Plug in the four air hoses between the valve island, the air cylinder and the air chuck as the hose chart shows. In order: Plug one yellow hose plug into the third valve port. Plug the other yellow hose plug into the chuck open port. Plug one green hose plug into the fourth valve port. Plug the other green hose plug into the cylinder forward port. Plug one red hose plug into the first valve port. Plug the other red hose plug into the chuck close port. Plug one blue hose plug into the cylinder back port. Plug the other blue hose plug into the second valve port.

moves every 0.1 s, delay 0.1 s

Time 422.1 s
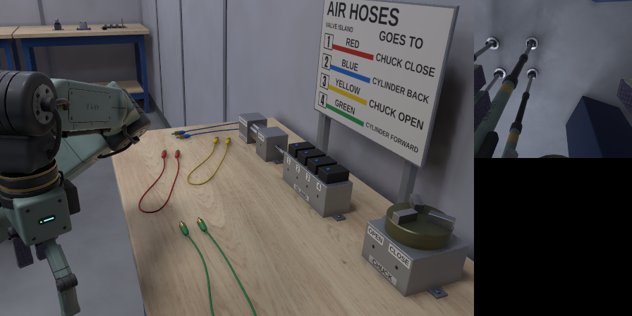C524 R445597355500600500566500425120e448568439

hold
R500497500
R500491500e500491500
R500484500e500483500
R500477500e500478500
R500475500e499477499
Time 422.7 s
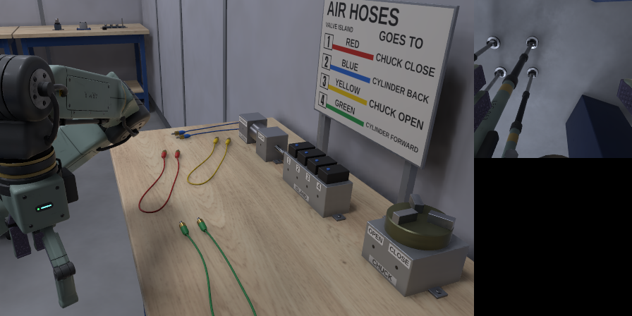C524 R445590355500600500566500425120e448562439

R500476500e499478499
R500480500e500480500
R500480500e500480500
R500481500e500481500
R500482500e500481500
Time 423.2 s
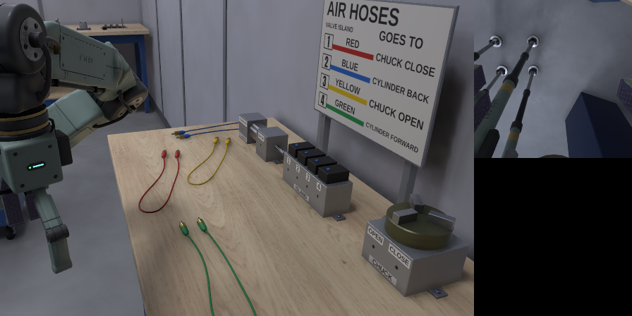C524 R446578355500600500566500425120e448551438

R500488500e501484501
R500495500e501491501
hold
hold
hold
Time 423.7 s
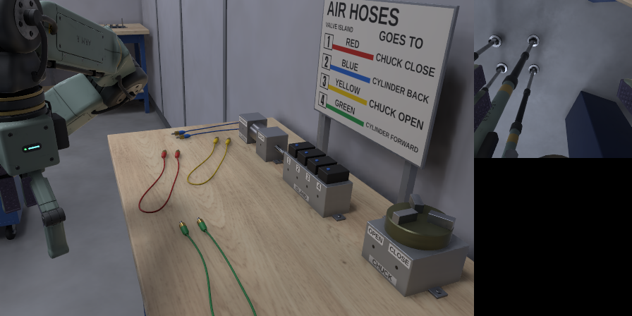C524 R446575355500600500566500425120e448546439

hold
hold
B504504496
B511510490
B519517483
B526523478
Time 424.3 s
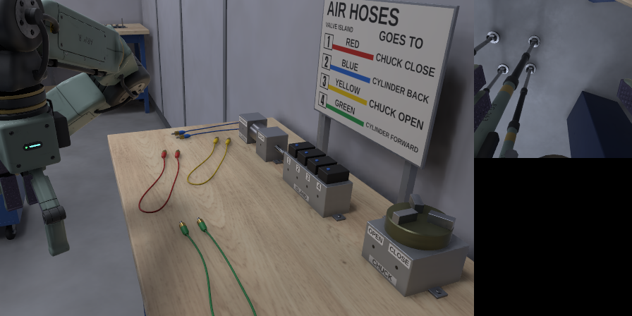C524 R446575357500600500564500423120e451546441

B531528473
B536532468
B541535464
B544537461
B544538460
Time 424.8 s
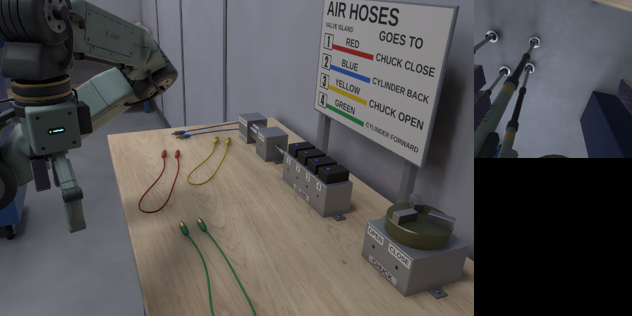C524 R449575371500600500553500415120e465546453

B544539461
B544538462
B541536464
B537532467
B532528471
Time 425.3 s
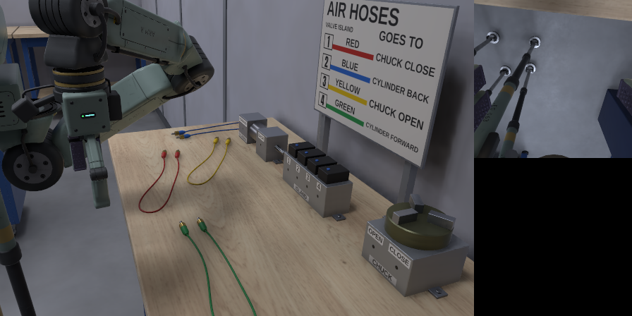C524 R455575385500600500541500409120e482546464

B526523477
B520518482
B512511489
B505504495
hold
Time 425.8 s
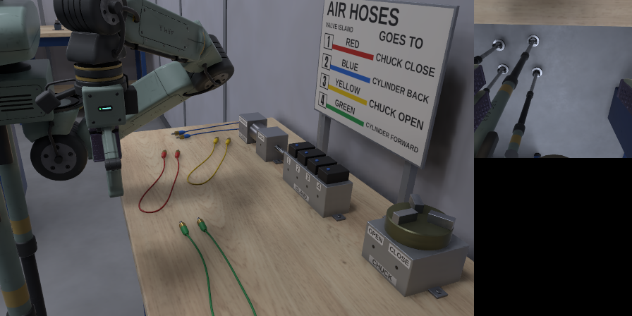C524 R457575390500600500536500407120e489546468

hold
hold
hold
R503503513500498500460
R506506527500495500460
R510508542500493500460
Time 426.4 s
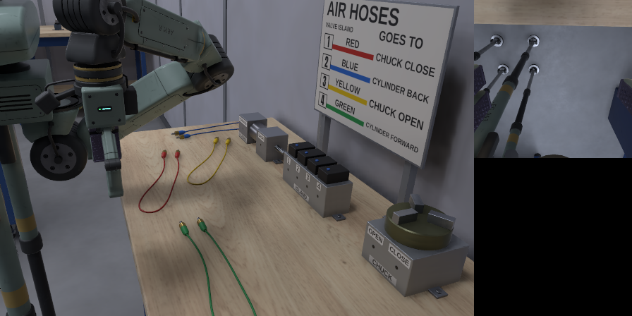C524 R458575394500600500538500407117e489548474

R512511552500491500460e491520555
R514513559500490500460e476515569
R514512561501490500460e460506574
R514512561501490501460e446502573
R514512560501490501460e437502566
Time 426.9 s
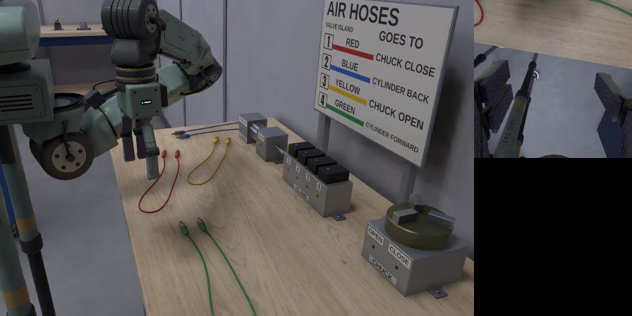C524 R465582424500600499553499415074e473555510

R514513562501490500460e429503560
R514513562501490500467e425502549
R514512561501490500500e425502538
R514512561501490500500e428502527
R514513562501489500500e432501518
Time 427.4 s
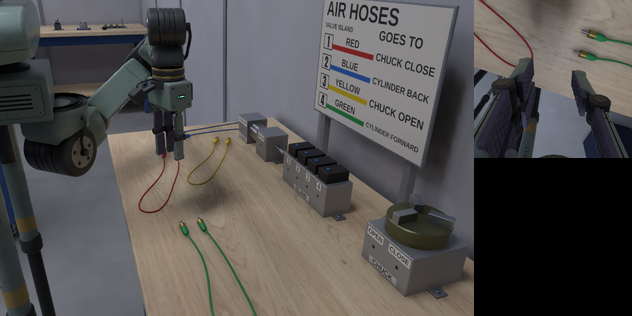C524 R473589457500600499568500427029e433558536

R515513561501489500500e441501511
R515512560501490499500e452503506
R515512562501490499500e458502502
R515512562501490500500e468505502
R515512561501490500500e474497498
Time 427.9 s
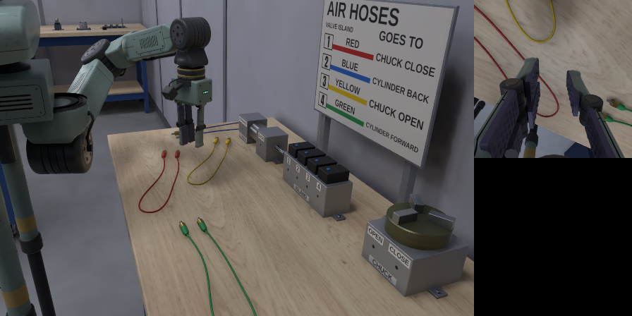C524 R481596490499600499581500442028e408561540

R516513561502490499500e481496497
R515513562502489499500e489504500
R515513562501489499500e497510503
R516513563501489500500e502510504
R516513562501490500500e506508503
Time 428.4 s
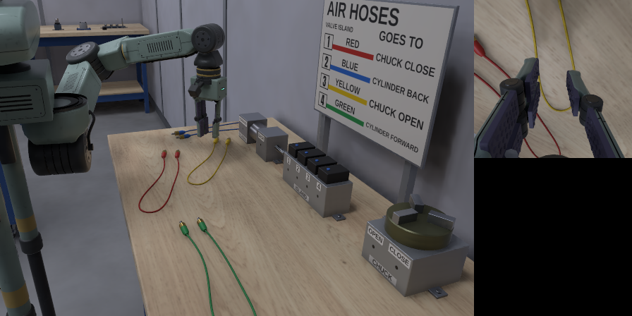C524 R489603524500600499591500459028e403563540

R516513562502490499500e510508503
R515512560502490499500
R514512555501491500500
R512510546501492500500
R509507532502494499500
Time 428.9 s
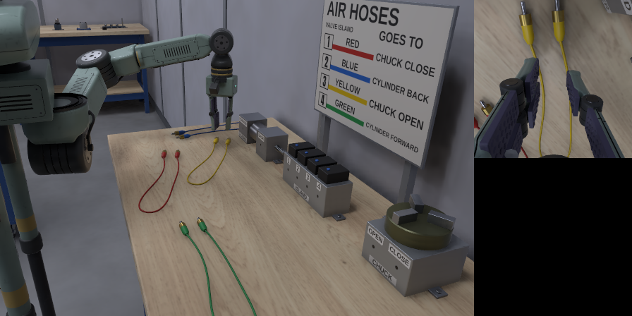C524 R496609555499600498597500476028e410568542

R506503516
R503501505
hold
hold
hold
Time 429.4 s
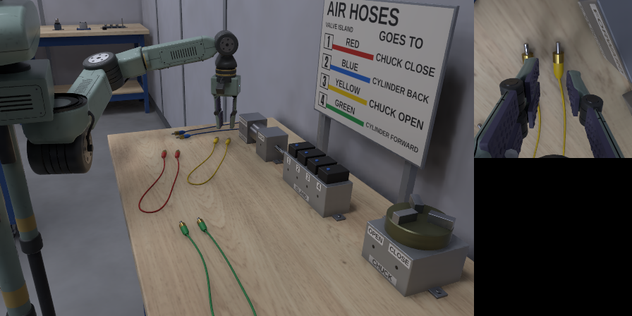C524 R498611561500600500598500479028e411568542

hold
R502509496500499500500
R503519492500498501500
R504524492500498501500
R503523494500498500500
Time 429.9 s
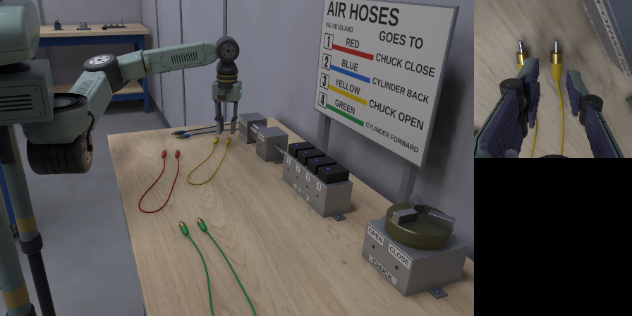C524 R499617559499600500598501481028e411571543

R501519496
R500513499
R500507500
hold
R500500500
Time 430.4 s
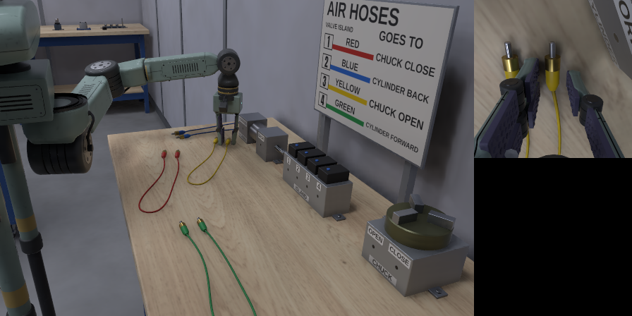C524 R499624558500600500598500482028e411574543

R500500500499500500472
hold
R500500500500500500500
hold
hold
hold
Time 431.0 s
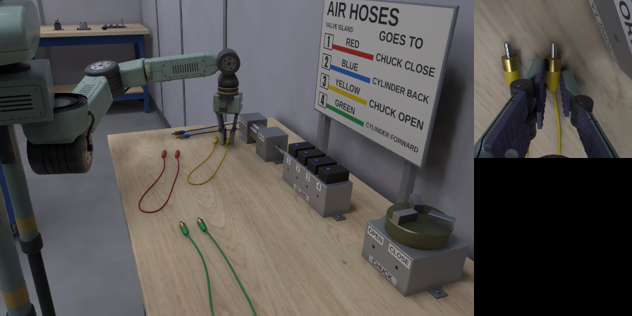C524 R499624558500600500598500482014e411574543

hold
hold
R500493500
R500481500
R500473500
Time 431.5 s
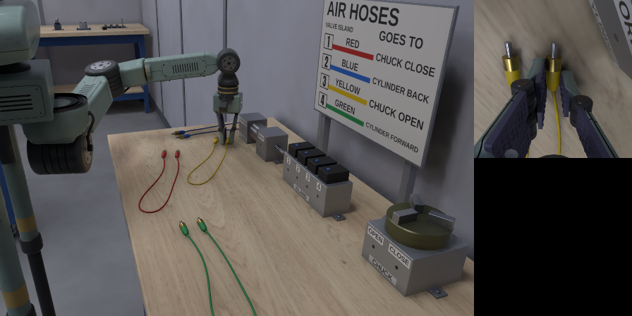C524 R499622558500600500598500483013e411572543

R500471500
R500479500
R501490500
hold
hold
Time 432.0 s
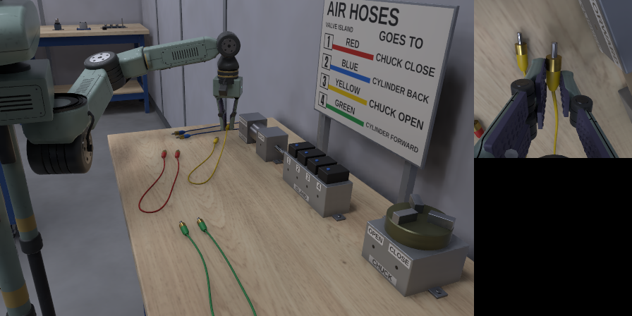C524 R499611558500600500598500483013e412568542

hold
R499495488500503500500
R499490474500508500500
R501487459500512500500
R505486448499515500500
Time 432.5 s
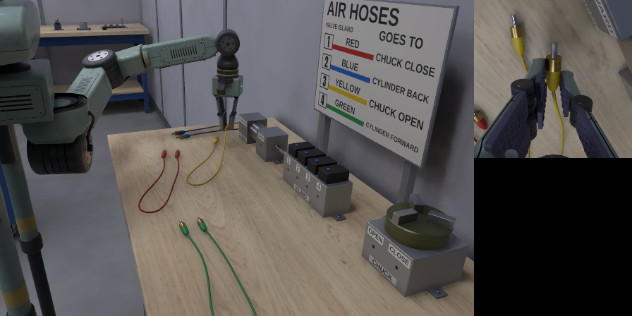C524 R499607548500600500596500472013e411566541

R509490441499517500500
R513495439499518501500
R517498437499519501500
R519500438499518500500
R518501439499518500500
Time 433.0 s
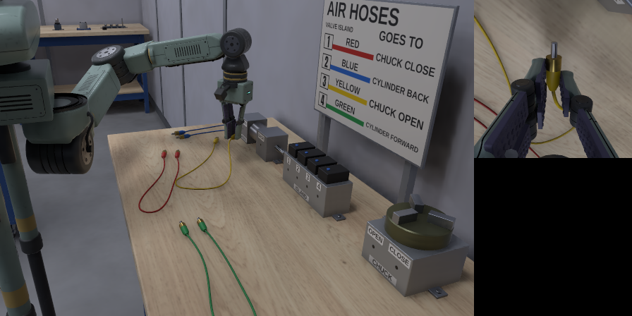C524 R506605515499600500582501442013e422563540

R518500438499518500500
R518500439499517500500
R519501438499518500500
R519501439499518500500e543495483
R518502440499518500500e543494479
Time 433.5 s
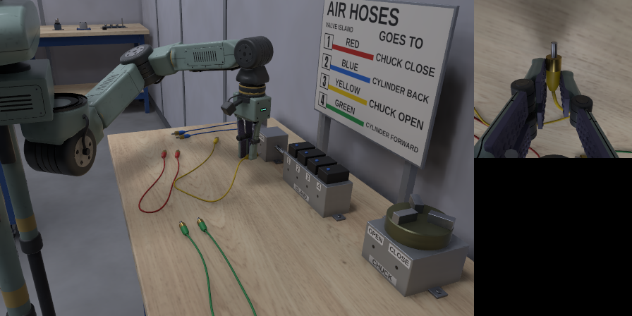C524 R516605481498600500557501418013e445561533

R518504442499517500500
R519508449499515500500
R521519467499510499500
R520527490499504499500
R519522502
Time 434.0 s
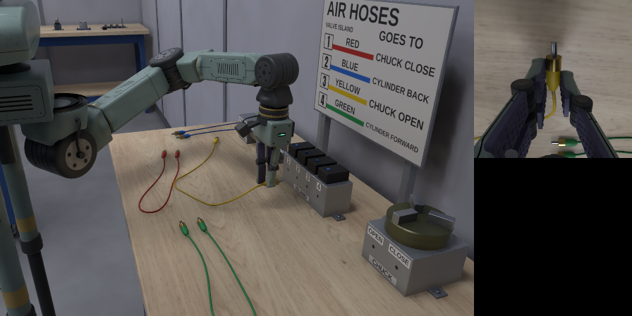C524 R526613459498600499537500407013e464563523

R516510506
R509502504
hold
hold
R500500501
R501500501
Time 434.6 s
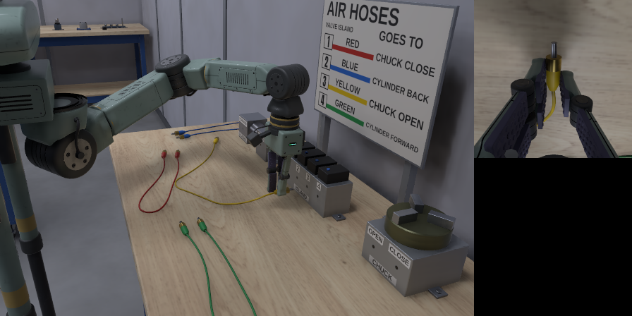C524 R531615461498600499538500407013e466565522

R507500503
R514500505500501500500
R517500506
R516500506
R512500505
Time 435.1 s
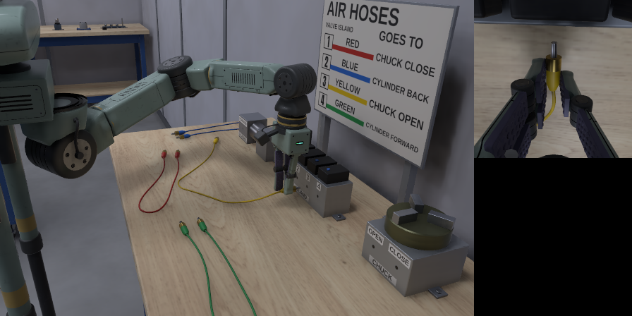C524 R537615463498600499537500407013e469566520

R508500504
R506500502
R506500502
hold
hold
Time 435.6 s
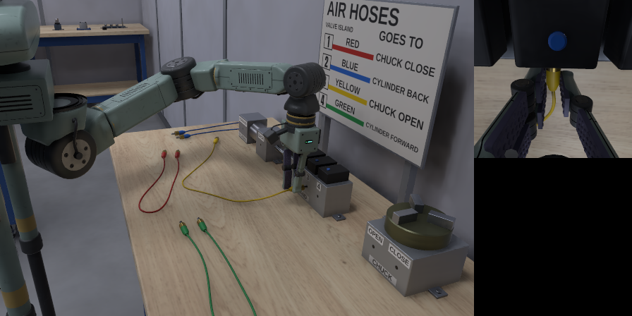C524 R540615464498600499537500407013e470566519

hold
R506500503
R509500504
R509500504
R510501504
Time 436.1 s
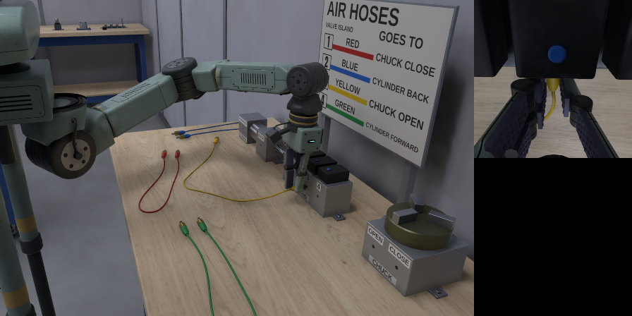C524 R542615465497600499536500407013e471567518

R510501504
hold
R502501501
R499501500
hold
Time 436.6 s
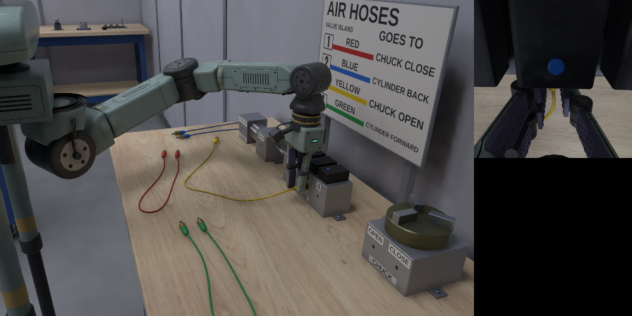C524 R543615465498600499537500407013e471566518

R499500500
hold
hold
R499500500500500500514
hold
hold
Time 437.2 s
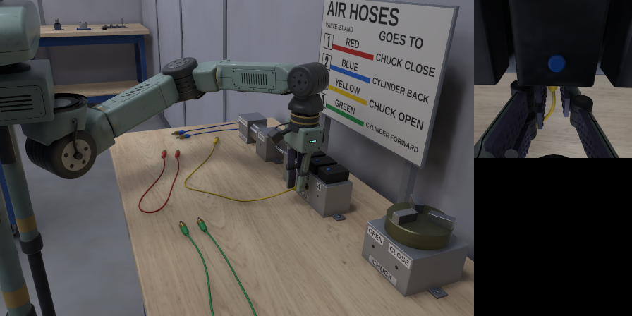C524 R542615465499600499537500407018e471567518

hold
hold
hold
R498494499501500500500
R493483498
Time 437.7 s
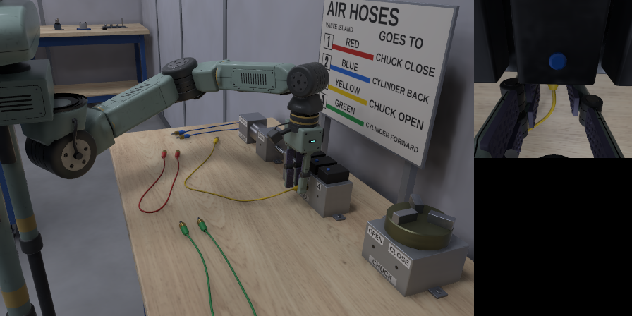C524 R542614465498600499537500407027e470566518

R484476504501498499500
R475475517501494499500
R470482532500489499500
R469493545500486500500
R468500553500484501500
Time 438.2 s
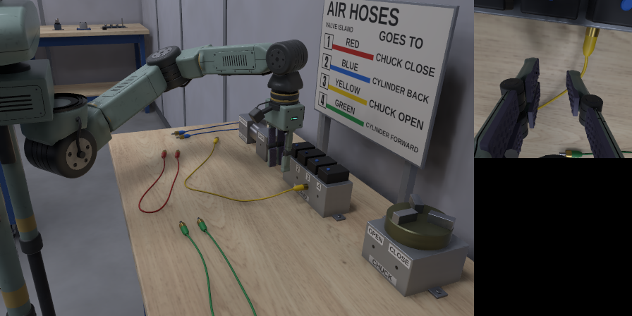C524 R529604478501600501550500413027e455560527

R468502555500484501500
R468502555500484500500
R469502555500484500500
R470503555500484501500
R471504557500483501500e456503510
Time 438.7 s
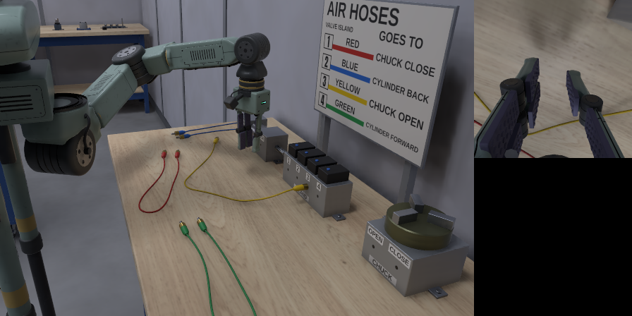C524 R512605508501600500574500433027e429563539

R474505556500484501500e461501506
R475505558500484501500e465505505
R476506559500484501500e469505503
R477506560501484500500e473505502
R478506558501484500500e477505501
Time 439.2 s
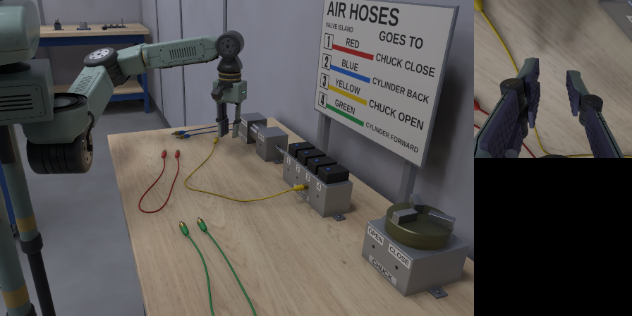C524 R498608540500600500591500458027e410566541

R478506555500484500500
R481506548501487500500
R486504537501490501500
R492502522501494501500
R497501509
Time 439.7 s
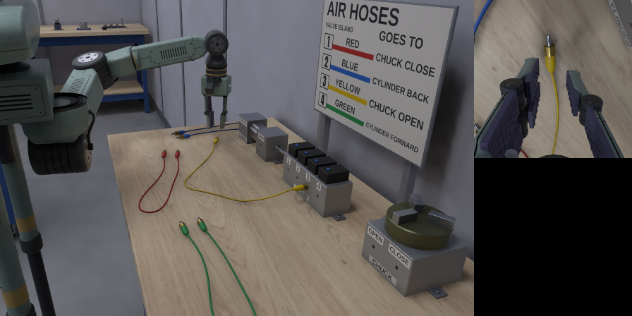C524 R489611562499600500598501479027e404568542

hold
hold
hold
hold
R501500499
hold
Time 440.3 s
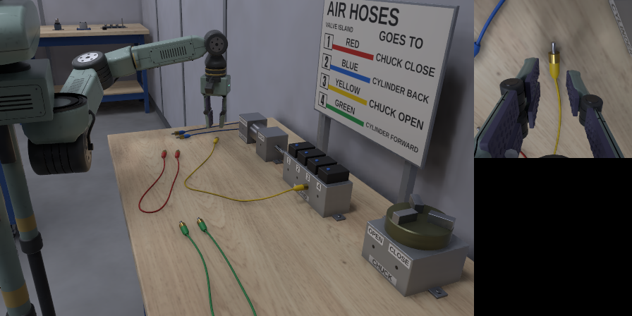C524 R489611563499600500598501479027e404568542

hold
hold
R500509496500498499500
R499519492500497499500
R499524493500497500500
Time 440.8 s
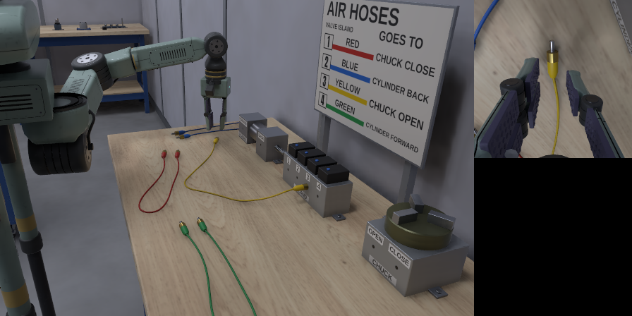C524 R489615561500600500598500481027e402569542

R499523495499498500500
R500518497
R500513499
R500507500
hold
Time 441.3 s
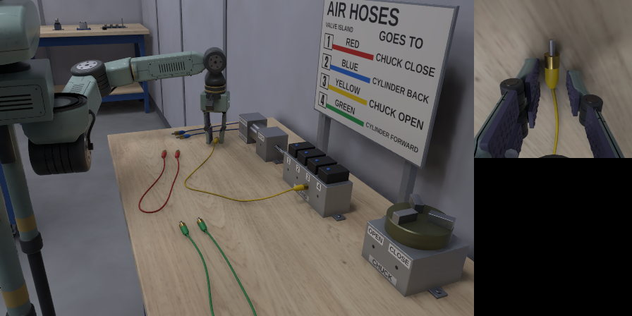C524 R489624559500600500599500483027e401574543

R500500500
R500500500500500500473
hold
hold
hold
hold
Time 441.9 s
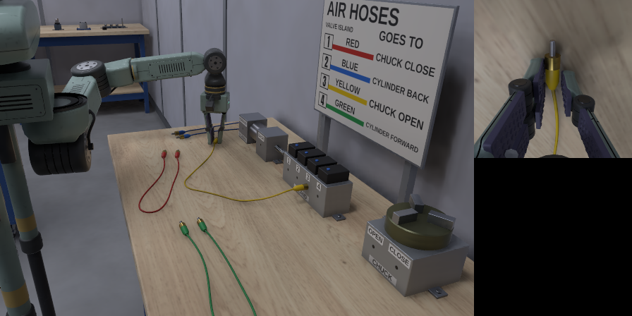C524 R489624559500600500599500483014e401574543

hold
hold
hold
R500493500
R500481500
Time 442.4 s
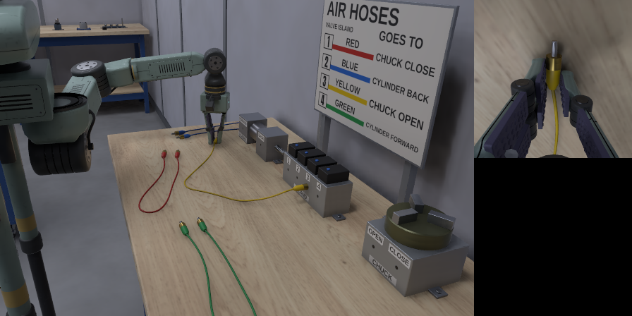C524 R489623559500600499599500483013e401573543

R500473500
R500472500
R500479500
R500491500
hold
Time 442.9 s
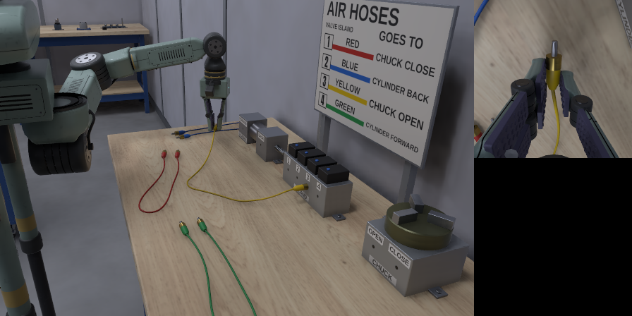C524 R489611559500600500598500483013e403568541

R500500500
hold
hold
hold
R499500501
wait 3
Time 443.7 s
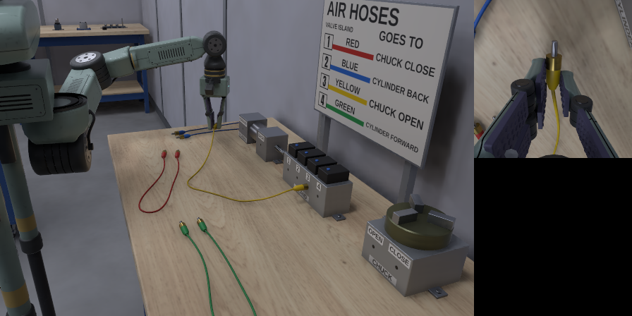C524 R489611560500600500599500483013e402568541

R505494488500502500500
R510488474500505500500
R516485458501508500500
R520486446500510500500
R523491440499511500500
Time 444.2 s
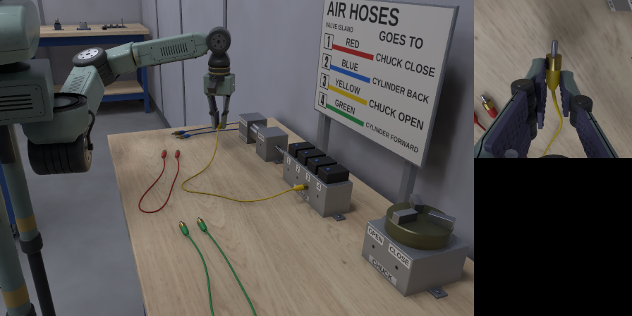C524 R495605542500600501596500472013e407564541

R524496438499512500500
R524499438499512500500
R524500437499511500500
R523500438499511500500
R523500438499511500500
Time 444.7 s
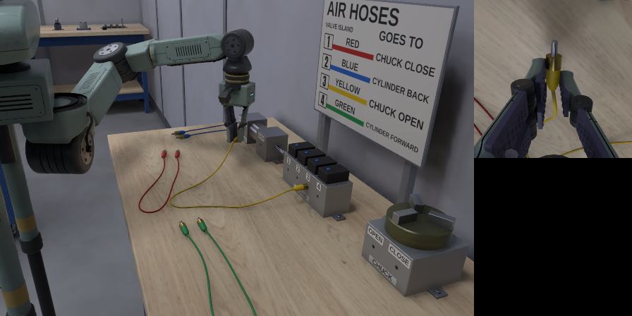C524 R508604508500600500588500452013e425561539

R524500438499511500500
R524501436499512500500e546492483
R524501437499512500500
R524500436499511500500
R524500437500511499500
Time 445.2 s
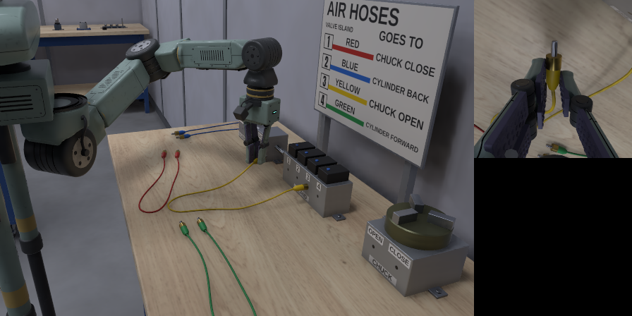C524 R521605474499600499575501434013e451557528

R524501437500511499500
R525500437499512500500
R525500437499512500500
R524500438499511499500
R524501438499511499500
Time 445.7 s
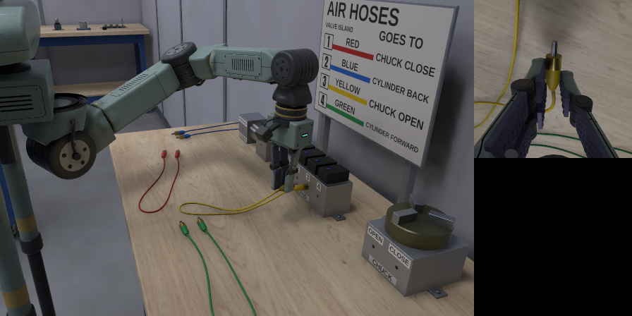C524 R534605439498600500559501420013e477556507

R524501437499511499500
R525501437500511499500
R525502440500511499500
R525506445499510499500
R525519464499507499500
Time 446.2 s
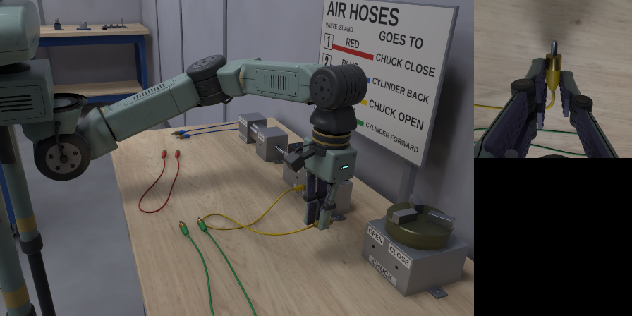C524 R547606406498600500542501409013e493560476

R524529486500504499500
R522523501
R519511506
R511503505
R503501502500500499500
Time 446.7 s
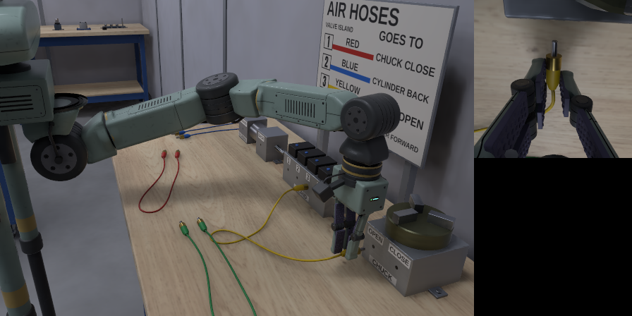C524 R557615403498600500538500408013e497565469

hold
hold
R506499503
R511499505
R510500505
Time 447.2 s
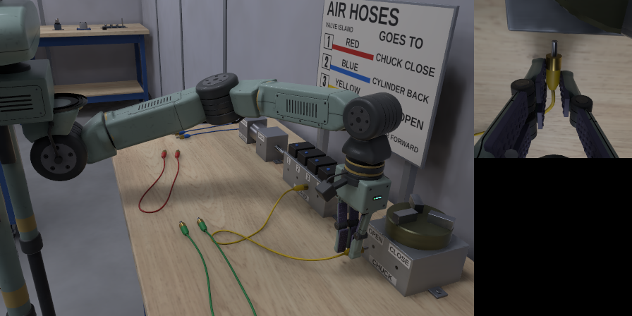C524 R559615404499600499538500408013e497566468

R507501503500500500500
R506500502
R506500502
R508500503
R510499504
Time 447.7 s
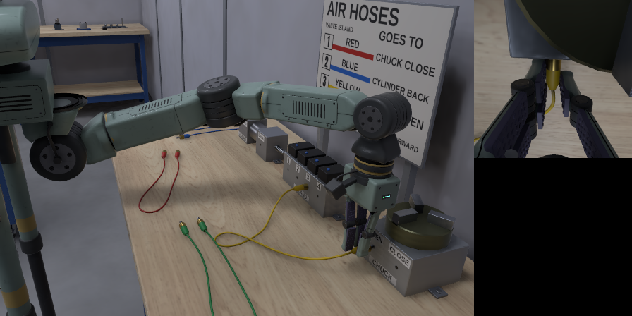C524 R562615405498600499538500407013e498567466

R510500504
R510500504
R510500504
hold
R502500501
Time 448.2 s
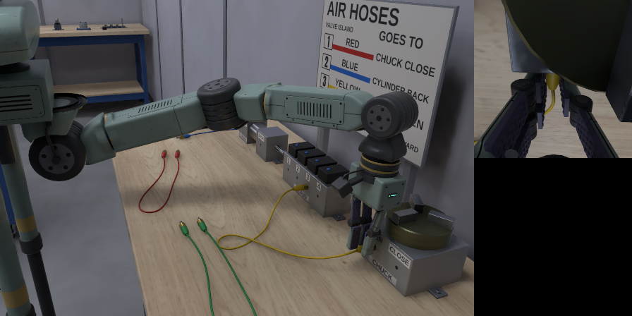C524 R564615406497600499538501407013e498567464

R499500500
hold
hold
R499500500500500500514
hold
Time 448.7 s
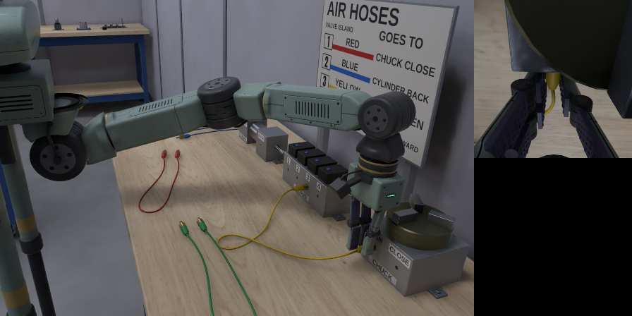C524 R564615406498600499538500407014e498567465

hold
hold
hold
hold
R499498500
R495489499
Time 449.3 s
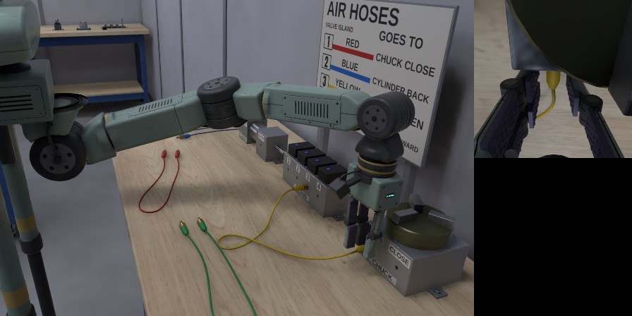C524 R564615406498600499538500407027e498567465

R489479498500498499500
R476474501501492499500
R463476507501484499500e486477530
R454487517500475500500e481478544
R447497524500469500500
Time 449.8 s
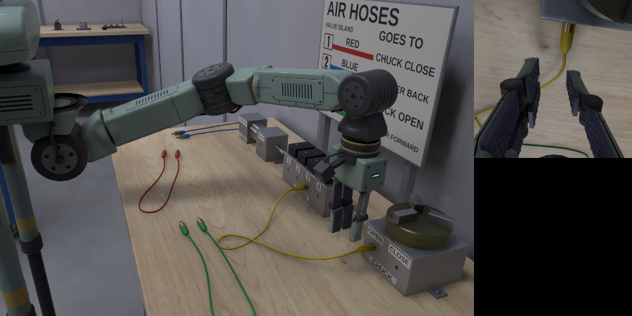C524 R551604407501600500553500415027e492557478

R444503527500466501500e477494551
R443504527500465502500e476500548
R443505527499464502500e477506545
R443505526500464501500e474504542
R444507526500464501500e472503539
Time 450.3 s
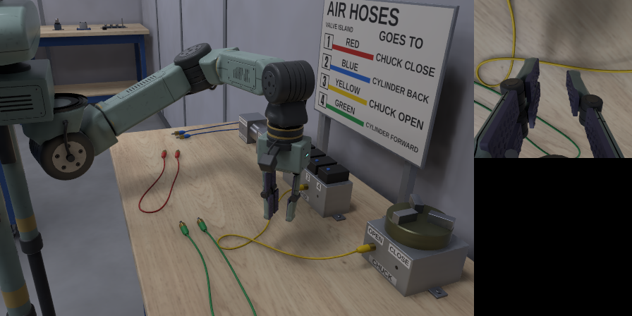C524 R521606422501600500593499464027e478555504

R444508527500464502500e472507537
R446508526499466502500e469504534
R449508524500468502500e465497530
R459506519500474502500e473502522
R472504513500482501500e486512516
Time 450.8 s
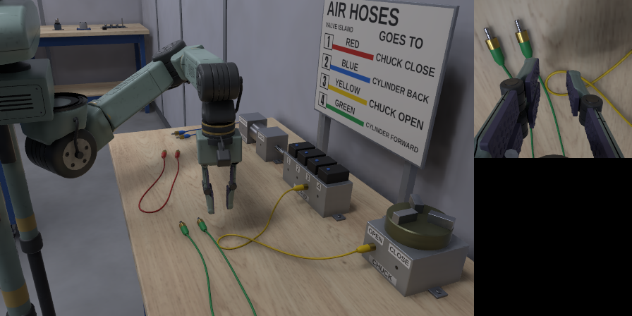C524 R493610435501600500597499525027e461556521

R485503507500491501500e496512509
R496501502500497501500e500504502
R500500500
hold
R500502499
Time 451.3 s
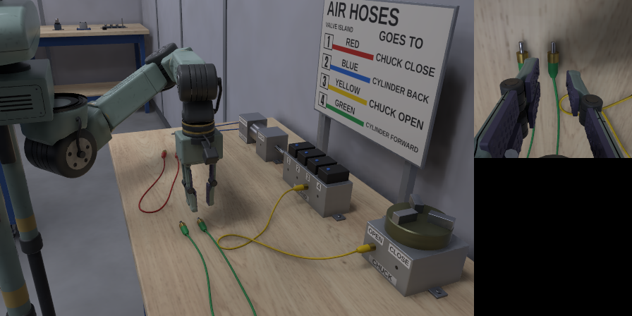C524 R487611438500600500593500537027e460559524

R502510496
R504519494500500501500
R503522494
R502522495
R501519497
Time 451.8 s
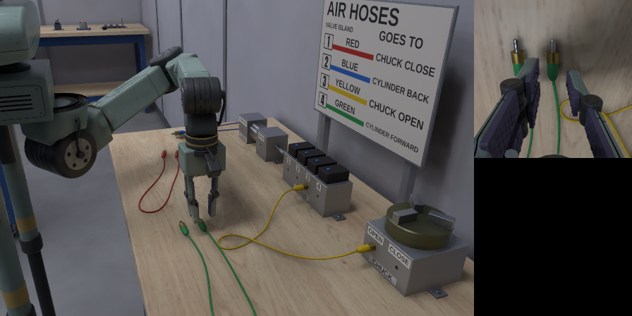C524 R488619436499600500593501537027e464562522

R501514499
R500507500
hold
R500500500
R500500500500500500473
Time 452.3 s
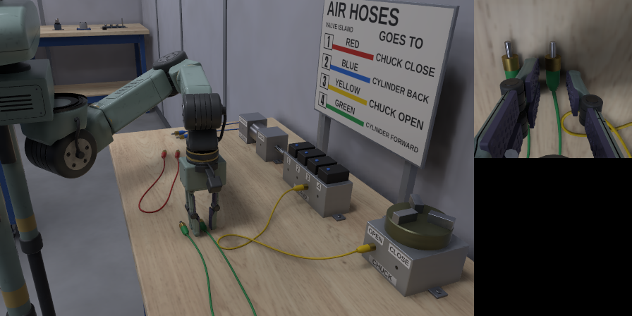C524 R488624435499600500593501537027e465563522

hold
hold
hold
hold
hold
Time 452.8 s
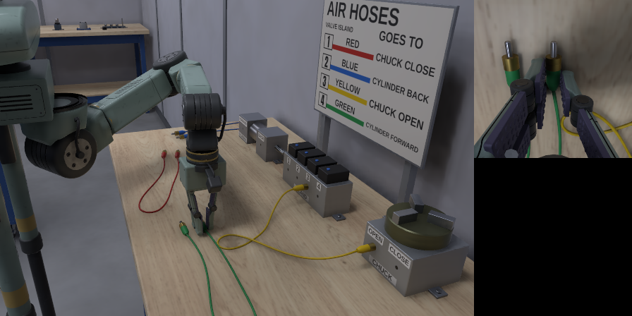C524 R488624435499600500593501537014e465563522

hold
hold
R500498500
R500488500
R500476500
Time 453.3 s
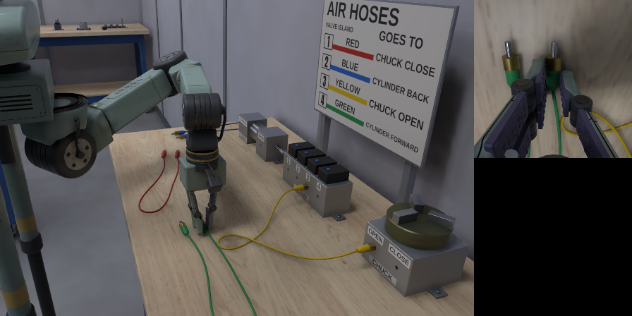C524 R488623435499600500593501537013e464562522

R500471500
R500474500
R500485500
hold
hold
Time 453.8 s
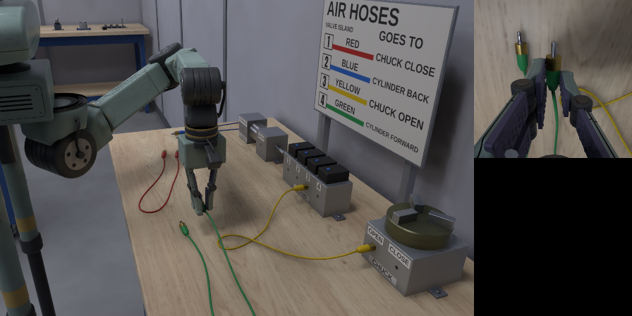C524 R489611435499600500593501537013e463558521

hold
R508496503500508500500
R517492505500519500500
R527489508500530500500
R535487511500539500500
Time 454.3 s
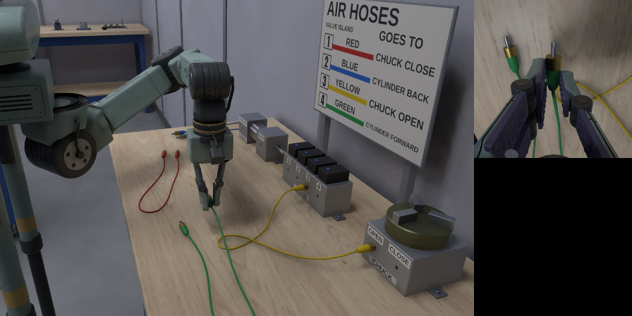C524 R496608437499600500599501511013e466562521

R540489512499543500500
R543493513499546499500e510507494
R546497514500548499500e506496493
R546500514500548499500e507494491
R546505514499546499500e507494491
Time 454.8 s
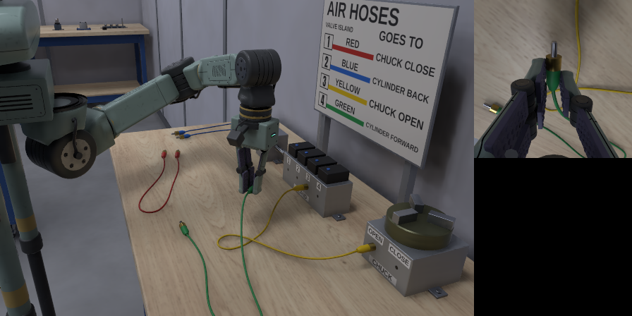C524 R519605444498600499572501431013e471566517

R545511513499541499500e510501491
R537520512500527499500
R526527509501512499500
R519520507
R516509506500501499500
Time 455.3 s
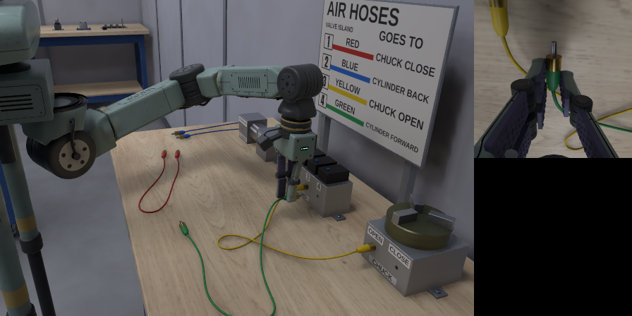C524 R537615450498600499537500407013e476570514

R510502504
hold
hold
hold
R506500502
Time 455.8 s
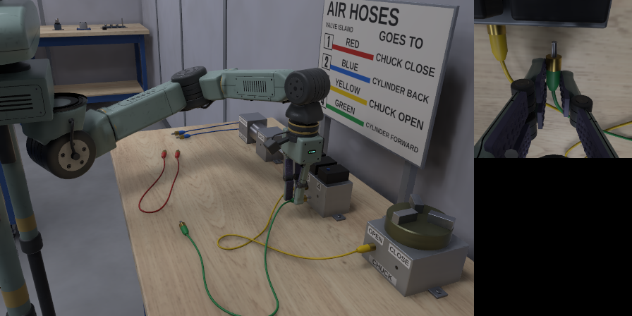C524 R539615451498600499537500407013e477571513

R511500503
R510500503
R507500502
R506500502500500499500
R507500503
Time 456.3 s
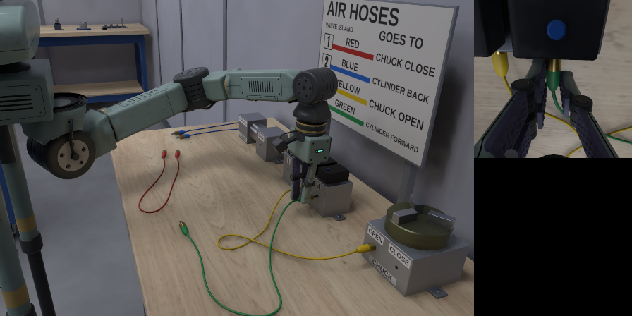C524 R544615452498600499537500407013e479571511

R508500503
R510500503
R509500503
R510500503
hold
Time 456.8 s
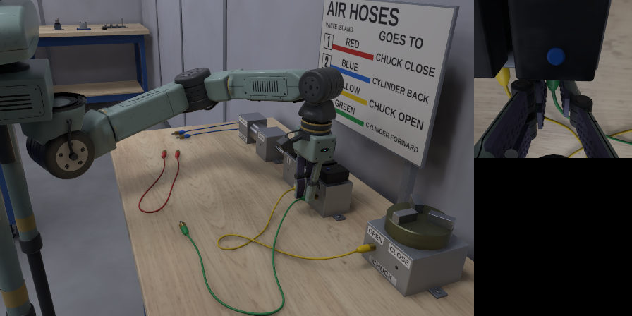C524 R547615453497600499537500407013e480571510

hold
R502501500
R499500499
R499500499
R499500499
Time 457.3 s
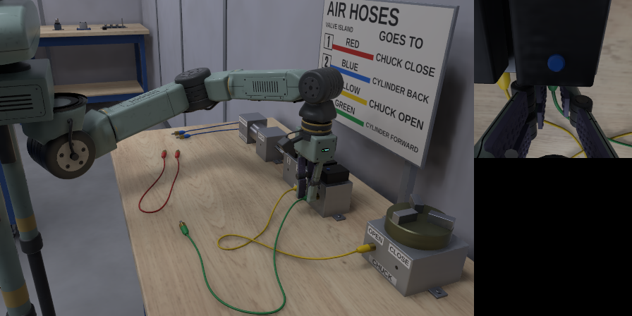C524 R547615453499600499537500407013e479571511

hold
hold
R499500499500500500514
hold
hold
hold
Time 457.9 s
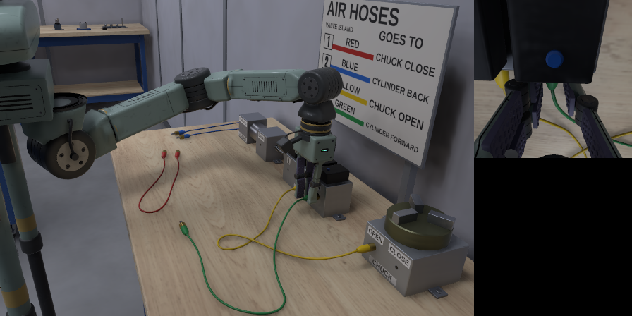C524 R547615453499600499537500407027e479571510

hold
hold
R497494499
R492484498
R482476495501495499500
R470475490501486499500
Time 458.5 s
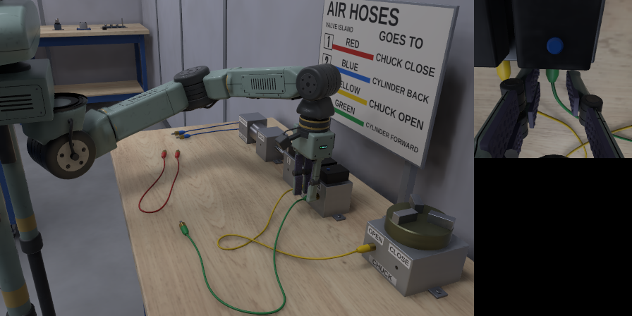C524 R544611452499600500538500408027e478567511

R457482487500476500500
R447493485500466500500
R442501484500459500500
R440505483500457501500
R440506483499457501500
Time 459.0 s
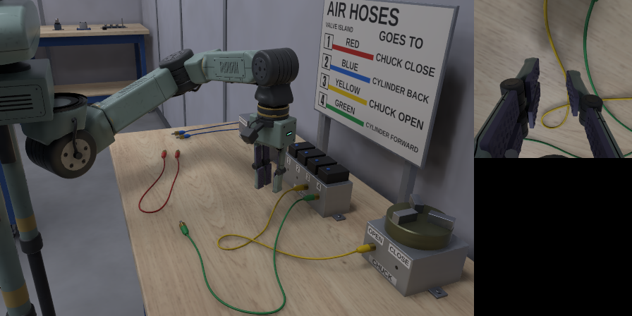C524 R518605445501600501582499443027e466558519

R439507483499456501500e482492510
R442508484499458501500e492505508
R443510484499459501500e494503506
R451509487499465502500e498503503
R463507490499473502500e500502501
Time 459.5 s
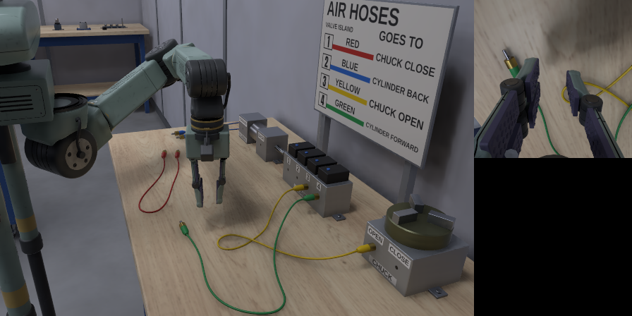C524 R486609436501600501598499518027e460556522

R477505493499483501500e499499500
R490502497500493501500e500499500
R498500499500498501500
hold
hold
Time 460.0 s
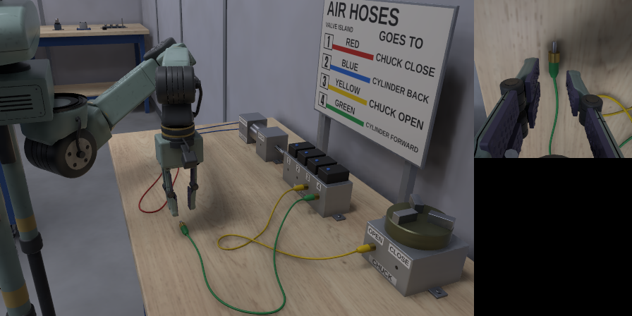C524 R478611434500600500592500538027e460555522

hold
hold
R500499500
hold
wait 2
R502510497
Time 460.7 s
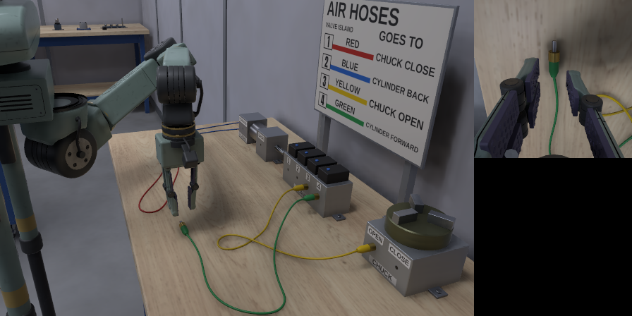C524 R478611434500600500593500538027e460555522

R503520494500501500500
R503524494
R502523496499501500500
R501518498
R500513499
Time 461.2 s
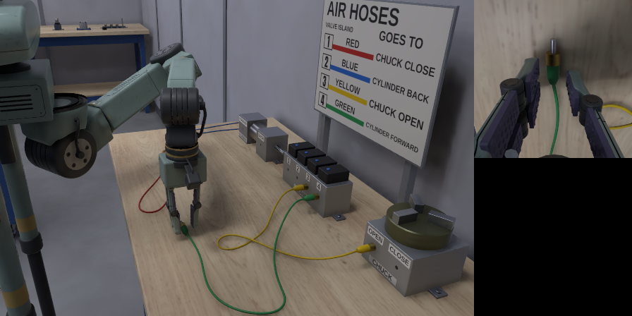C524 R479622432500600500593501537027e464559521

R500507500
hold
hold
R500500500500500500473
hold
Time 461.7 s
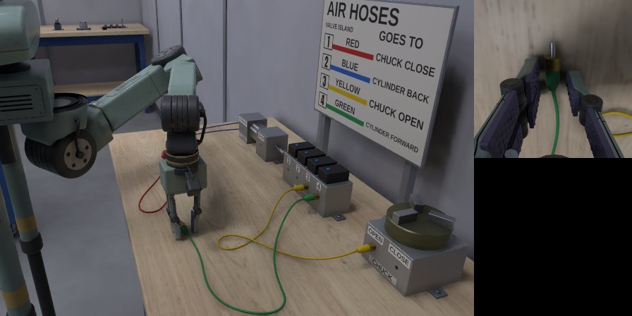C524 R479624432500600499593500537027e464560521

hold
hold
hold
hold
hold
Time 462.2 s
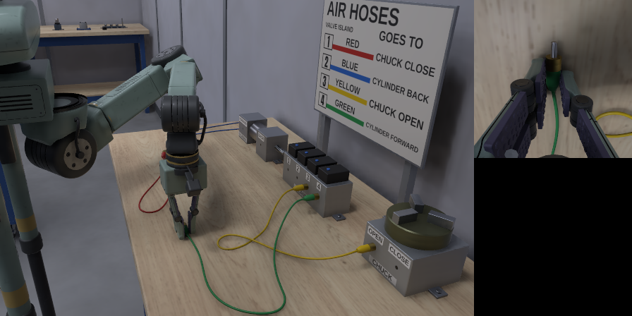C524 R479624432500600500593500537013e464560521

hold
R500498500
R500487500
R500476500
R500471500
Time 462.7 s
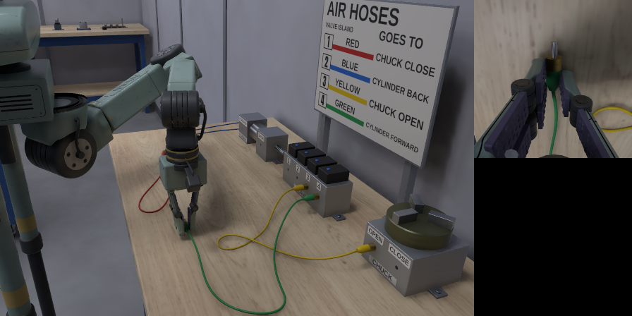C524 R479618432500600499593500537013e463558521

R500474500
R500485500
hold
R500500500
hold
R500499502500501500500
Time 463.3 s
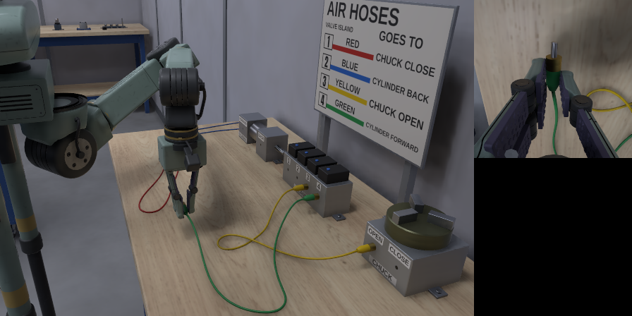C524 R479611432500600500593500537013e462555520

R501495511500504500500
R502490524500509500500
R503486540500515500500
R505486553500519500500e460522531
R505490560501521500500e447513530
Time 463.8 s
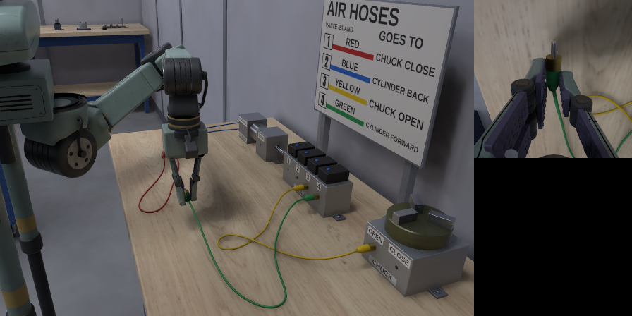C524 R480606445500600499598500520013e450563532

R505494563501522500500e436500524
R505498563501522500500e436497518
R505500563501521500500e439493510
R506501563501521500500e445493505
R506500565501522500500e454499503
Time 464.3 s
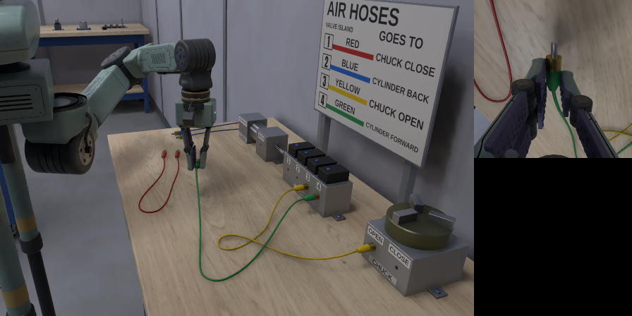C524 R483604479499600499598500480013e417563540

R506500564501522500500e463498500
R506501564501522500500e470501500
R505501564501522499500e475499498
R505501565501522500500e482499498
R506500565501522500500e488495497
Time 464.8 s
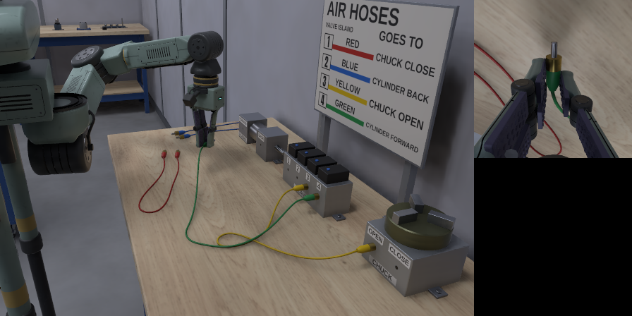C524 R486605513499600498581499442013e402564540

R506500564501522500500e496498499
R506500565501522499500
R506502564501522499500
R507505560501520500500
R510509556501518500500
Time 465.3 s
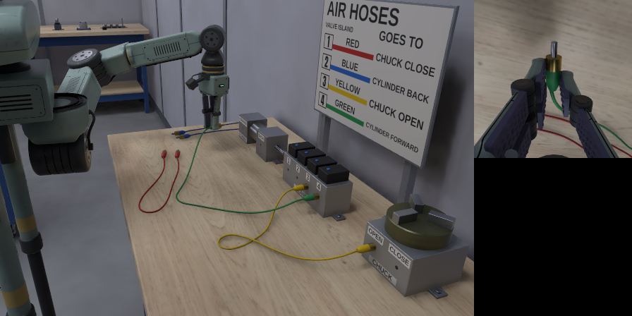C524 R489605548499600498551498414013e404568542

R514520538502512500500
R517528521502506500500
R518521512
R517510507
R511502503
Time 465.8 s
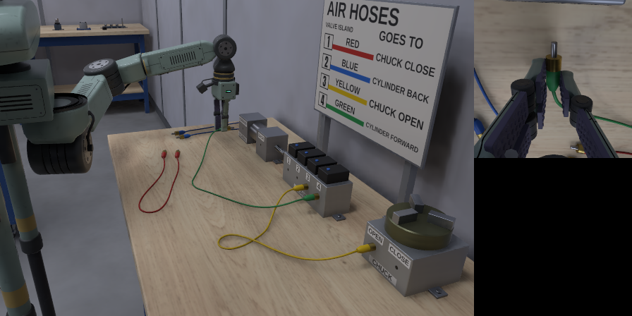C524 R497615564498600498538499407013e413573543

hold
hold
R500500500
R501500500
R505500501
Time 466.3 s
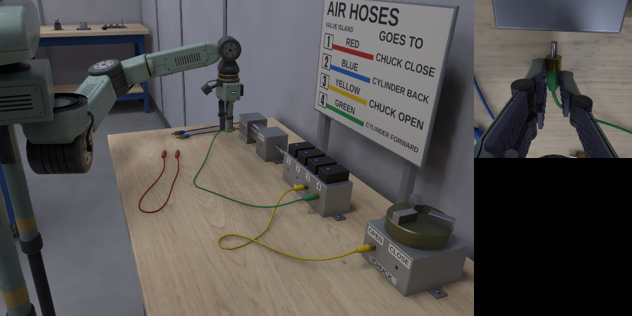C524 R499615564499600499538500407013e414573543

R508500502
R509501502500501500500
R507500502
R506500502
R506500503
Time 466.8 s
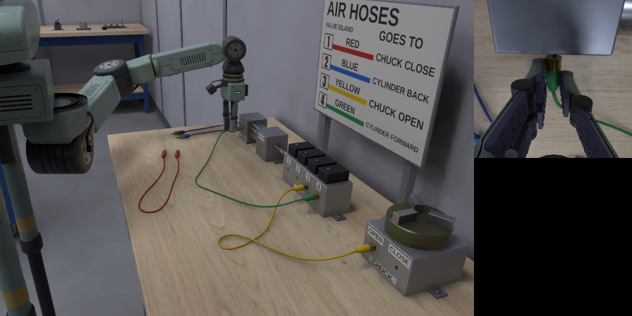C524 R503615565498600499537499407013e418573543

R508500503
R510499503
R510500503
R510500503
R509500503
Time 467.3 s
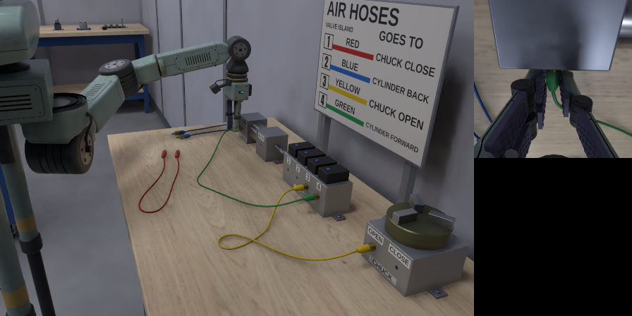C524 R505615566497600498537499407013e423573542

hold
R502500500
R499500499
hold
R499499499
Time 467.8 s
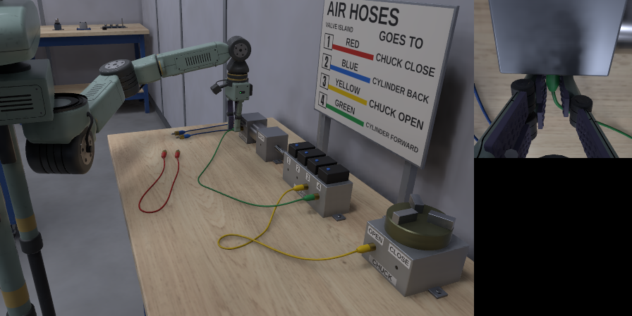C524 R506615566498600499537500407013e421573542

hold
hold
R499499499500500500515
hold
hold
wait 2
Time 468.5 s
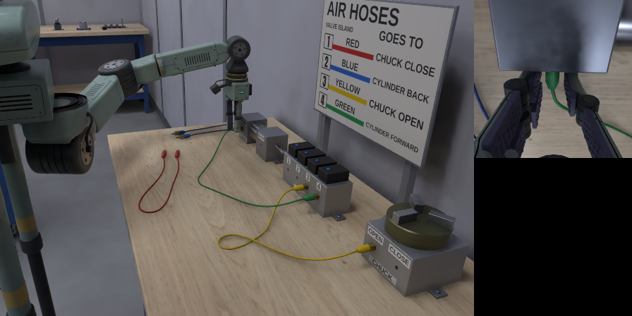C524 R505615566498600499537500407028e421573542

hold
R497495499
R493485497500500499500
R485477492501496499500
R475475486501488499500
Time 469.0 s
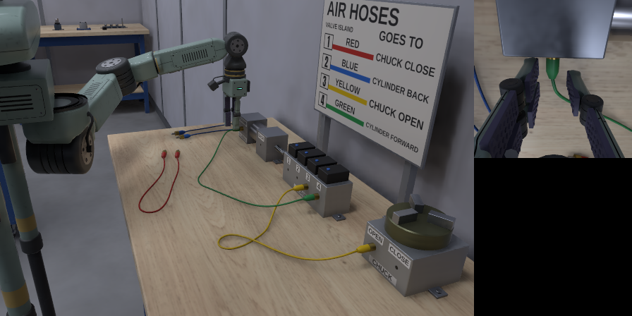C524 R502610564499600500540500408028e417570542

R466481478500478499500
R458492470500468500500e450483493
R453502464500461500500e444474486
R453506463499459500500
R455509465498459500500e452495486
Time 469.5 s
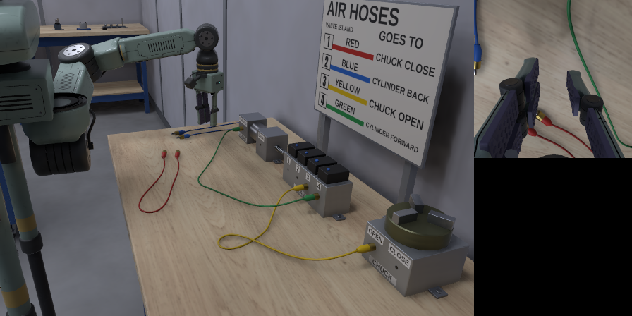C524 R479606548501600502584500446028e391560537

R456511466498460500500e455500485
R462511470498466501500
R472508478499475501500
R484505487499485500500
R493503495499493500500
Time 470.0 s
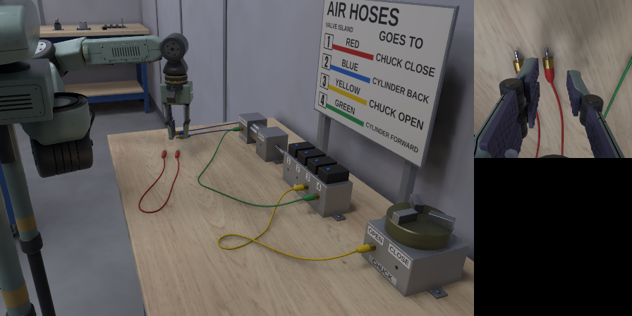C524 R462610534500600501600500498028e372559530

R499501499
hold
hold
R500509496499499500500
R501519492499498500500
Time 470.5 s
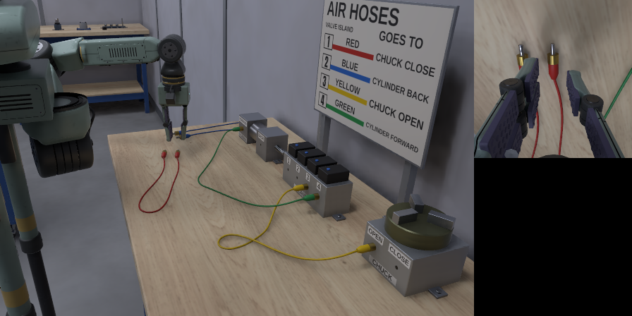C524 R462612534500600500600500500028e372560530

R501524492499498500500
R501523494500498500500
R500518496
R500513499
R500508500
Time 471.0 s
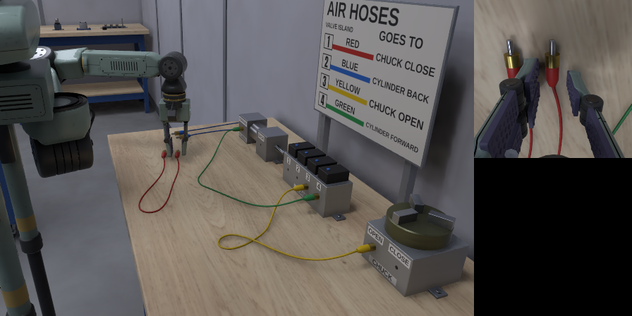C524 R462623531500600500600500503028e372564531

hold
hold
R500499500500500500472
hold
R500500500
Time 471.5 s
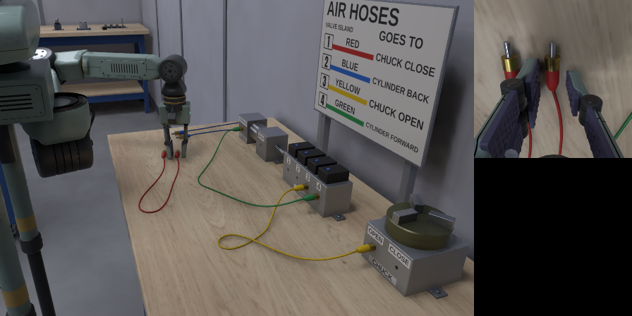C524 R462624531500600500600500503021e372564531

hold
hold
hold
hold
hold
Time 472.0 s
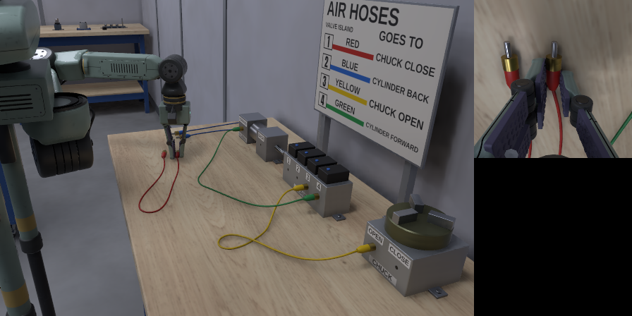C524 R462624531500600500600500503013e372564531

R500498500
R500488500
R500476500
R500472500
R500474500
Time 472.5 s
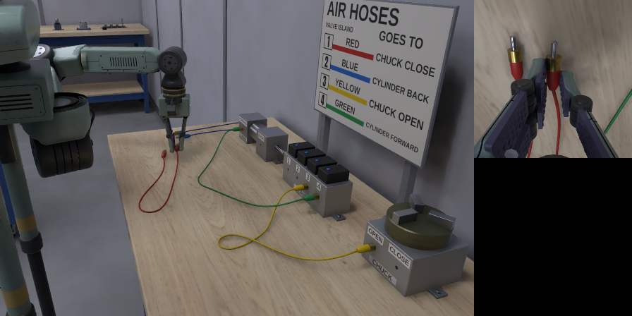C524 R462615531500600500600500503013e372561530

R500484500
hold
R500500500
hold
R501499499500501500500
R509495493500506500500
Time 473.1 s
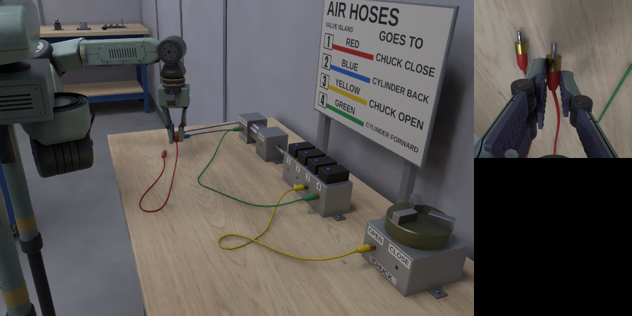C524 R462611530500600500600500502013e372559530

R519490485500512500500e520492506
R532486474500519501500
R541486466499526500500
R547490461499529500500
R548495460499529500500
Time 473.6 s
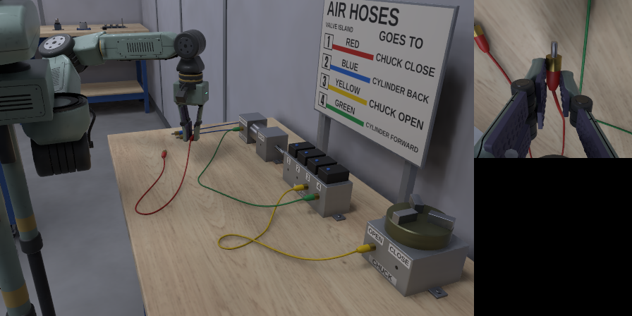C524 R480605516499600499593501464013e393555536

R549498459500530500500e563497507
R549501460500529499500e562499502
R550501459499530499500e564502498
R549502460499529499500e563504493
R547505463499527499500
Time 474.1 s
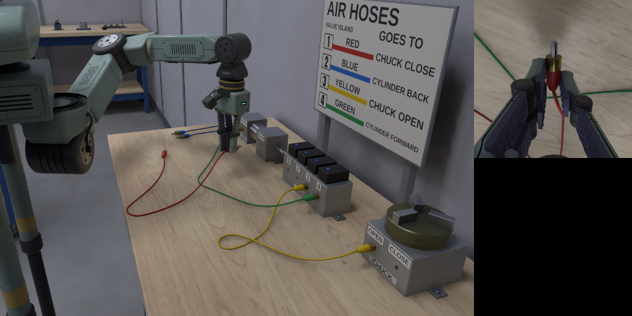C524 R507605493497600499560501420013e429555536

R544510469499524499500
R536520482500516499500
R527528496500507499500
R520521504500502499500
R516509507
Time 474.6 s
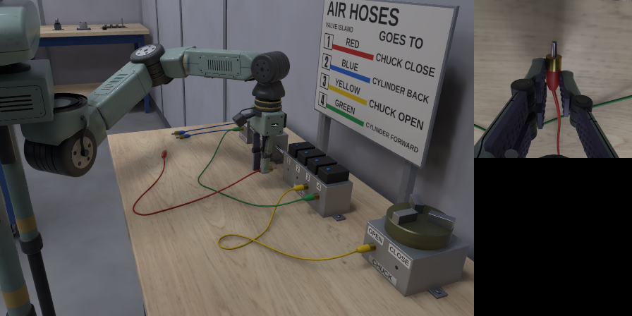C524 R525614485497600500537501407013e449561531

R509503505
hold
hold
hold
R505500502
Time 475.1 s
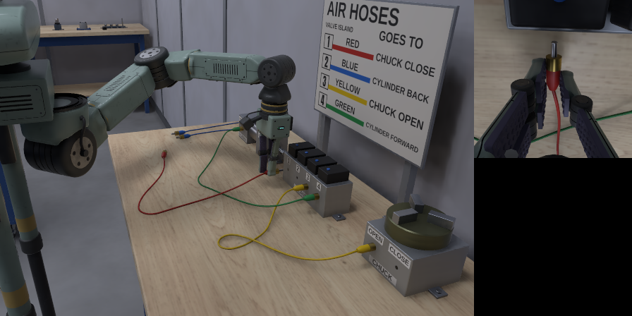C524 R527615486498600500537501407013e450562531

R509500504
R509500504
R507500503
R506500502
R506500502
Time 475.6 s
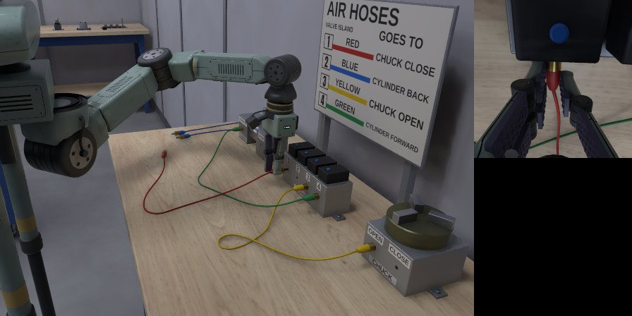C524 R531615488498600499537500407013e453563530

hold
hold
hold
R506500503
R509500504
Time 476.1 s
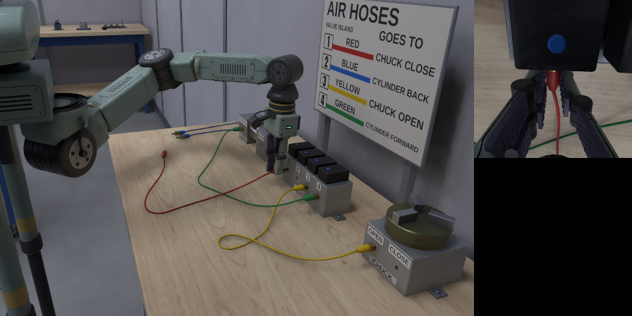C524 R532615488497600499537500407013e454563529

R509500504
R510500504
R509501504
hold
R502501501
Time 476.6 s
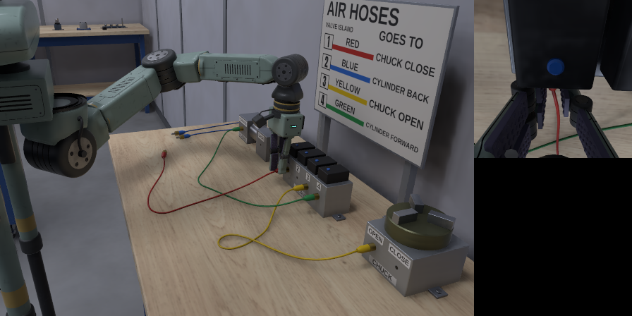C524 R534615489496600499537501407013e456563528

R499500500
hold
R499500500500500499500
hold
hold
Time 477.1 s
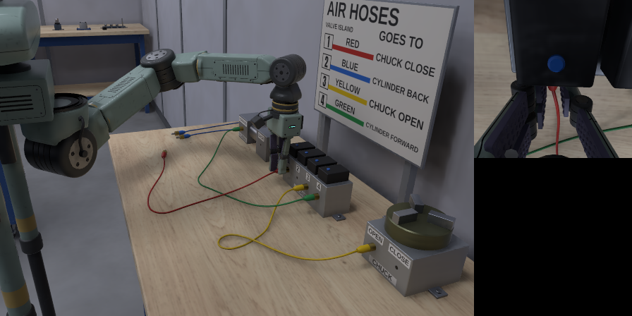C524 R534615489498600500538500407013e454563529

R499500500500500500514
hold
hold
hold
hold
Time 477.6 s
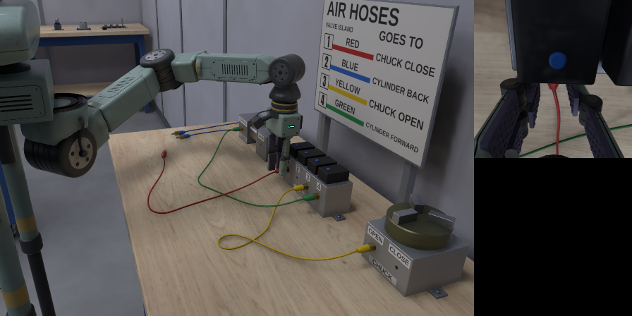C524 R534615489498600500538500407027e454563529

hold
R497493499
R491481497500500499500
R479475501501496499500
R465476511501489499500
R453484521500482499500
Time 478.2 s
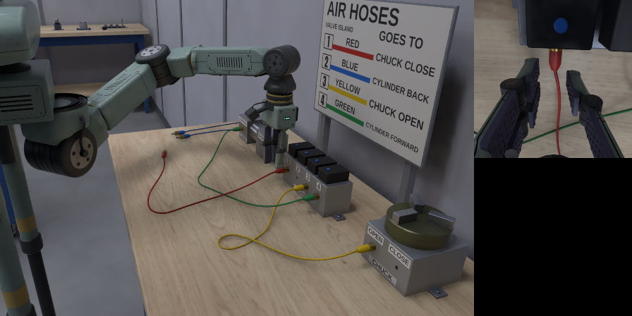C524 R527607489500600501542501409027e445558531

R446494529499477500500e438490516
R442501534499475500500
R441503535500474501500
R441504535500473501500
R441505536499473501500
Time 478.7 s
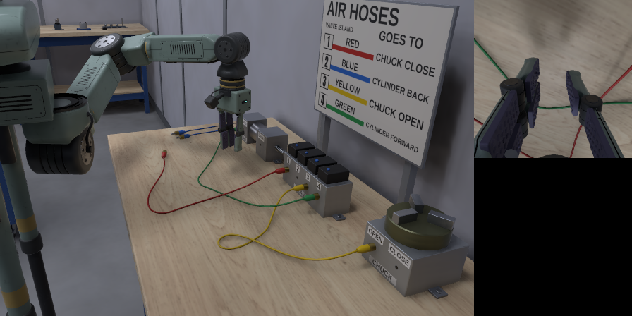C524 R497605506501600501577500436027e409555538

R441507536499473501500
R443507535500473501500e435503486
R443508534500474501500e437504481
R443508534500474501500e440508478
R450508530500477501500e451507478
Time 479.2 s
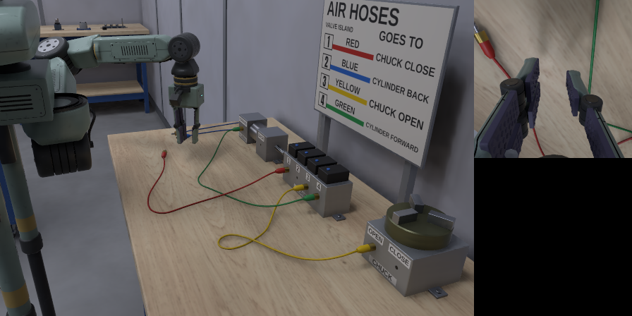C524 R466609525501600500598499481027e372559530

R463505522500483501500e467505482
R478503513500490501500e481502488
R490502506
R498500502500499501500
hold
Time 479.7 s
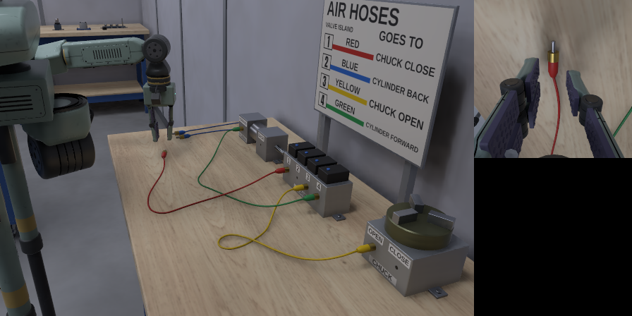C524 R452611533500600500600500503027e362561524

hold
R500510497
R501520493
R501524493500501500500
R501523495
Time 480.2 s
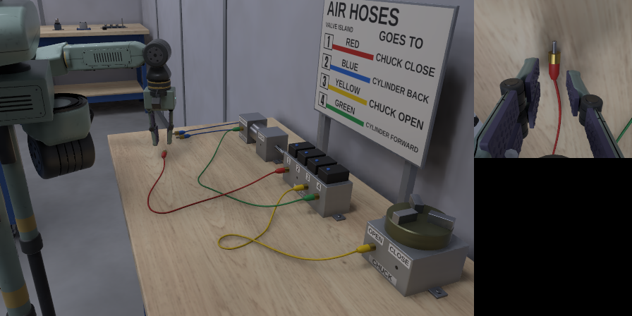C524 R452616532500600500600500503027e362563525

R501519497
R500514499
R500507500
hold
hold
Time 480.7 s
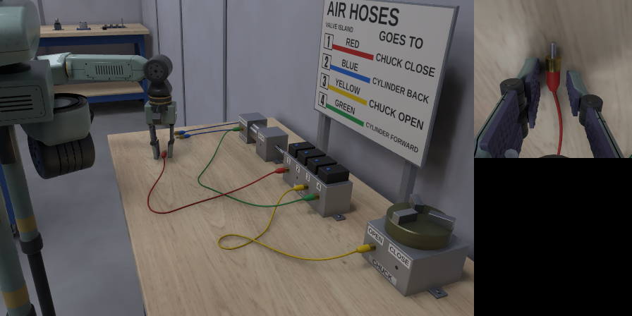C524 R452624531500600500600500502027e362566526

R500500500500500500473
hold
hold
hold
hold
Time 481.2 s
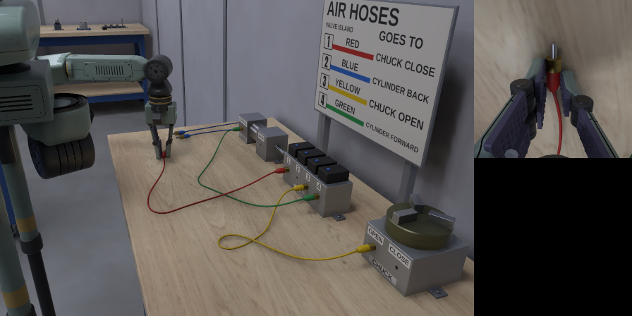C524 R452624531500600500600500502014e362566526

hold
hold
hold
R500498500
R500487500
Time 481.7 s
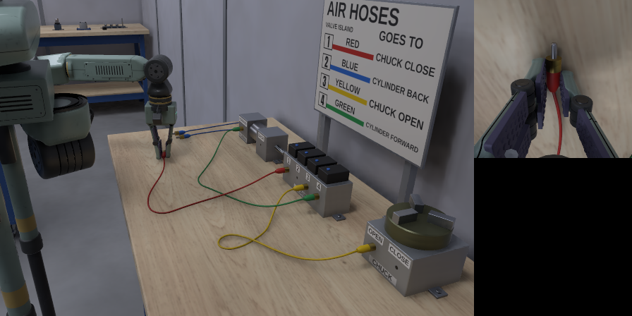C524 R452624531500600500600500502013e362566526

R500476500
R500471500
R500474500
R500485500
R500495500
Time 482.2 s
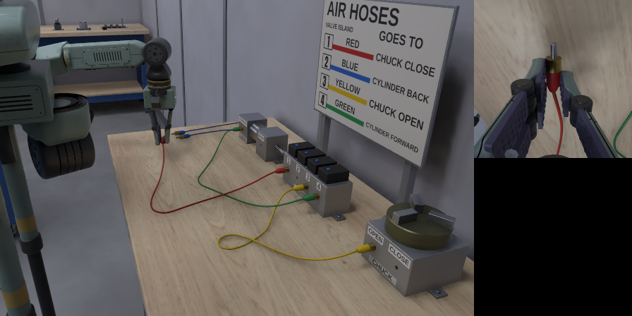C524 R452611531500600500600500502013e363561525

hold
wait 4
R500501501
hold
hold
hold
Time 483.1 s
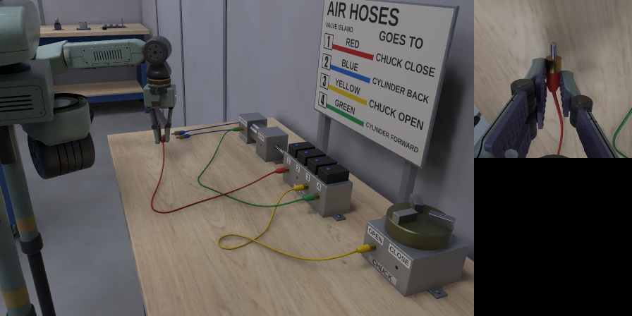C524 R452612531500600500600500502013e363561525

R506494490500502500500
R515488478500505500500e513488504
R525485465500509500500e525482508
R532485455499512500500e535482512
R536489449499513500500e547495521
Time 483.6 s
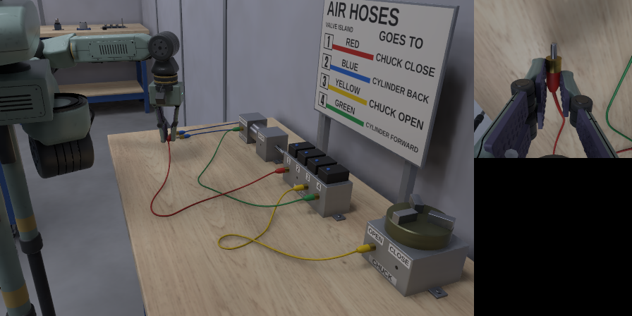C524 R462605517499600500599501490013e373554528

R537495448499513500500e554500522
R539499446499513499500e562501520
R539500446499512499500e568502516
R538500447499512499500e569500509
R539501447499513500500e576504504
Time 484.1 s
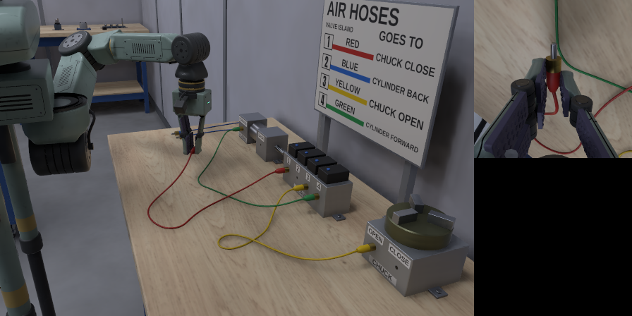C524 R482604488499600500594501467013e408554537

R539501446499513500500e576503496
R539501446499513499500e574500487
R538500447500513499500e573507483
R538500446499513499500e571507476
R539501447499512499500
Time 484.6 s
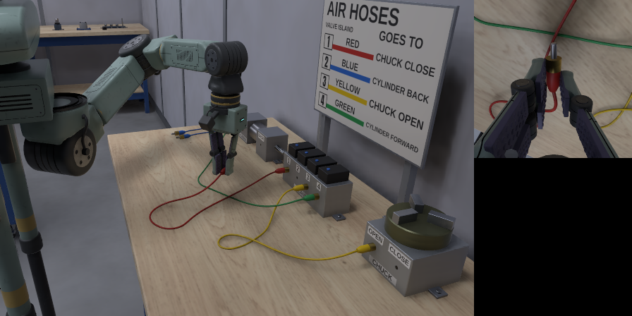C524 R503604458498600500583501444013e449556529

R539501447499512499500
R539501446499513499500
R539500447499513499500
R539500447500513499500
R539501447500513499500
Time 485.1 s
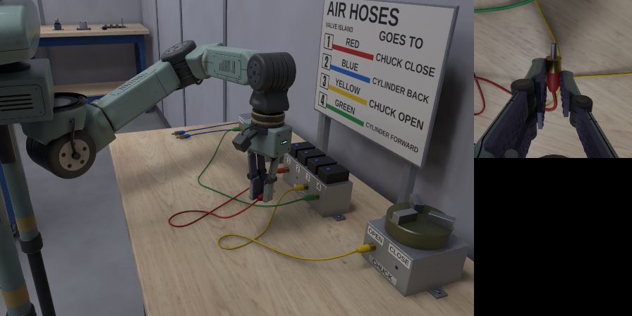C524 R524605429498600500567501426013e477555505

R540501447499513498500
R540501447499512499500
R539501448499512499500
R539501448499513498500
R540503450500512498500
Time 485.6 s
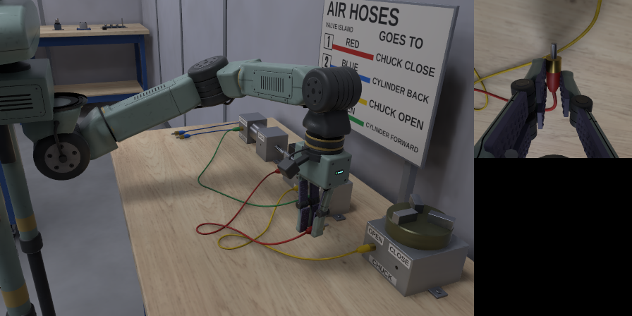C524 R544605399497600499548500412013e494559472

R538508456500511499500e510508436
R533519472499508499500e506510455
R528528492
R523522504500501498500
R519511507
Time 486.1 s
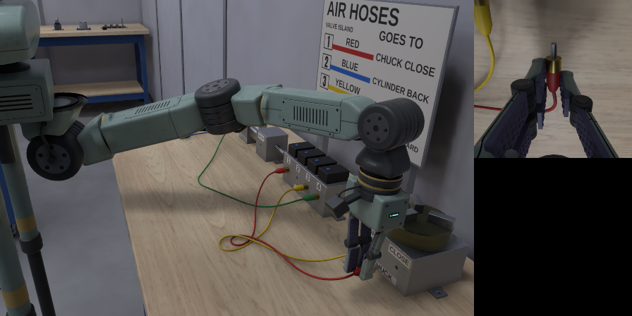C524 R560614387497600499537500407013e498566450

R511503505
hold
R501500502
hold
hold
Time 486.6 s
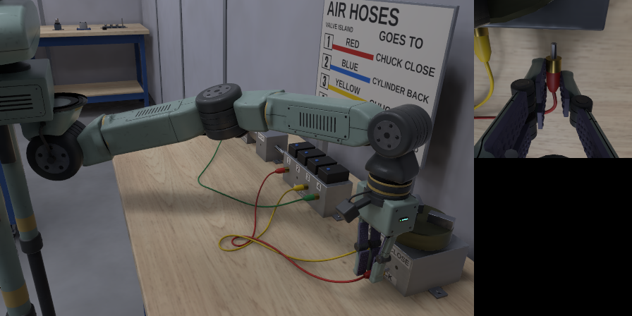C524 R563615388498600500537500407013e498567449

hold
R506500502
R511500504
R510500504
R507500503
R506500503500500499500
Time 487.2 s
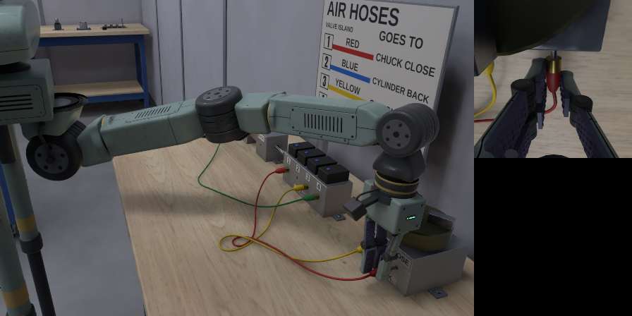C524 R567615390498600500537500407013e498567446

R506500503
R508500503
R510499504
R510499504
R510500504
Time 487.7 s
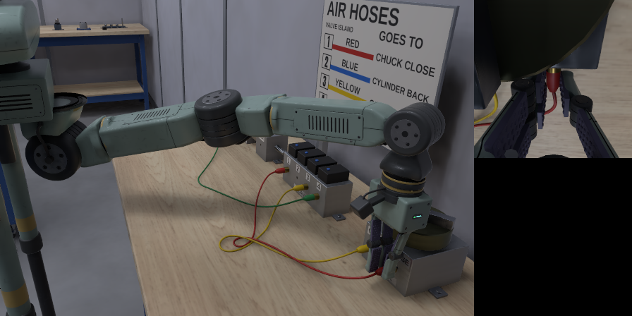C524 R569615390497600499537500407013e498569442

R510500504
hold
R503500501
R500500500
R499499500
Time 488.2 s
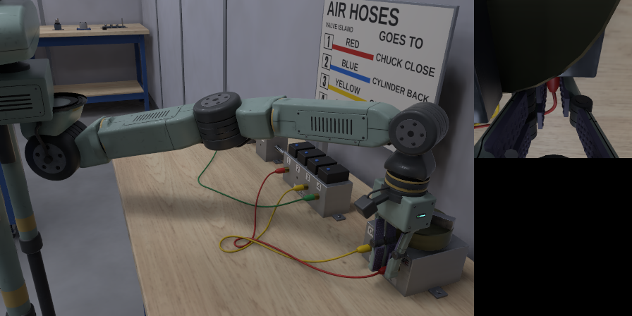C524 R570615391498600499537500407013e498568443

hold
hold
R500499500500500500514
hold
hold
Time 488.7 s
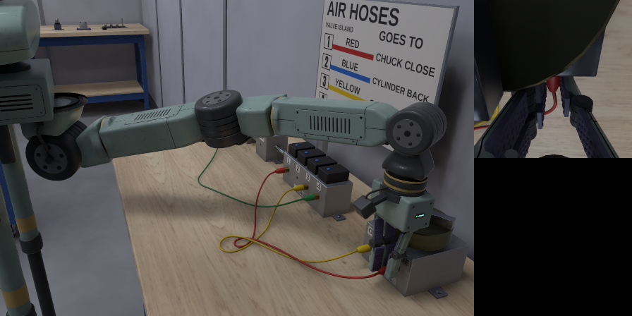C524 R570615391498600499537500407018e498568443

hold
hold
hold
R499498500
R494488498
R488477499501498499500
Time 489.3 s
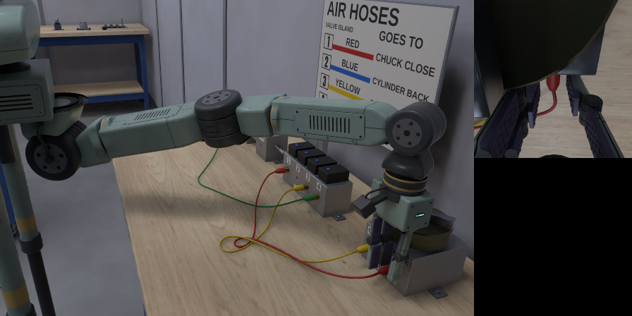C524 R570614391498600499537500407027e498567444

R479474513501491498500
R471478530500483499500
R467487546500476500500
R466496555500471501500
R466501559500469501500
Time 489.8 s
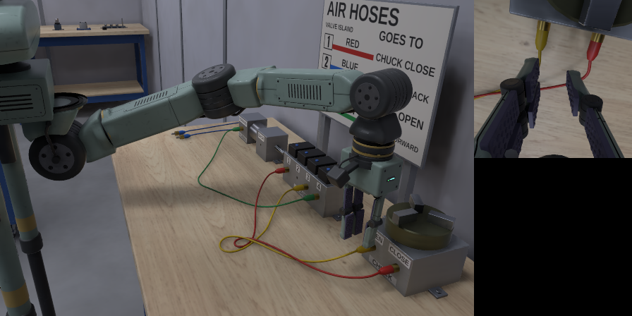C524 R556604405501600501562500421027e493557474

R467501559499470502500
R466501560500469502500e471499561
R466500559500469502500e468501556
R467501559500469501500e462497552
R467501558500469501500e462506549
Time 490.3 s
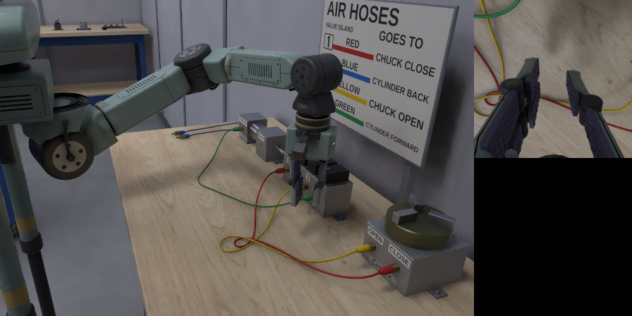C524 R538605437501600500595499468027e475554507

R467501559500469502500e459509546
R467501559500469502500e453503541
R467500559500469501500e447497536
R466501560500469501500
R467502558500470501500
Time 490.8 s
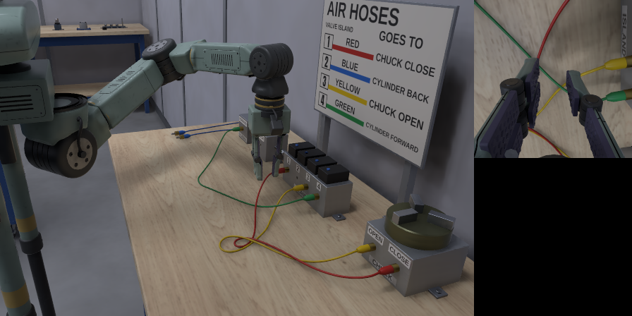C524 R520605469501600500597499525027e449555529

R467503559500469501500
R466502560500469501500
R467503558500470501500
R468504558500470501500
R467504560500469501500
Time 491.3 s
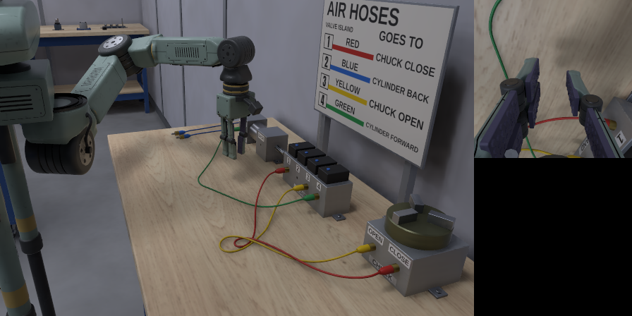C524 R502606501500600500568500574027e417556538

R467503558500470501500
R467503558501470500500
R468504557501470500500
R467504558501469501500
R467503559500469501500
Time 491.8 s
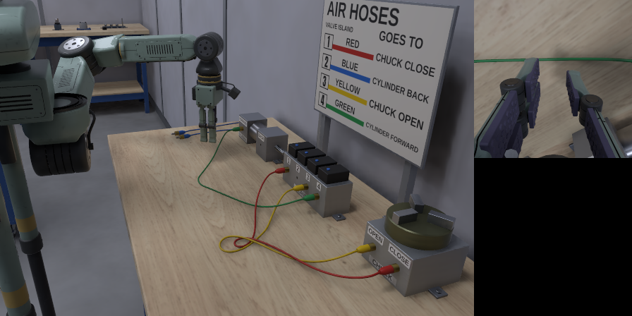C524 R484608533500600500516500599027e392557536

R467503557500470500500
R468504556501471500500
R470503553501473501500
R475503544501477501500
R483502531501484500500
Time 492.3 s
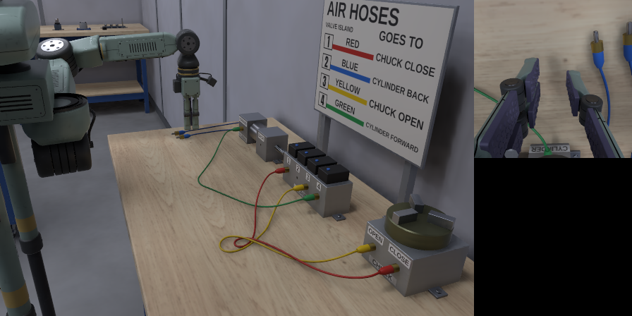C524 R466610563500600499462501593027e381558533

R492501516501492500500
hold
hold
hold
hold
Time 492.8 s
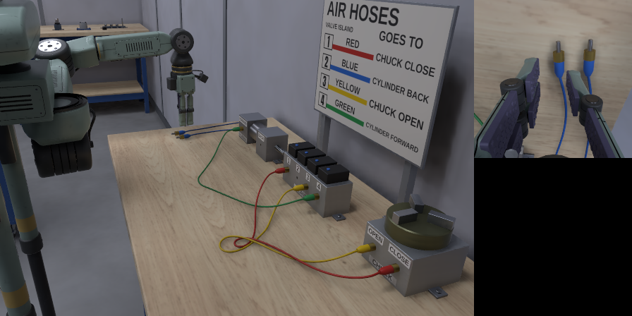C524 R463611569500600500453500588027e381558533

hold
hold
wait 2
R502509503500498500500
R504519507500496500500
R504525508500496500500
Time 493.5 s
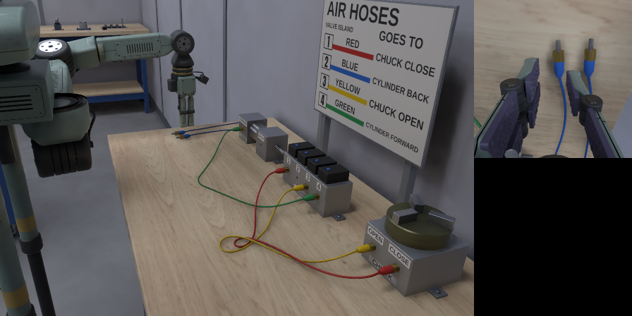C524 R464615570500600500450500587027e382560534

R502523507500497500500
R501519503
R500514501
R500507500
hold
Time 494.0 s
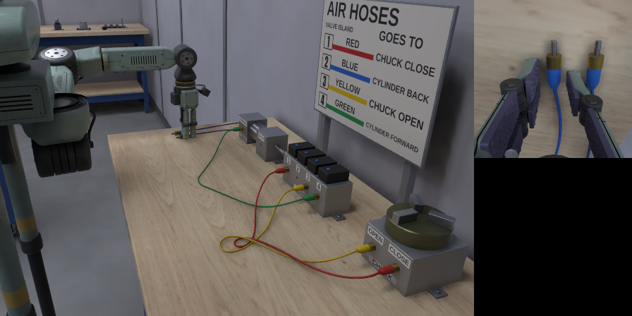C524 R465624572500600500448500585027e382564536

R500500500
R500500500500500500473
hold
hold
hold
hold
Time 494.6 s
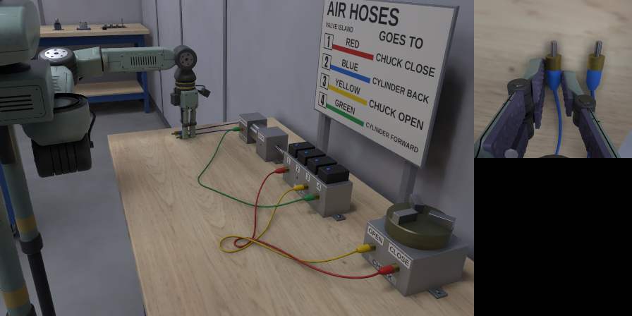C524 R465624572500600500448500585014e382564536

hold
hold
hold
R500498500
R500487500
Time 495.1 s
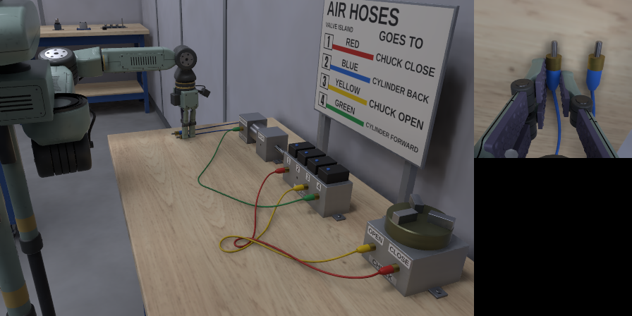C524 R465624572500600500448500585013e382564536

R500476500
R500471500
R500474500
R500484500
hold
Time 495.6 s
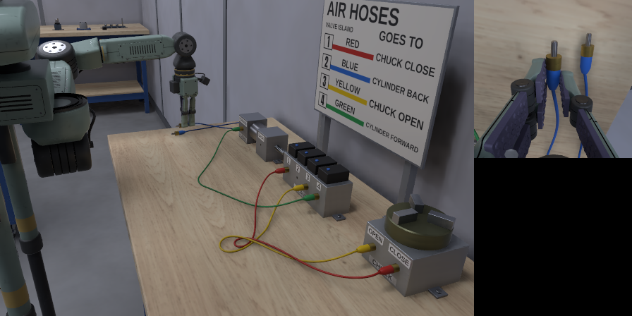C524 R465611572500600500448500585013e383559534

hold
hold
hold
R502496494500509500500
R503492487500521499500
R505486478500534499500
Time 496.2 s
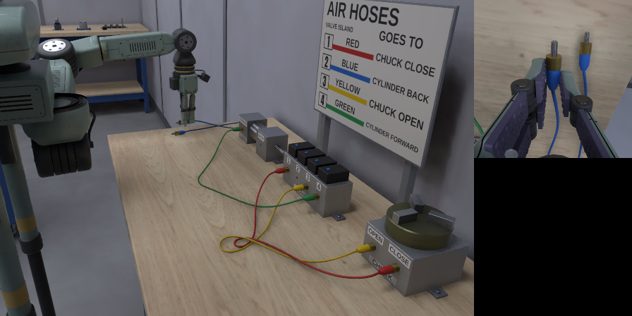C524 R465610570500600500457500590013e383559534

R506483472500543500500
R507481468500549500500
R507482467500551500500
R508484468499552500500
R511486469499551500500
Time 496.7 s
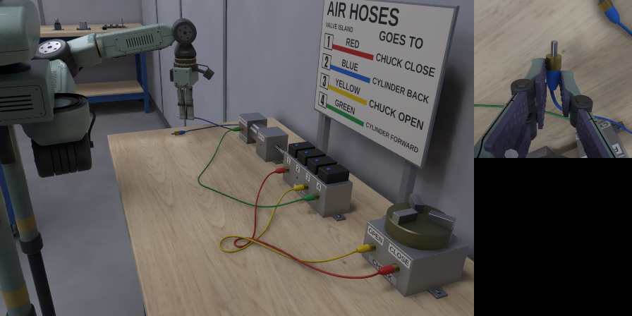C524 R469601554501600501540499592013e383560534

R514490469499552500500
R515493468500553501500e513495503
R516498470499552501500e515493502
R519500471499553500500e519500505
R522504473499553500500e521499505
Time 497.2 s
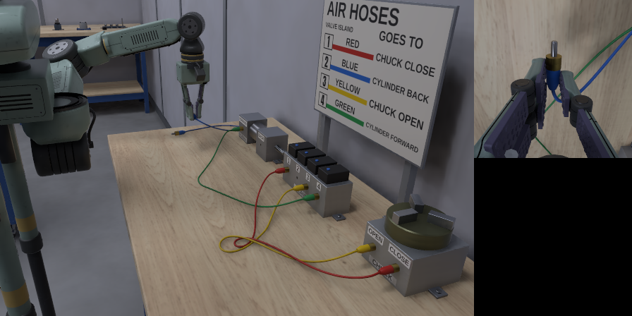C524 R477597537500600499599500516013e391560537

R524506476499551500500e526502506
R530509478499553500500e533507508
R535513484499552500500e536502505
R540518492500548499500e539506505
R543523498500543499500
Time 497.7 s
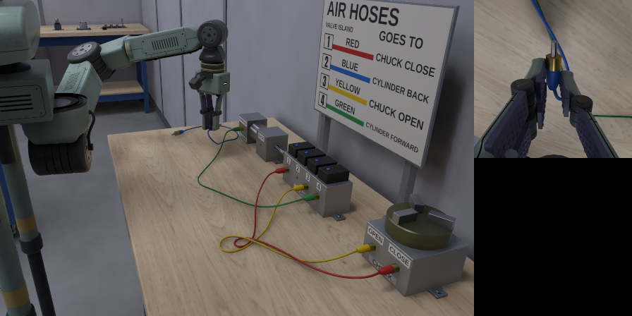C524 R493602526498600498568500427013e409562540

R538530503500529499500
R528531506500512499500
R522521507
R518510507
R510503505
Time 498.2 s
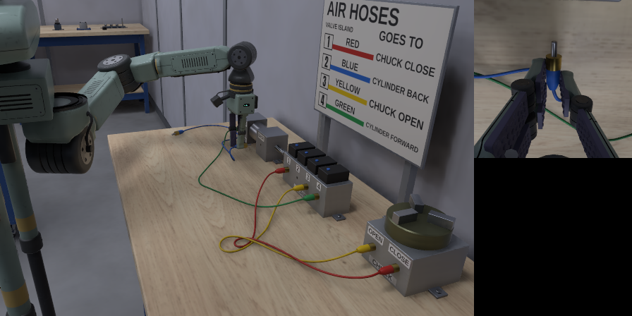C524 R510615527498600498538499407013e424570542

R503500502501500500500
hold
hold
hold
hold
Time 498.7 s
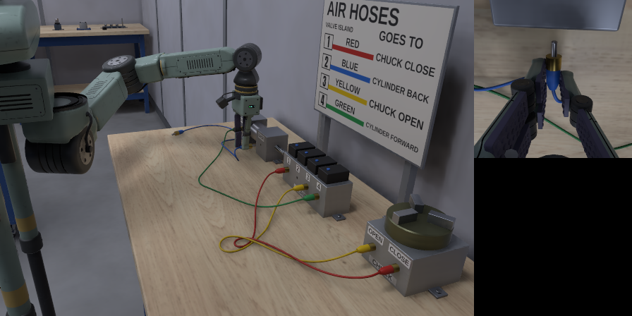C524 R511615528498600499538500407013e425570541

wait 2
R499500501
hold
R500500500
hold
R503500501
R508500502500501499500
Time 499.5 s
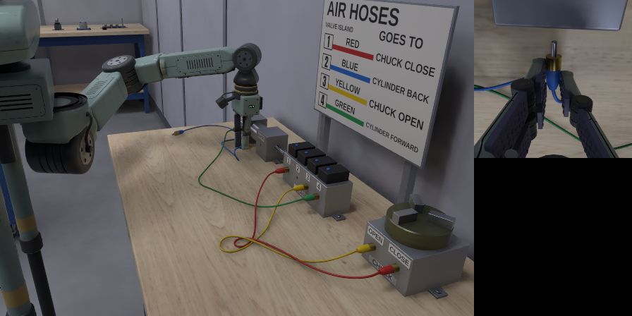C524 R512615529498600499538500408013e425570541

R510500503
R509500502
R507500502
R506500502
R507500503
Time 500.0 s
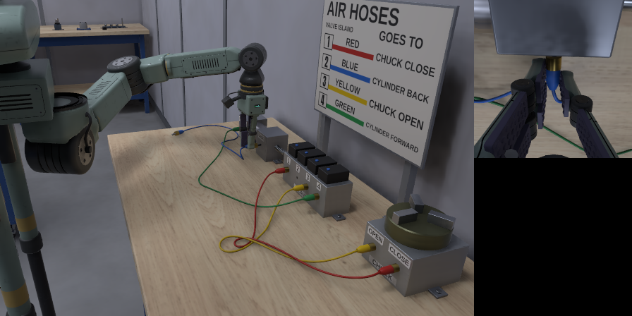C524 R516615530498600499537500407013e429570541

R509500503
R510500503
R510500503
R510501503
hold
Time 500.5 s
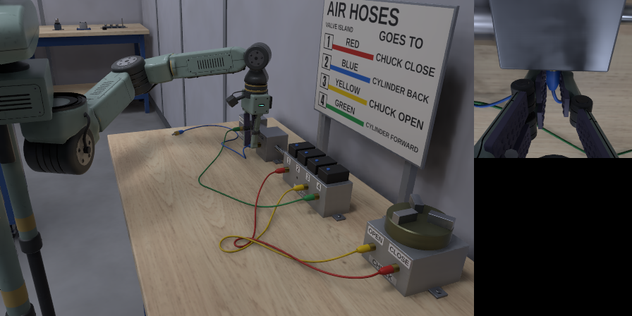C524 R519615531497600499537500407013e432570540

R504501501
R500501500
R499501499
R499500499
hold
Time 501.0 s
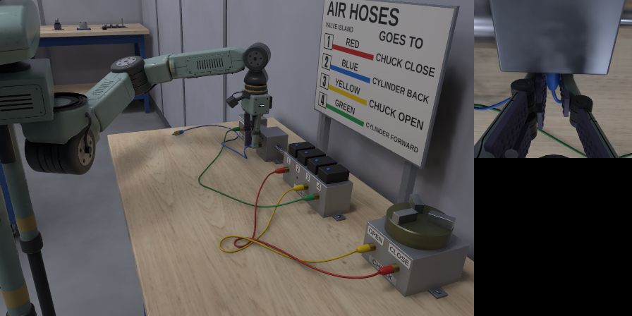C524 R518615531499600499537500407013e431570540

hold
R499500499500500500514
hold
hold
hold
hold
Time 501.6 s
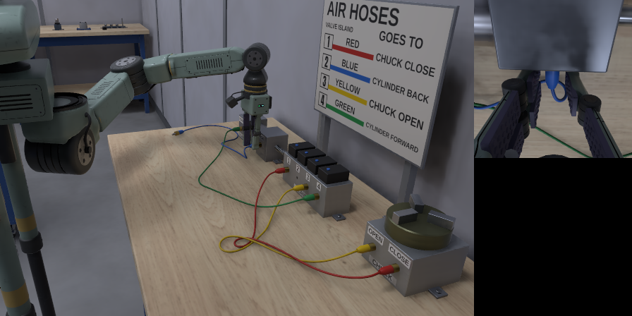C524 R518615531499600500537500407027e430570540

hold
R497494499
R492483498
R484475501500492499500
R475475507500477499500
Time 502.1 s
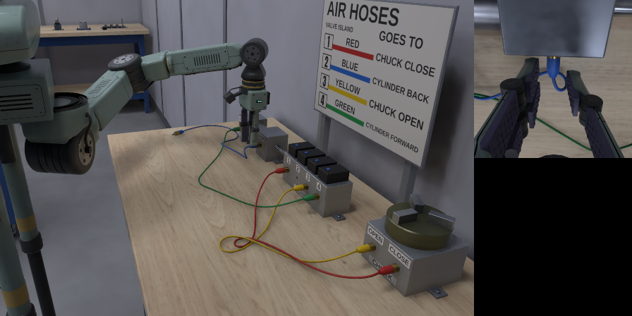C524 R515609530499600500542500409027e427567540

R470482515500463500500
R470492521500454500500
R471500524500449500500
R472502525500449500500
R471502526500448501500e470488495
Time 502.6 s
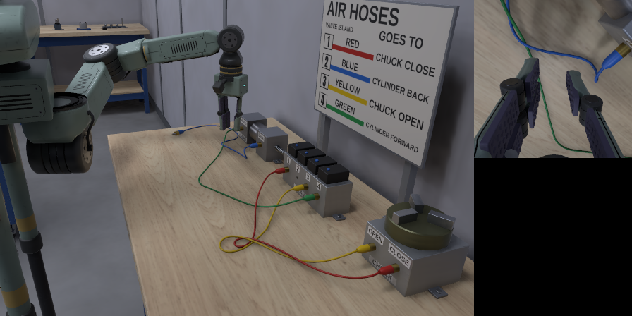C524 R498605542500600500596500472027e410561540

R472501525500450500500e472487493
R472502525500449500500
R471503526500448500500
R472503525500449500500
R471504525500448500500e478501496
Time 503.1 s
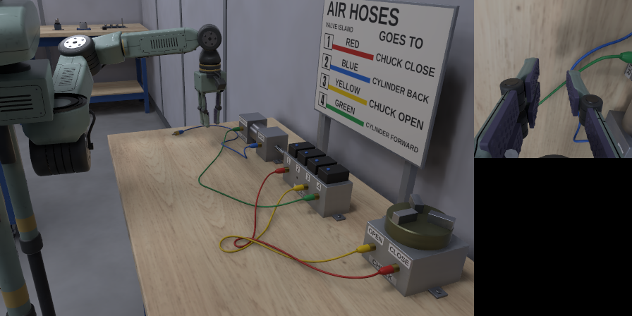C524 R483606556500600500577500563027e395555536

R471505525500450500500e480506498
R472505525500450500500
R472505525500449500500
R473505524500449500500e483506497
R472506525500449500500e484508498
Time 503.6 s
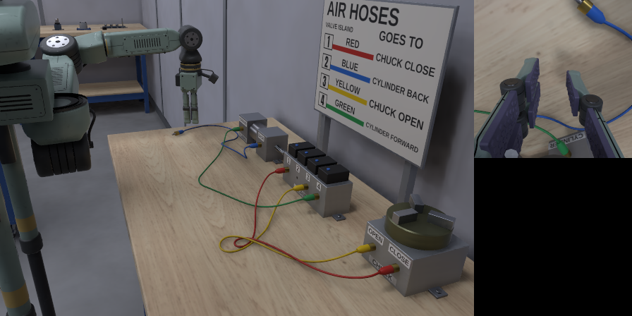C524 R467609569500600500491500600027e384557534

R473505524500452500500e487501496
R478503519500460501500
R484503514500470501500
R490502508500482500500
R495501504
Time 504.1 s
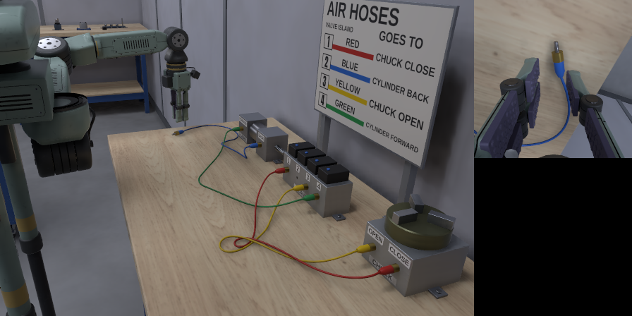C524 R457611579500600500432500573027e380557532

hold
hold
hold
hold
R503509503501497501500
R505519506501494501500
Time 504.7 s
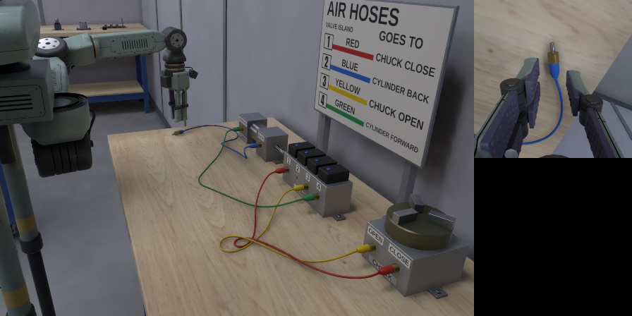C524 R457612579500600500430500571027e380557532

R505523506500494500500
R504523504500495500500
R502518502
R500514500
R500508500
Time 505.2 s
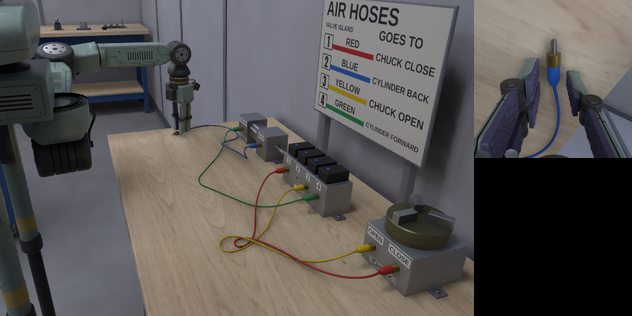C524 R459623581499600500425499566027e381561535

hold
hold
R500499500500500500473
hold
hold
hold
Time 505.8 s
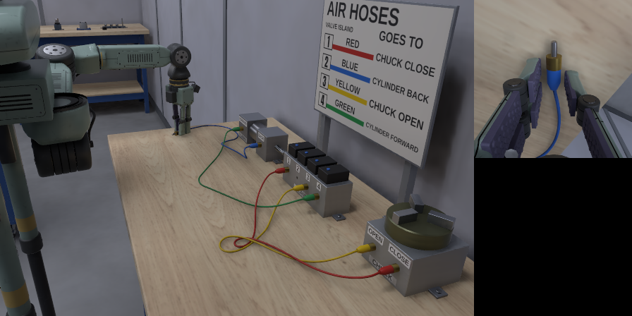C524 R459624581499600500425499566016e381562535

hold
hold
hold
hold
R500498500
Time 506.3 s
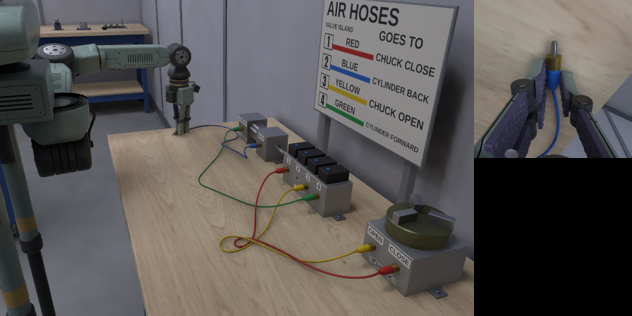C524 R459624581499600501425499566013e381562535

R500488500
R500476500
R500471500
R500475500
R500485500
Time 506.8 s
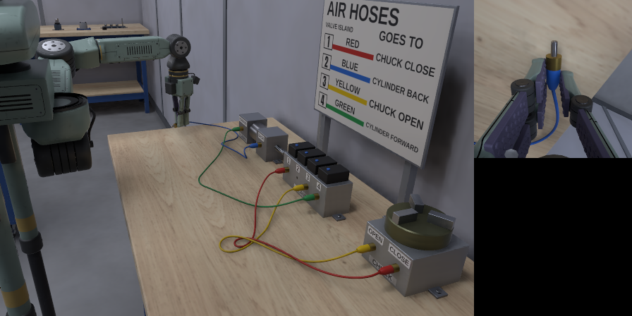C524 R459614581500600501425499566013e382557533

hold
R500500500
hold
R500499498500501500500
R497496489500506500500
R493492476500512500500e483504495
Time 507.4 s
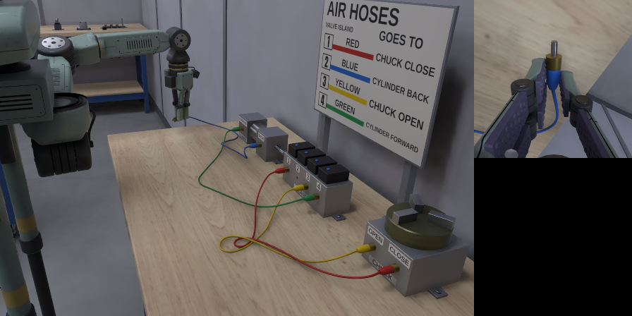C524 R458611580499600500426499568013e381556532

R489486461500519500500e474508492
R485482450499525500500
R485480445499528500500
R486480443499530500500
R492483440498535501500
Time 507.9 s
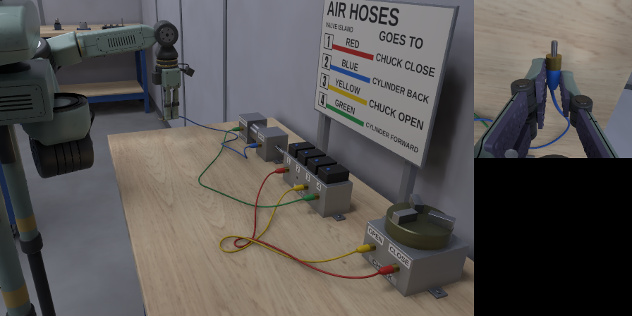C524 R452602556501600502460498592013e366556525

R499486437498541501500e490498492
R509491439498545501500e501500501
R517495440498548500500
R523498442498550500500
R526500443498551500500
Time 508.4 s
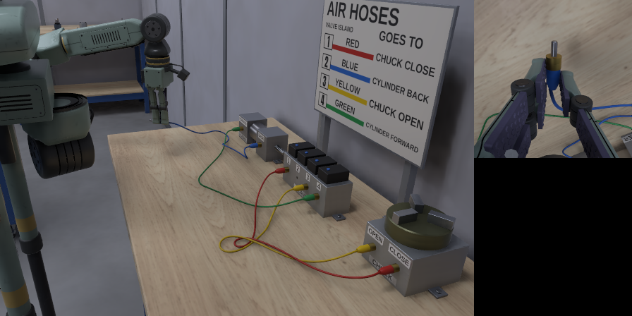C524 R455597524501600501540499592013e369558527

R528500445499551500500
R530501447499551500500
R534502449499551501500e564502521
R538503453498550501500
R545503457498550500500
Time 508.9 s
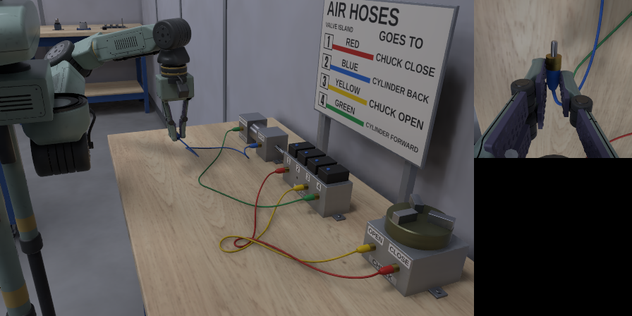C524 R471597495500600500598500521013e400561539

R550504460499550499500e578502502
R553506464499549499500e575500493
R555507467499548499500e571503488
R556508473499544499500e561498483
R557510480500541499500e554500481
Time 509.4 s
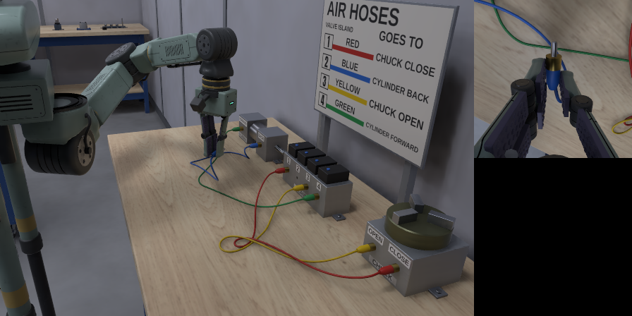C524 R499600475498600499575501434013e440561535

R556516490500533499500e547510483
R552522499500524499500
R540527505500513499500
R530529507500505498500
R522520508500501498500
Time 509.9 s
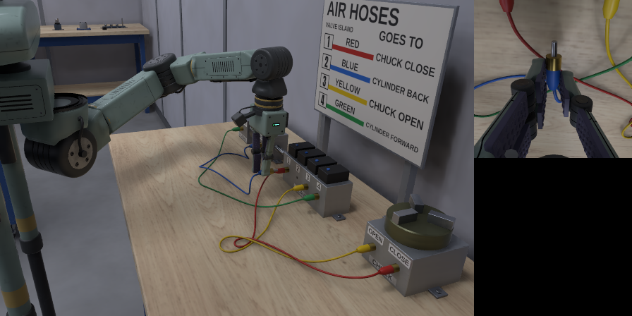C524 R525611472497600500538501408013e459568528

R517509508
R510502505
R503501502
hold
hold
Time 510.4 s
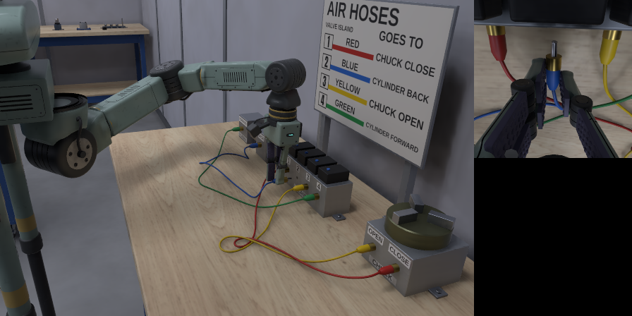C524 R531615474498600500538500407013e461570527

hold
hold
R506500502
R511500504500501500500
R510500504
R507500503
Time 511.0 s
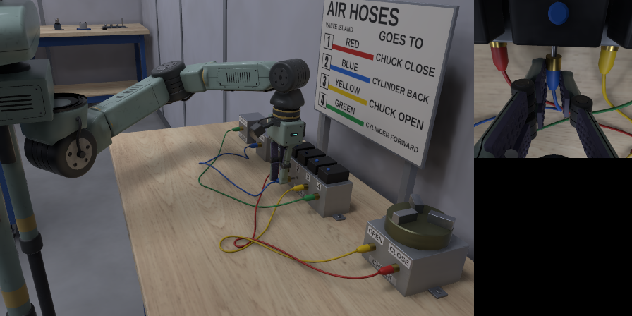C524 R534615475498600499537500407013e462570526

R506500503
R507500502
R508500503
R510500504
R509500503
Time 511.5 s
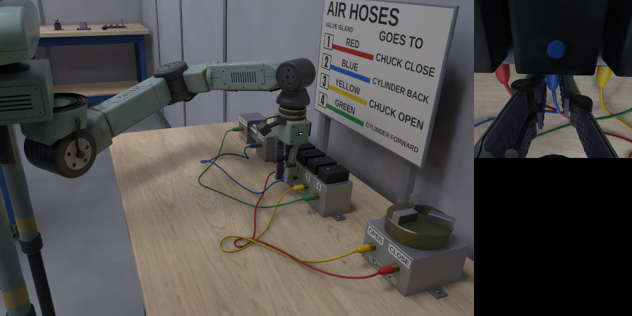C524 R537615477497600499537500407013e464570525

R510501504
R510501503
hold
R503501501
R500501500
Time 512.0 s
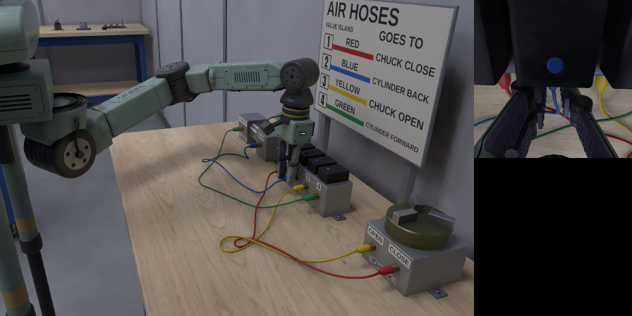C524 R538615477497600499537501407013e465570524

R499501500
hold
hold
hold
R500500500500500500514
hold
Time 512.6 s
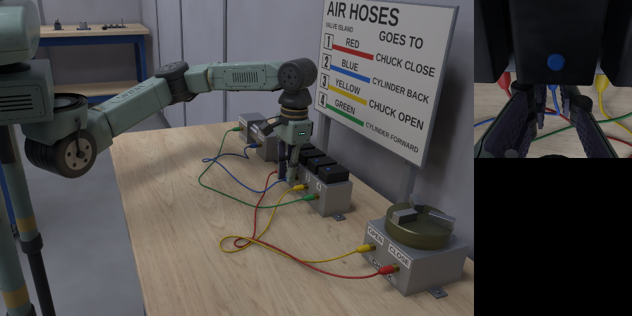C524 R538615477498600500537500407013e464570525

hold
hold
R499498499
R495490498
R490480496500500499540
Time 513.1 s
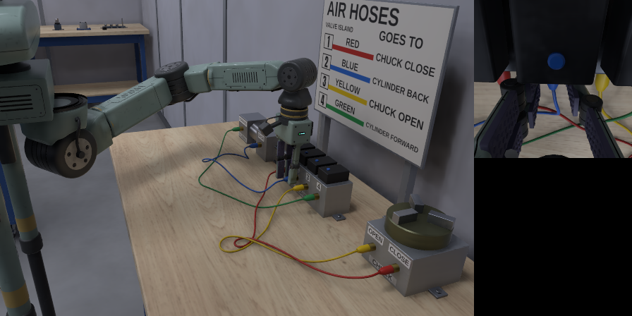C524 R538614477498600500537500407027e464569525

R482471493500500499540
R473467490501500499540
R464467487501500500540
R457469484500500500540
R455471483499500500540
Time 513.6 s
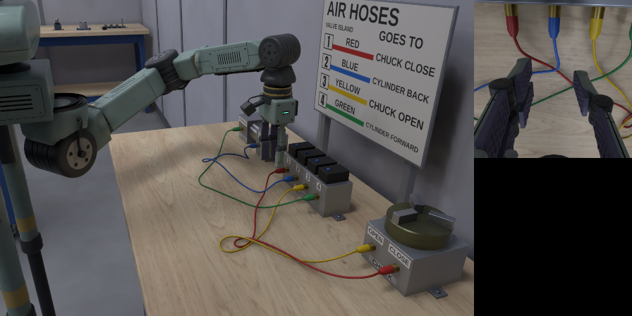C524 R524598471500600501537500407050e455560527

R457473485500500501540
R466480488500500502540
R476486491500500501540
R489493496499500501539
hold
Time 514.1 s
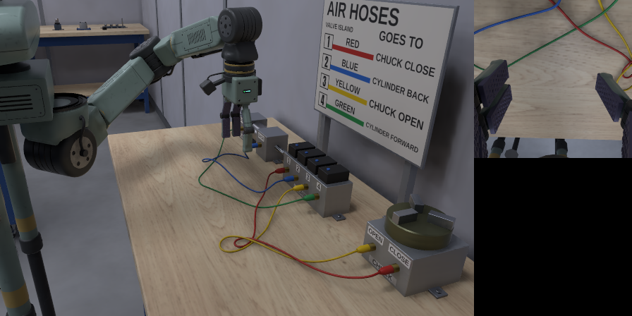C524 R505587465501600501537500407095e448555529

R500500500
hold
hold
hold
hold
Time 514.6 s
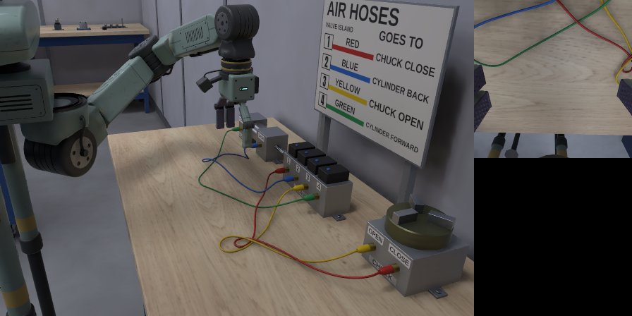C524 R505586465500600500537500407120e449555529

hold
hold
hold
hold
hold
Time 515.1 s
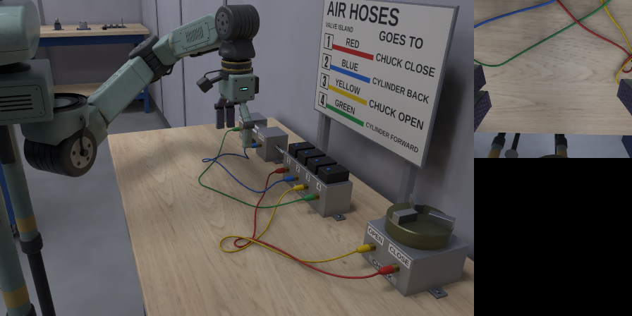C524 R505587465500600500537500407120e449555529

hold
hold
hold
hold
hold
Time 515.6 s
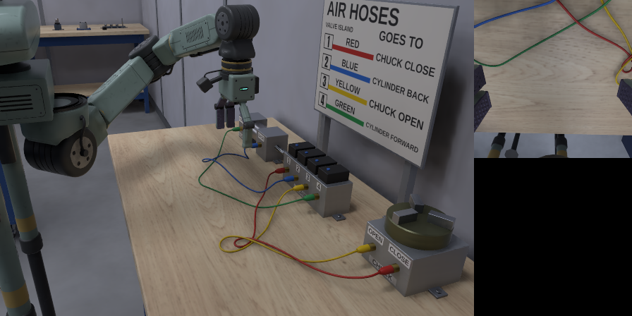C524 R505587465500600500537500407120e449555529

done
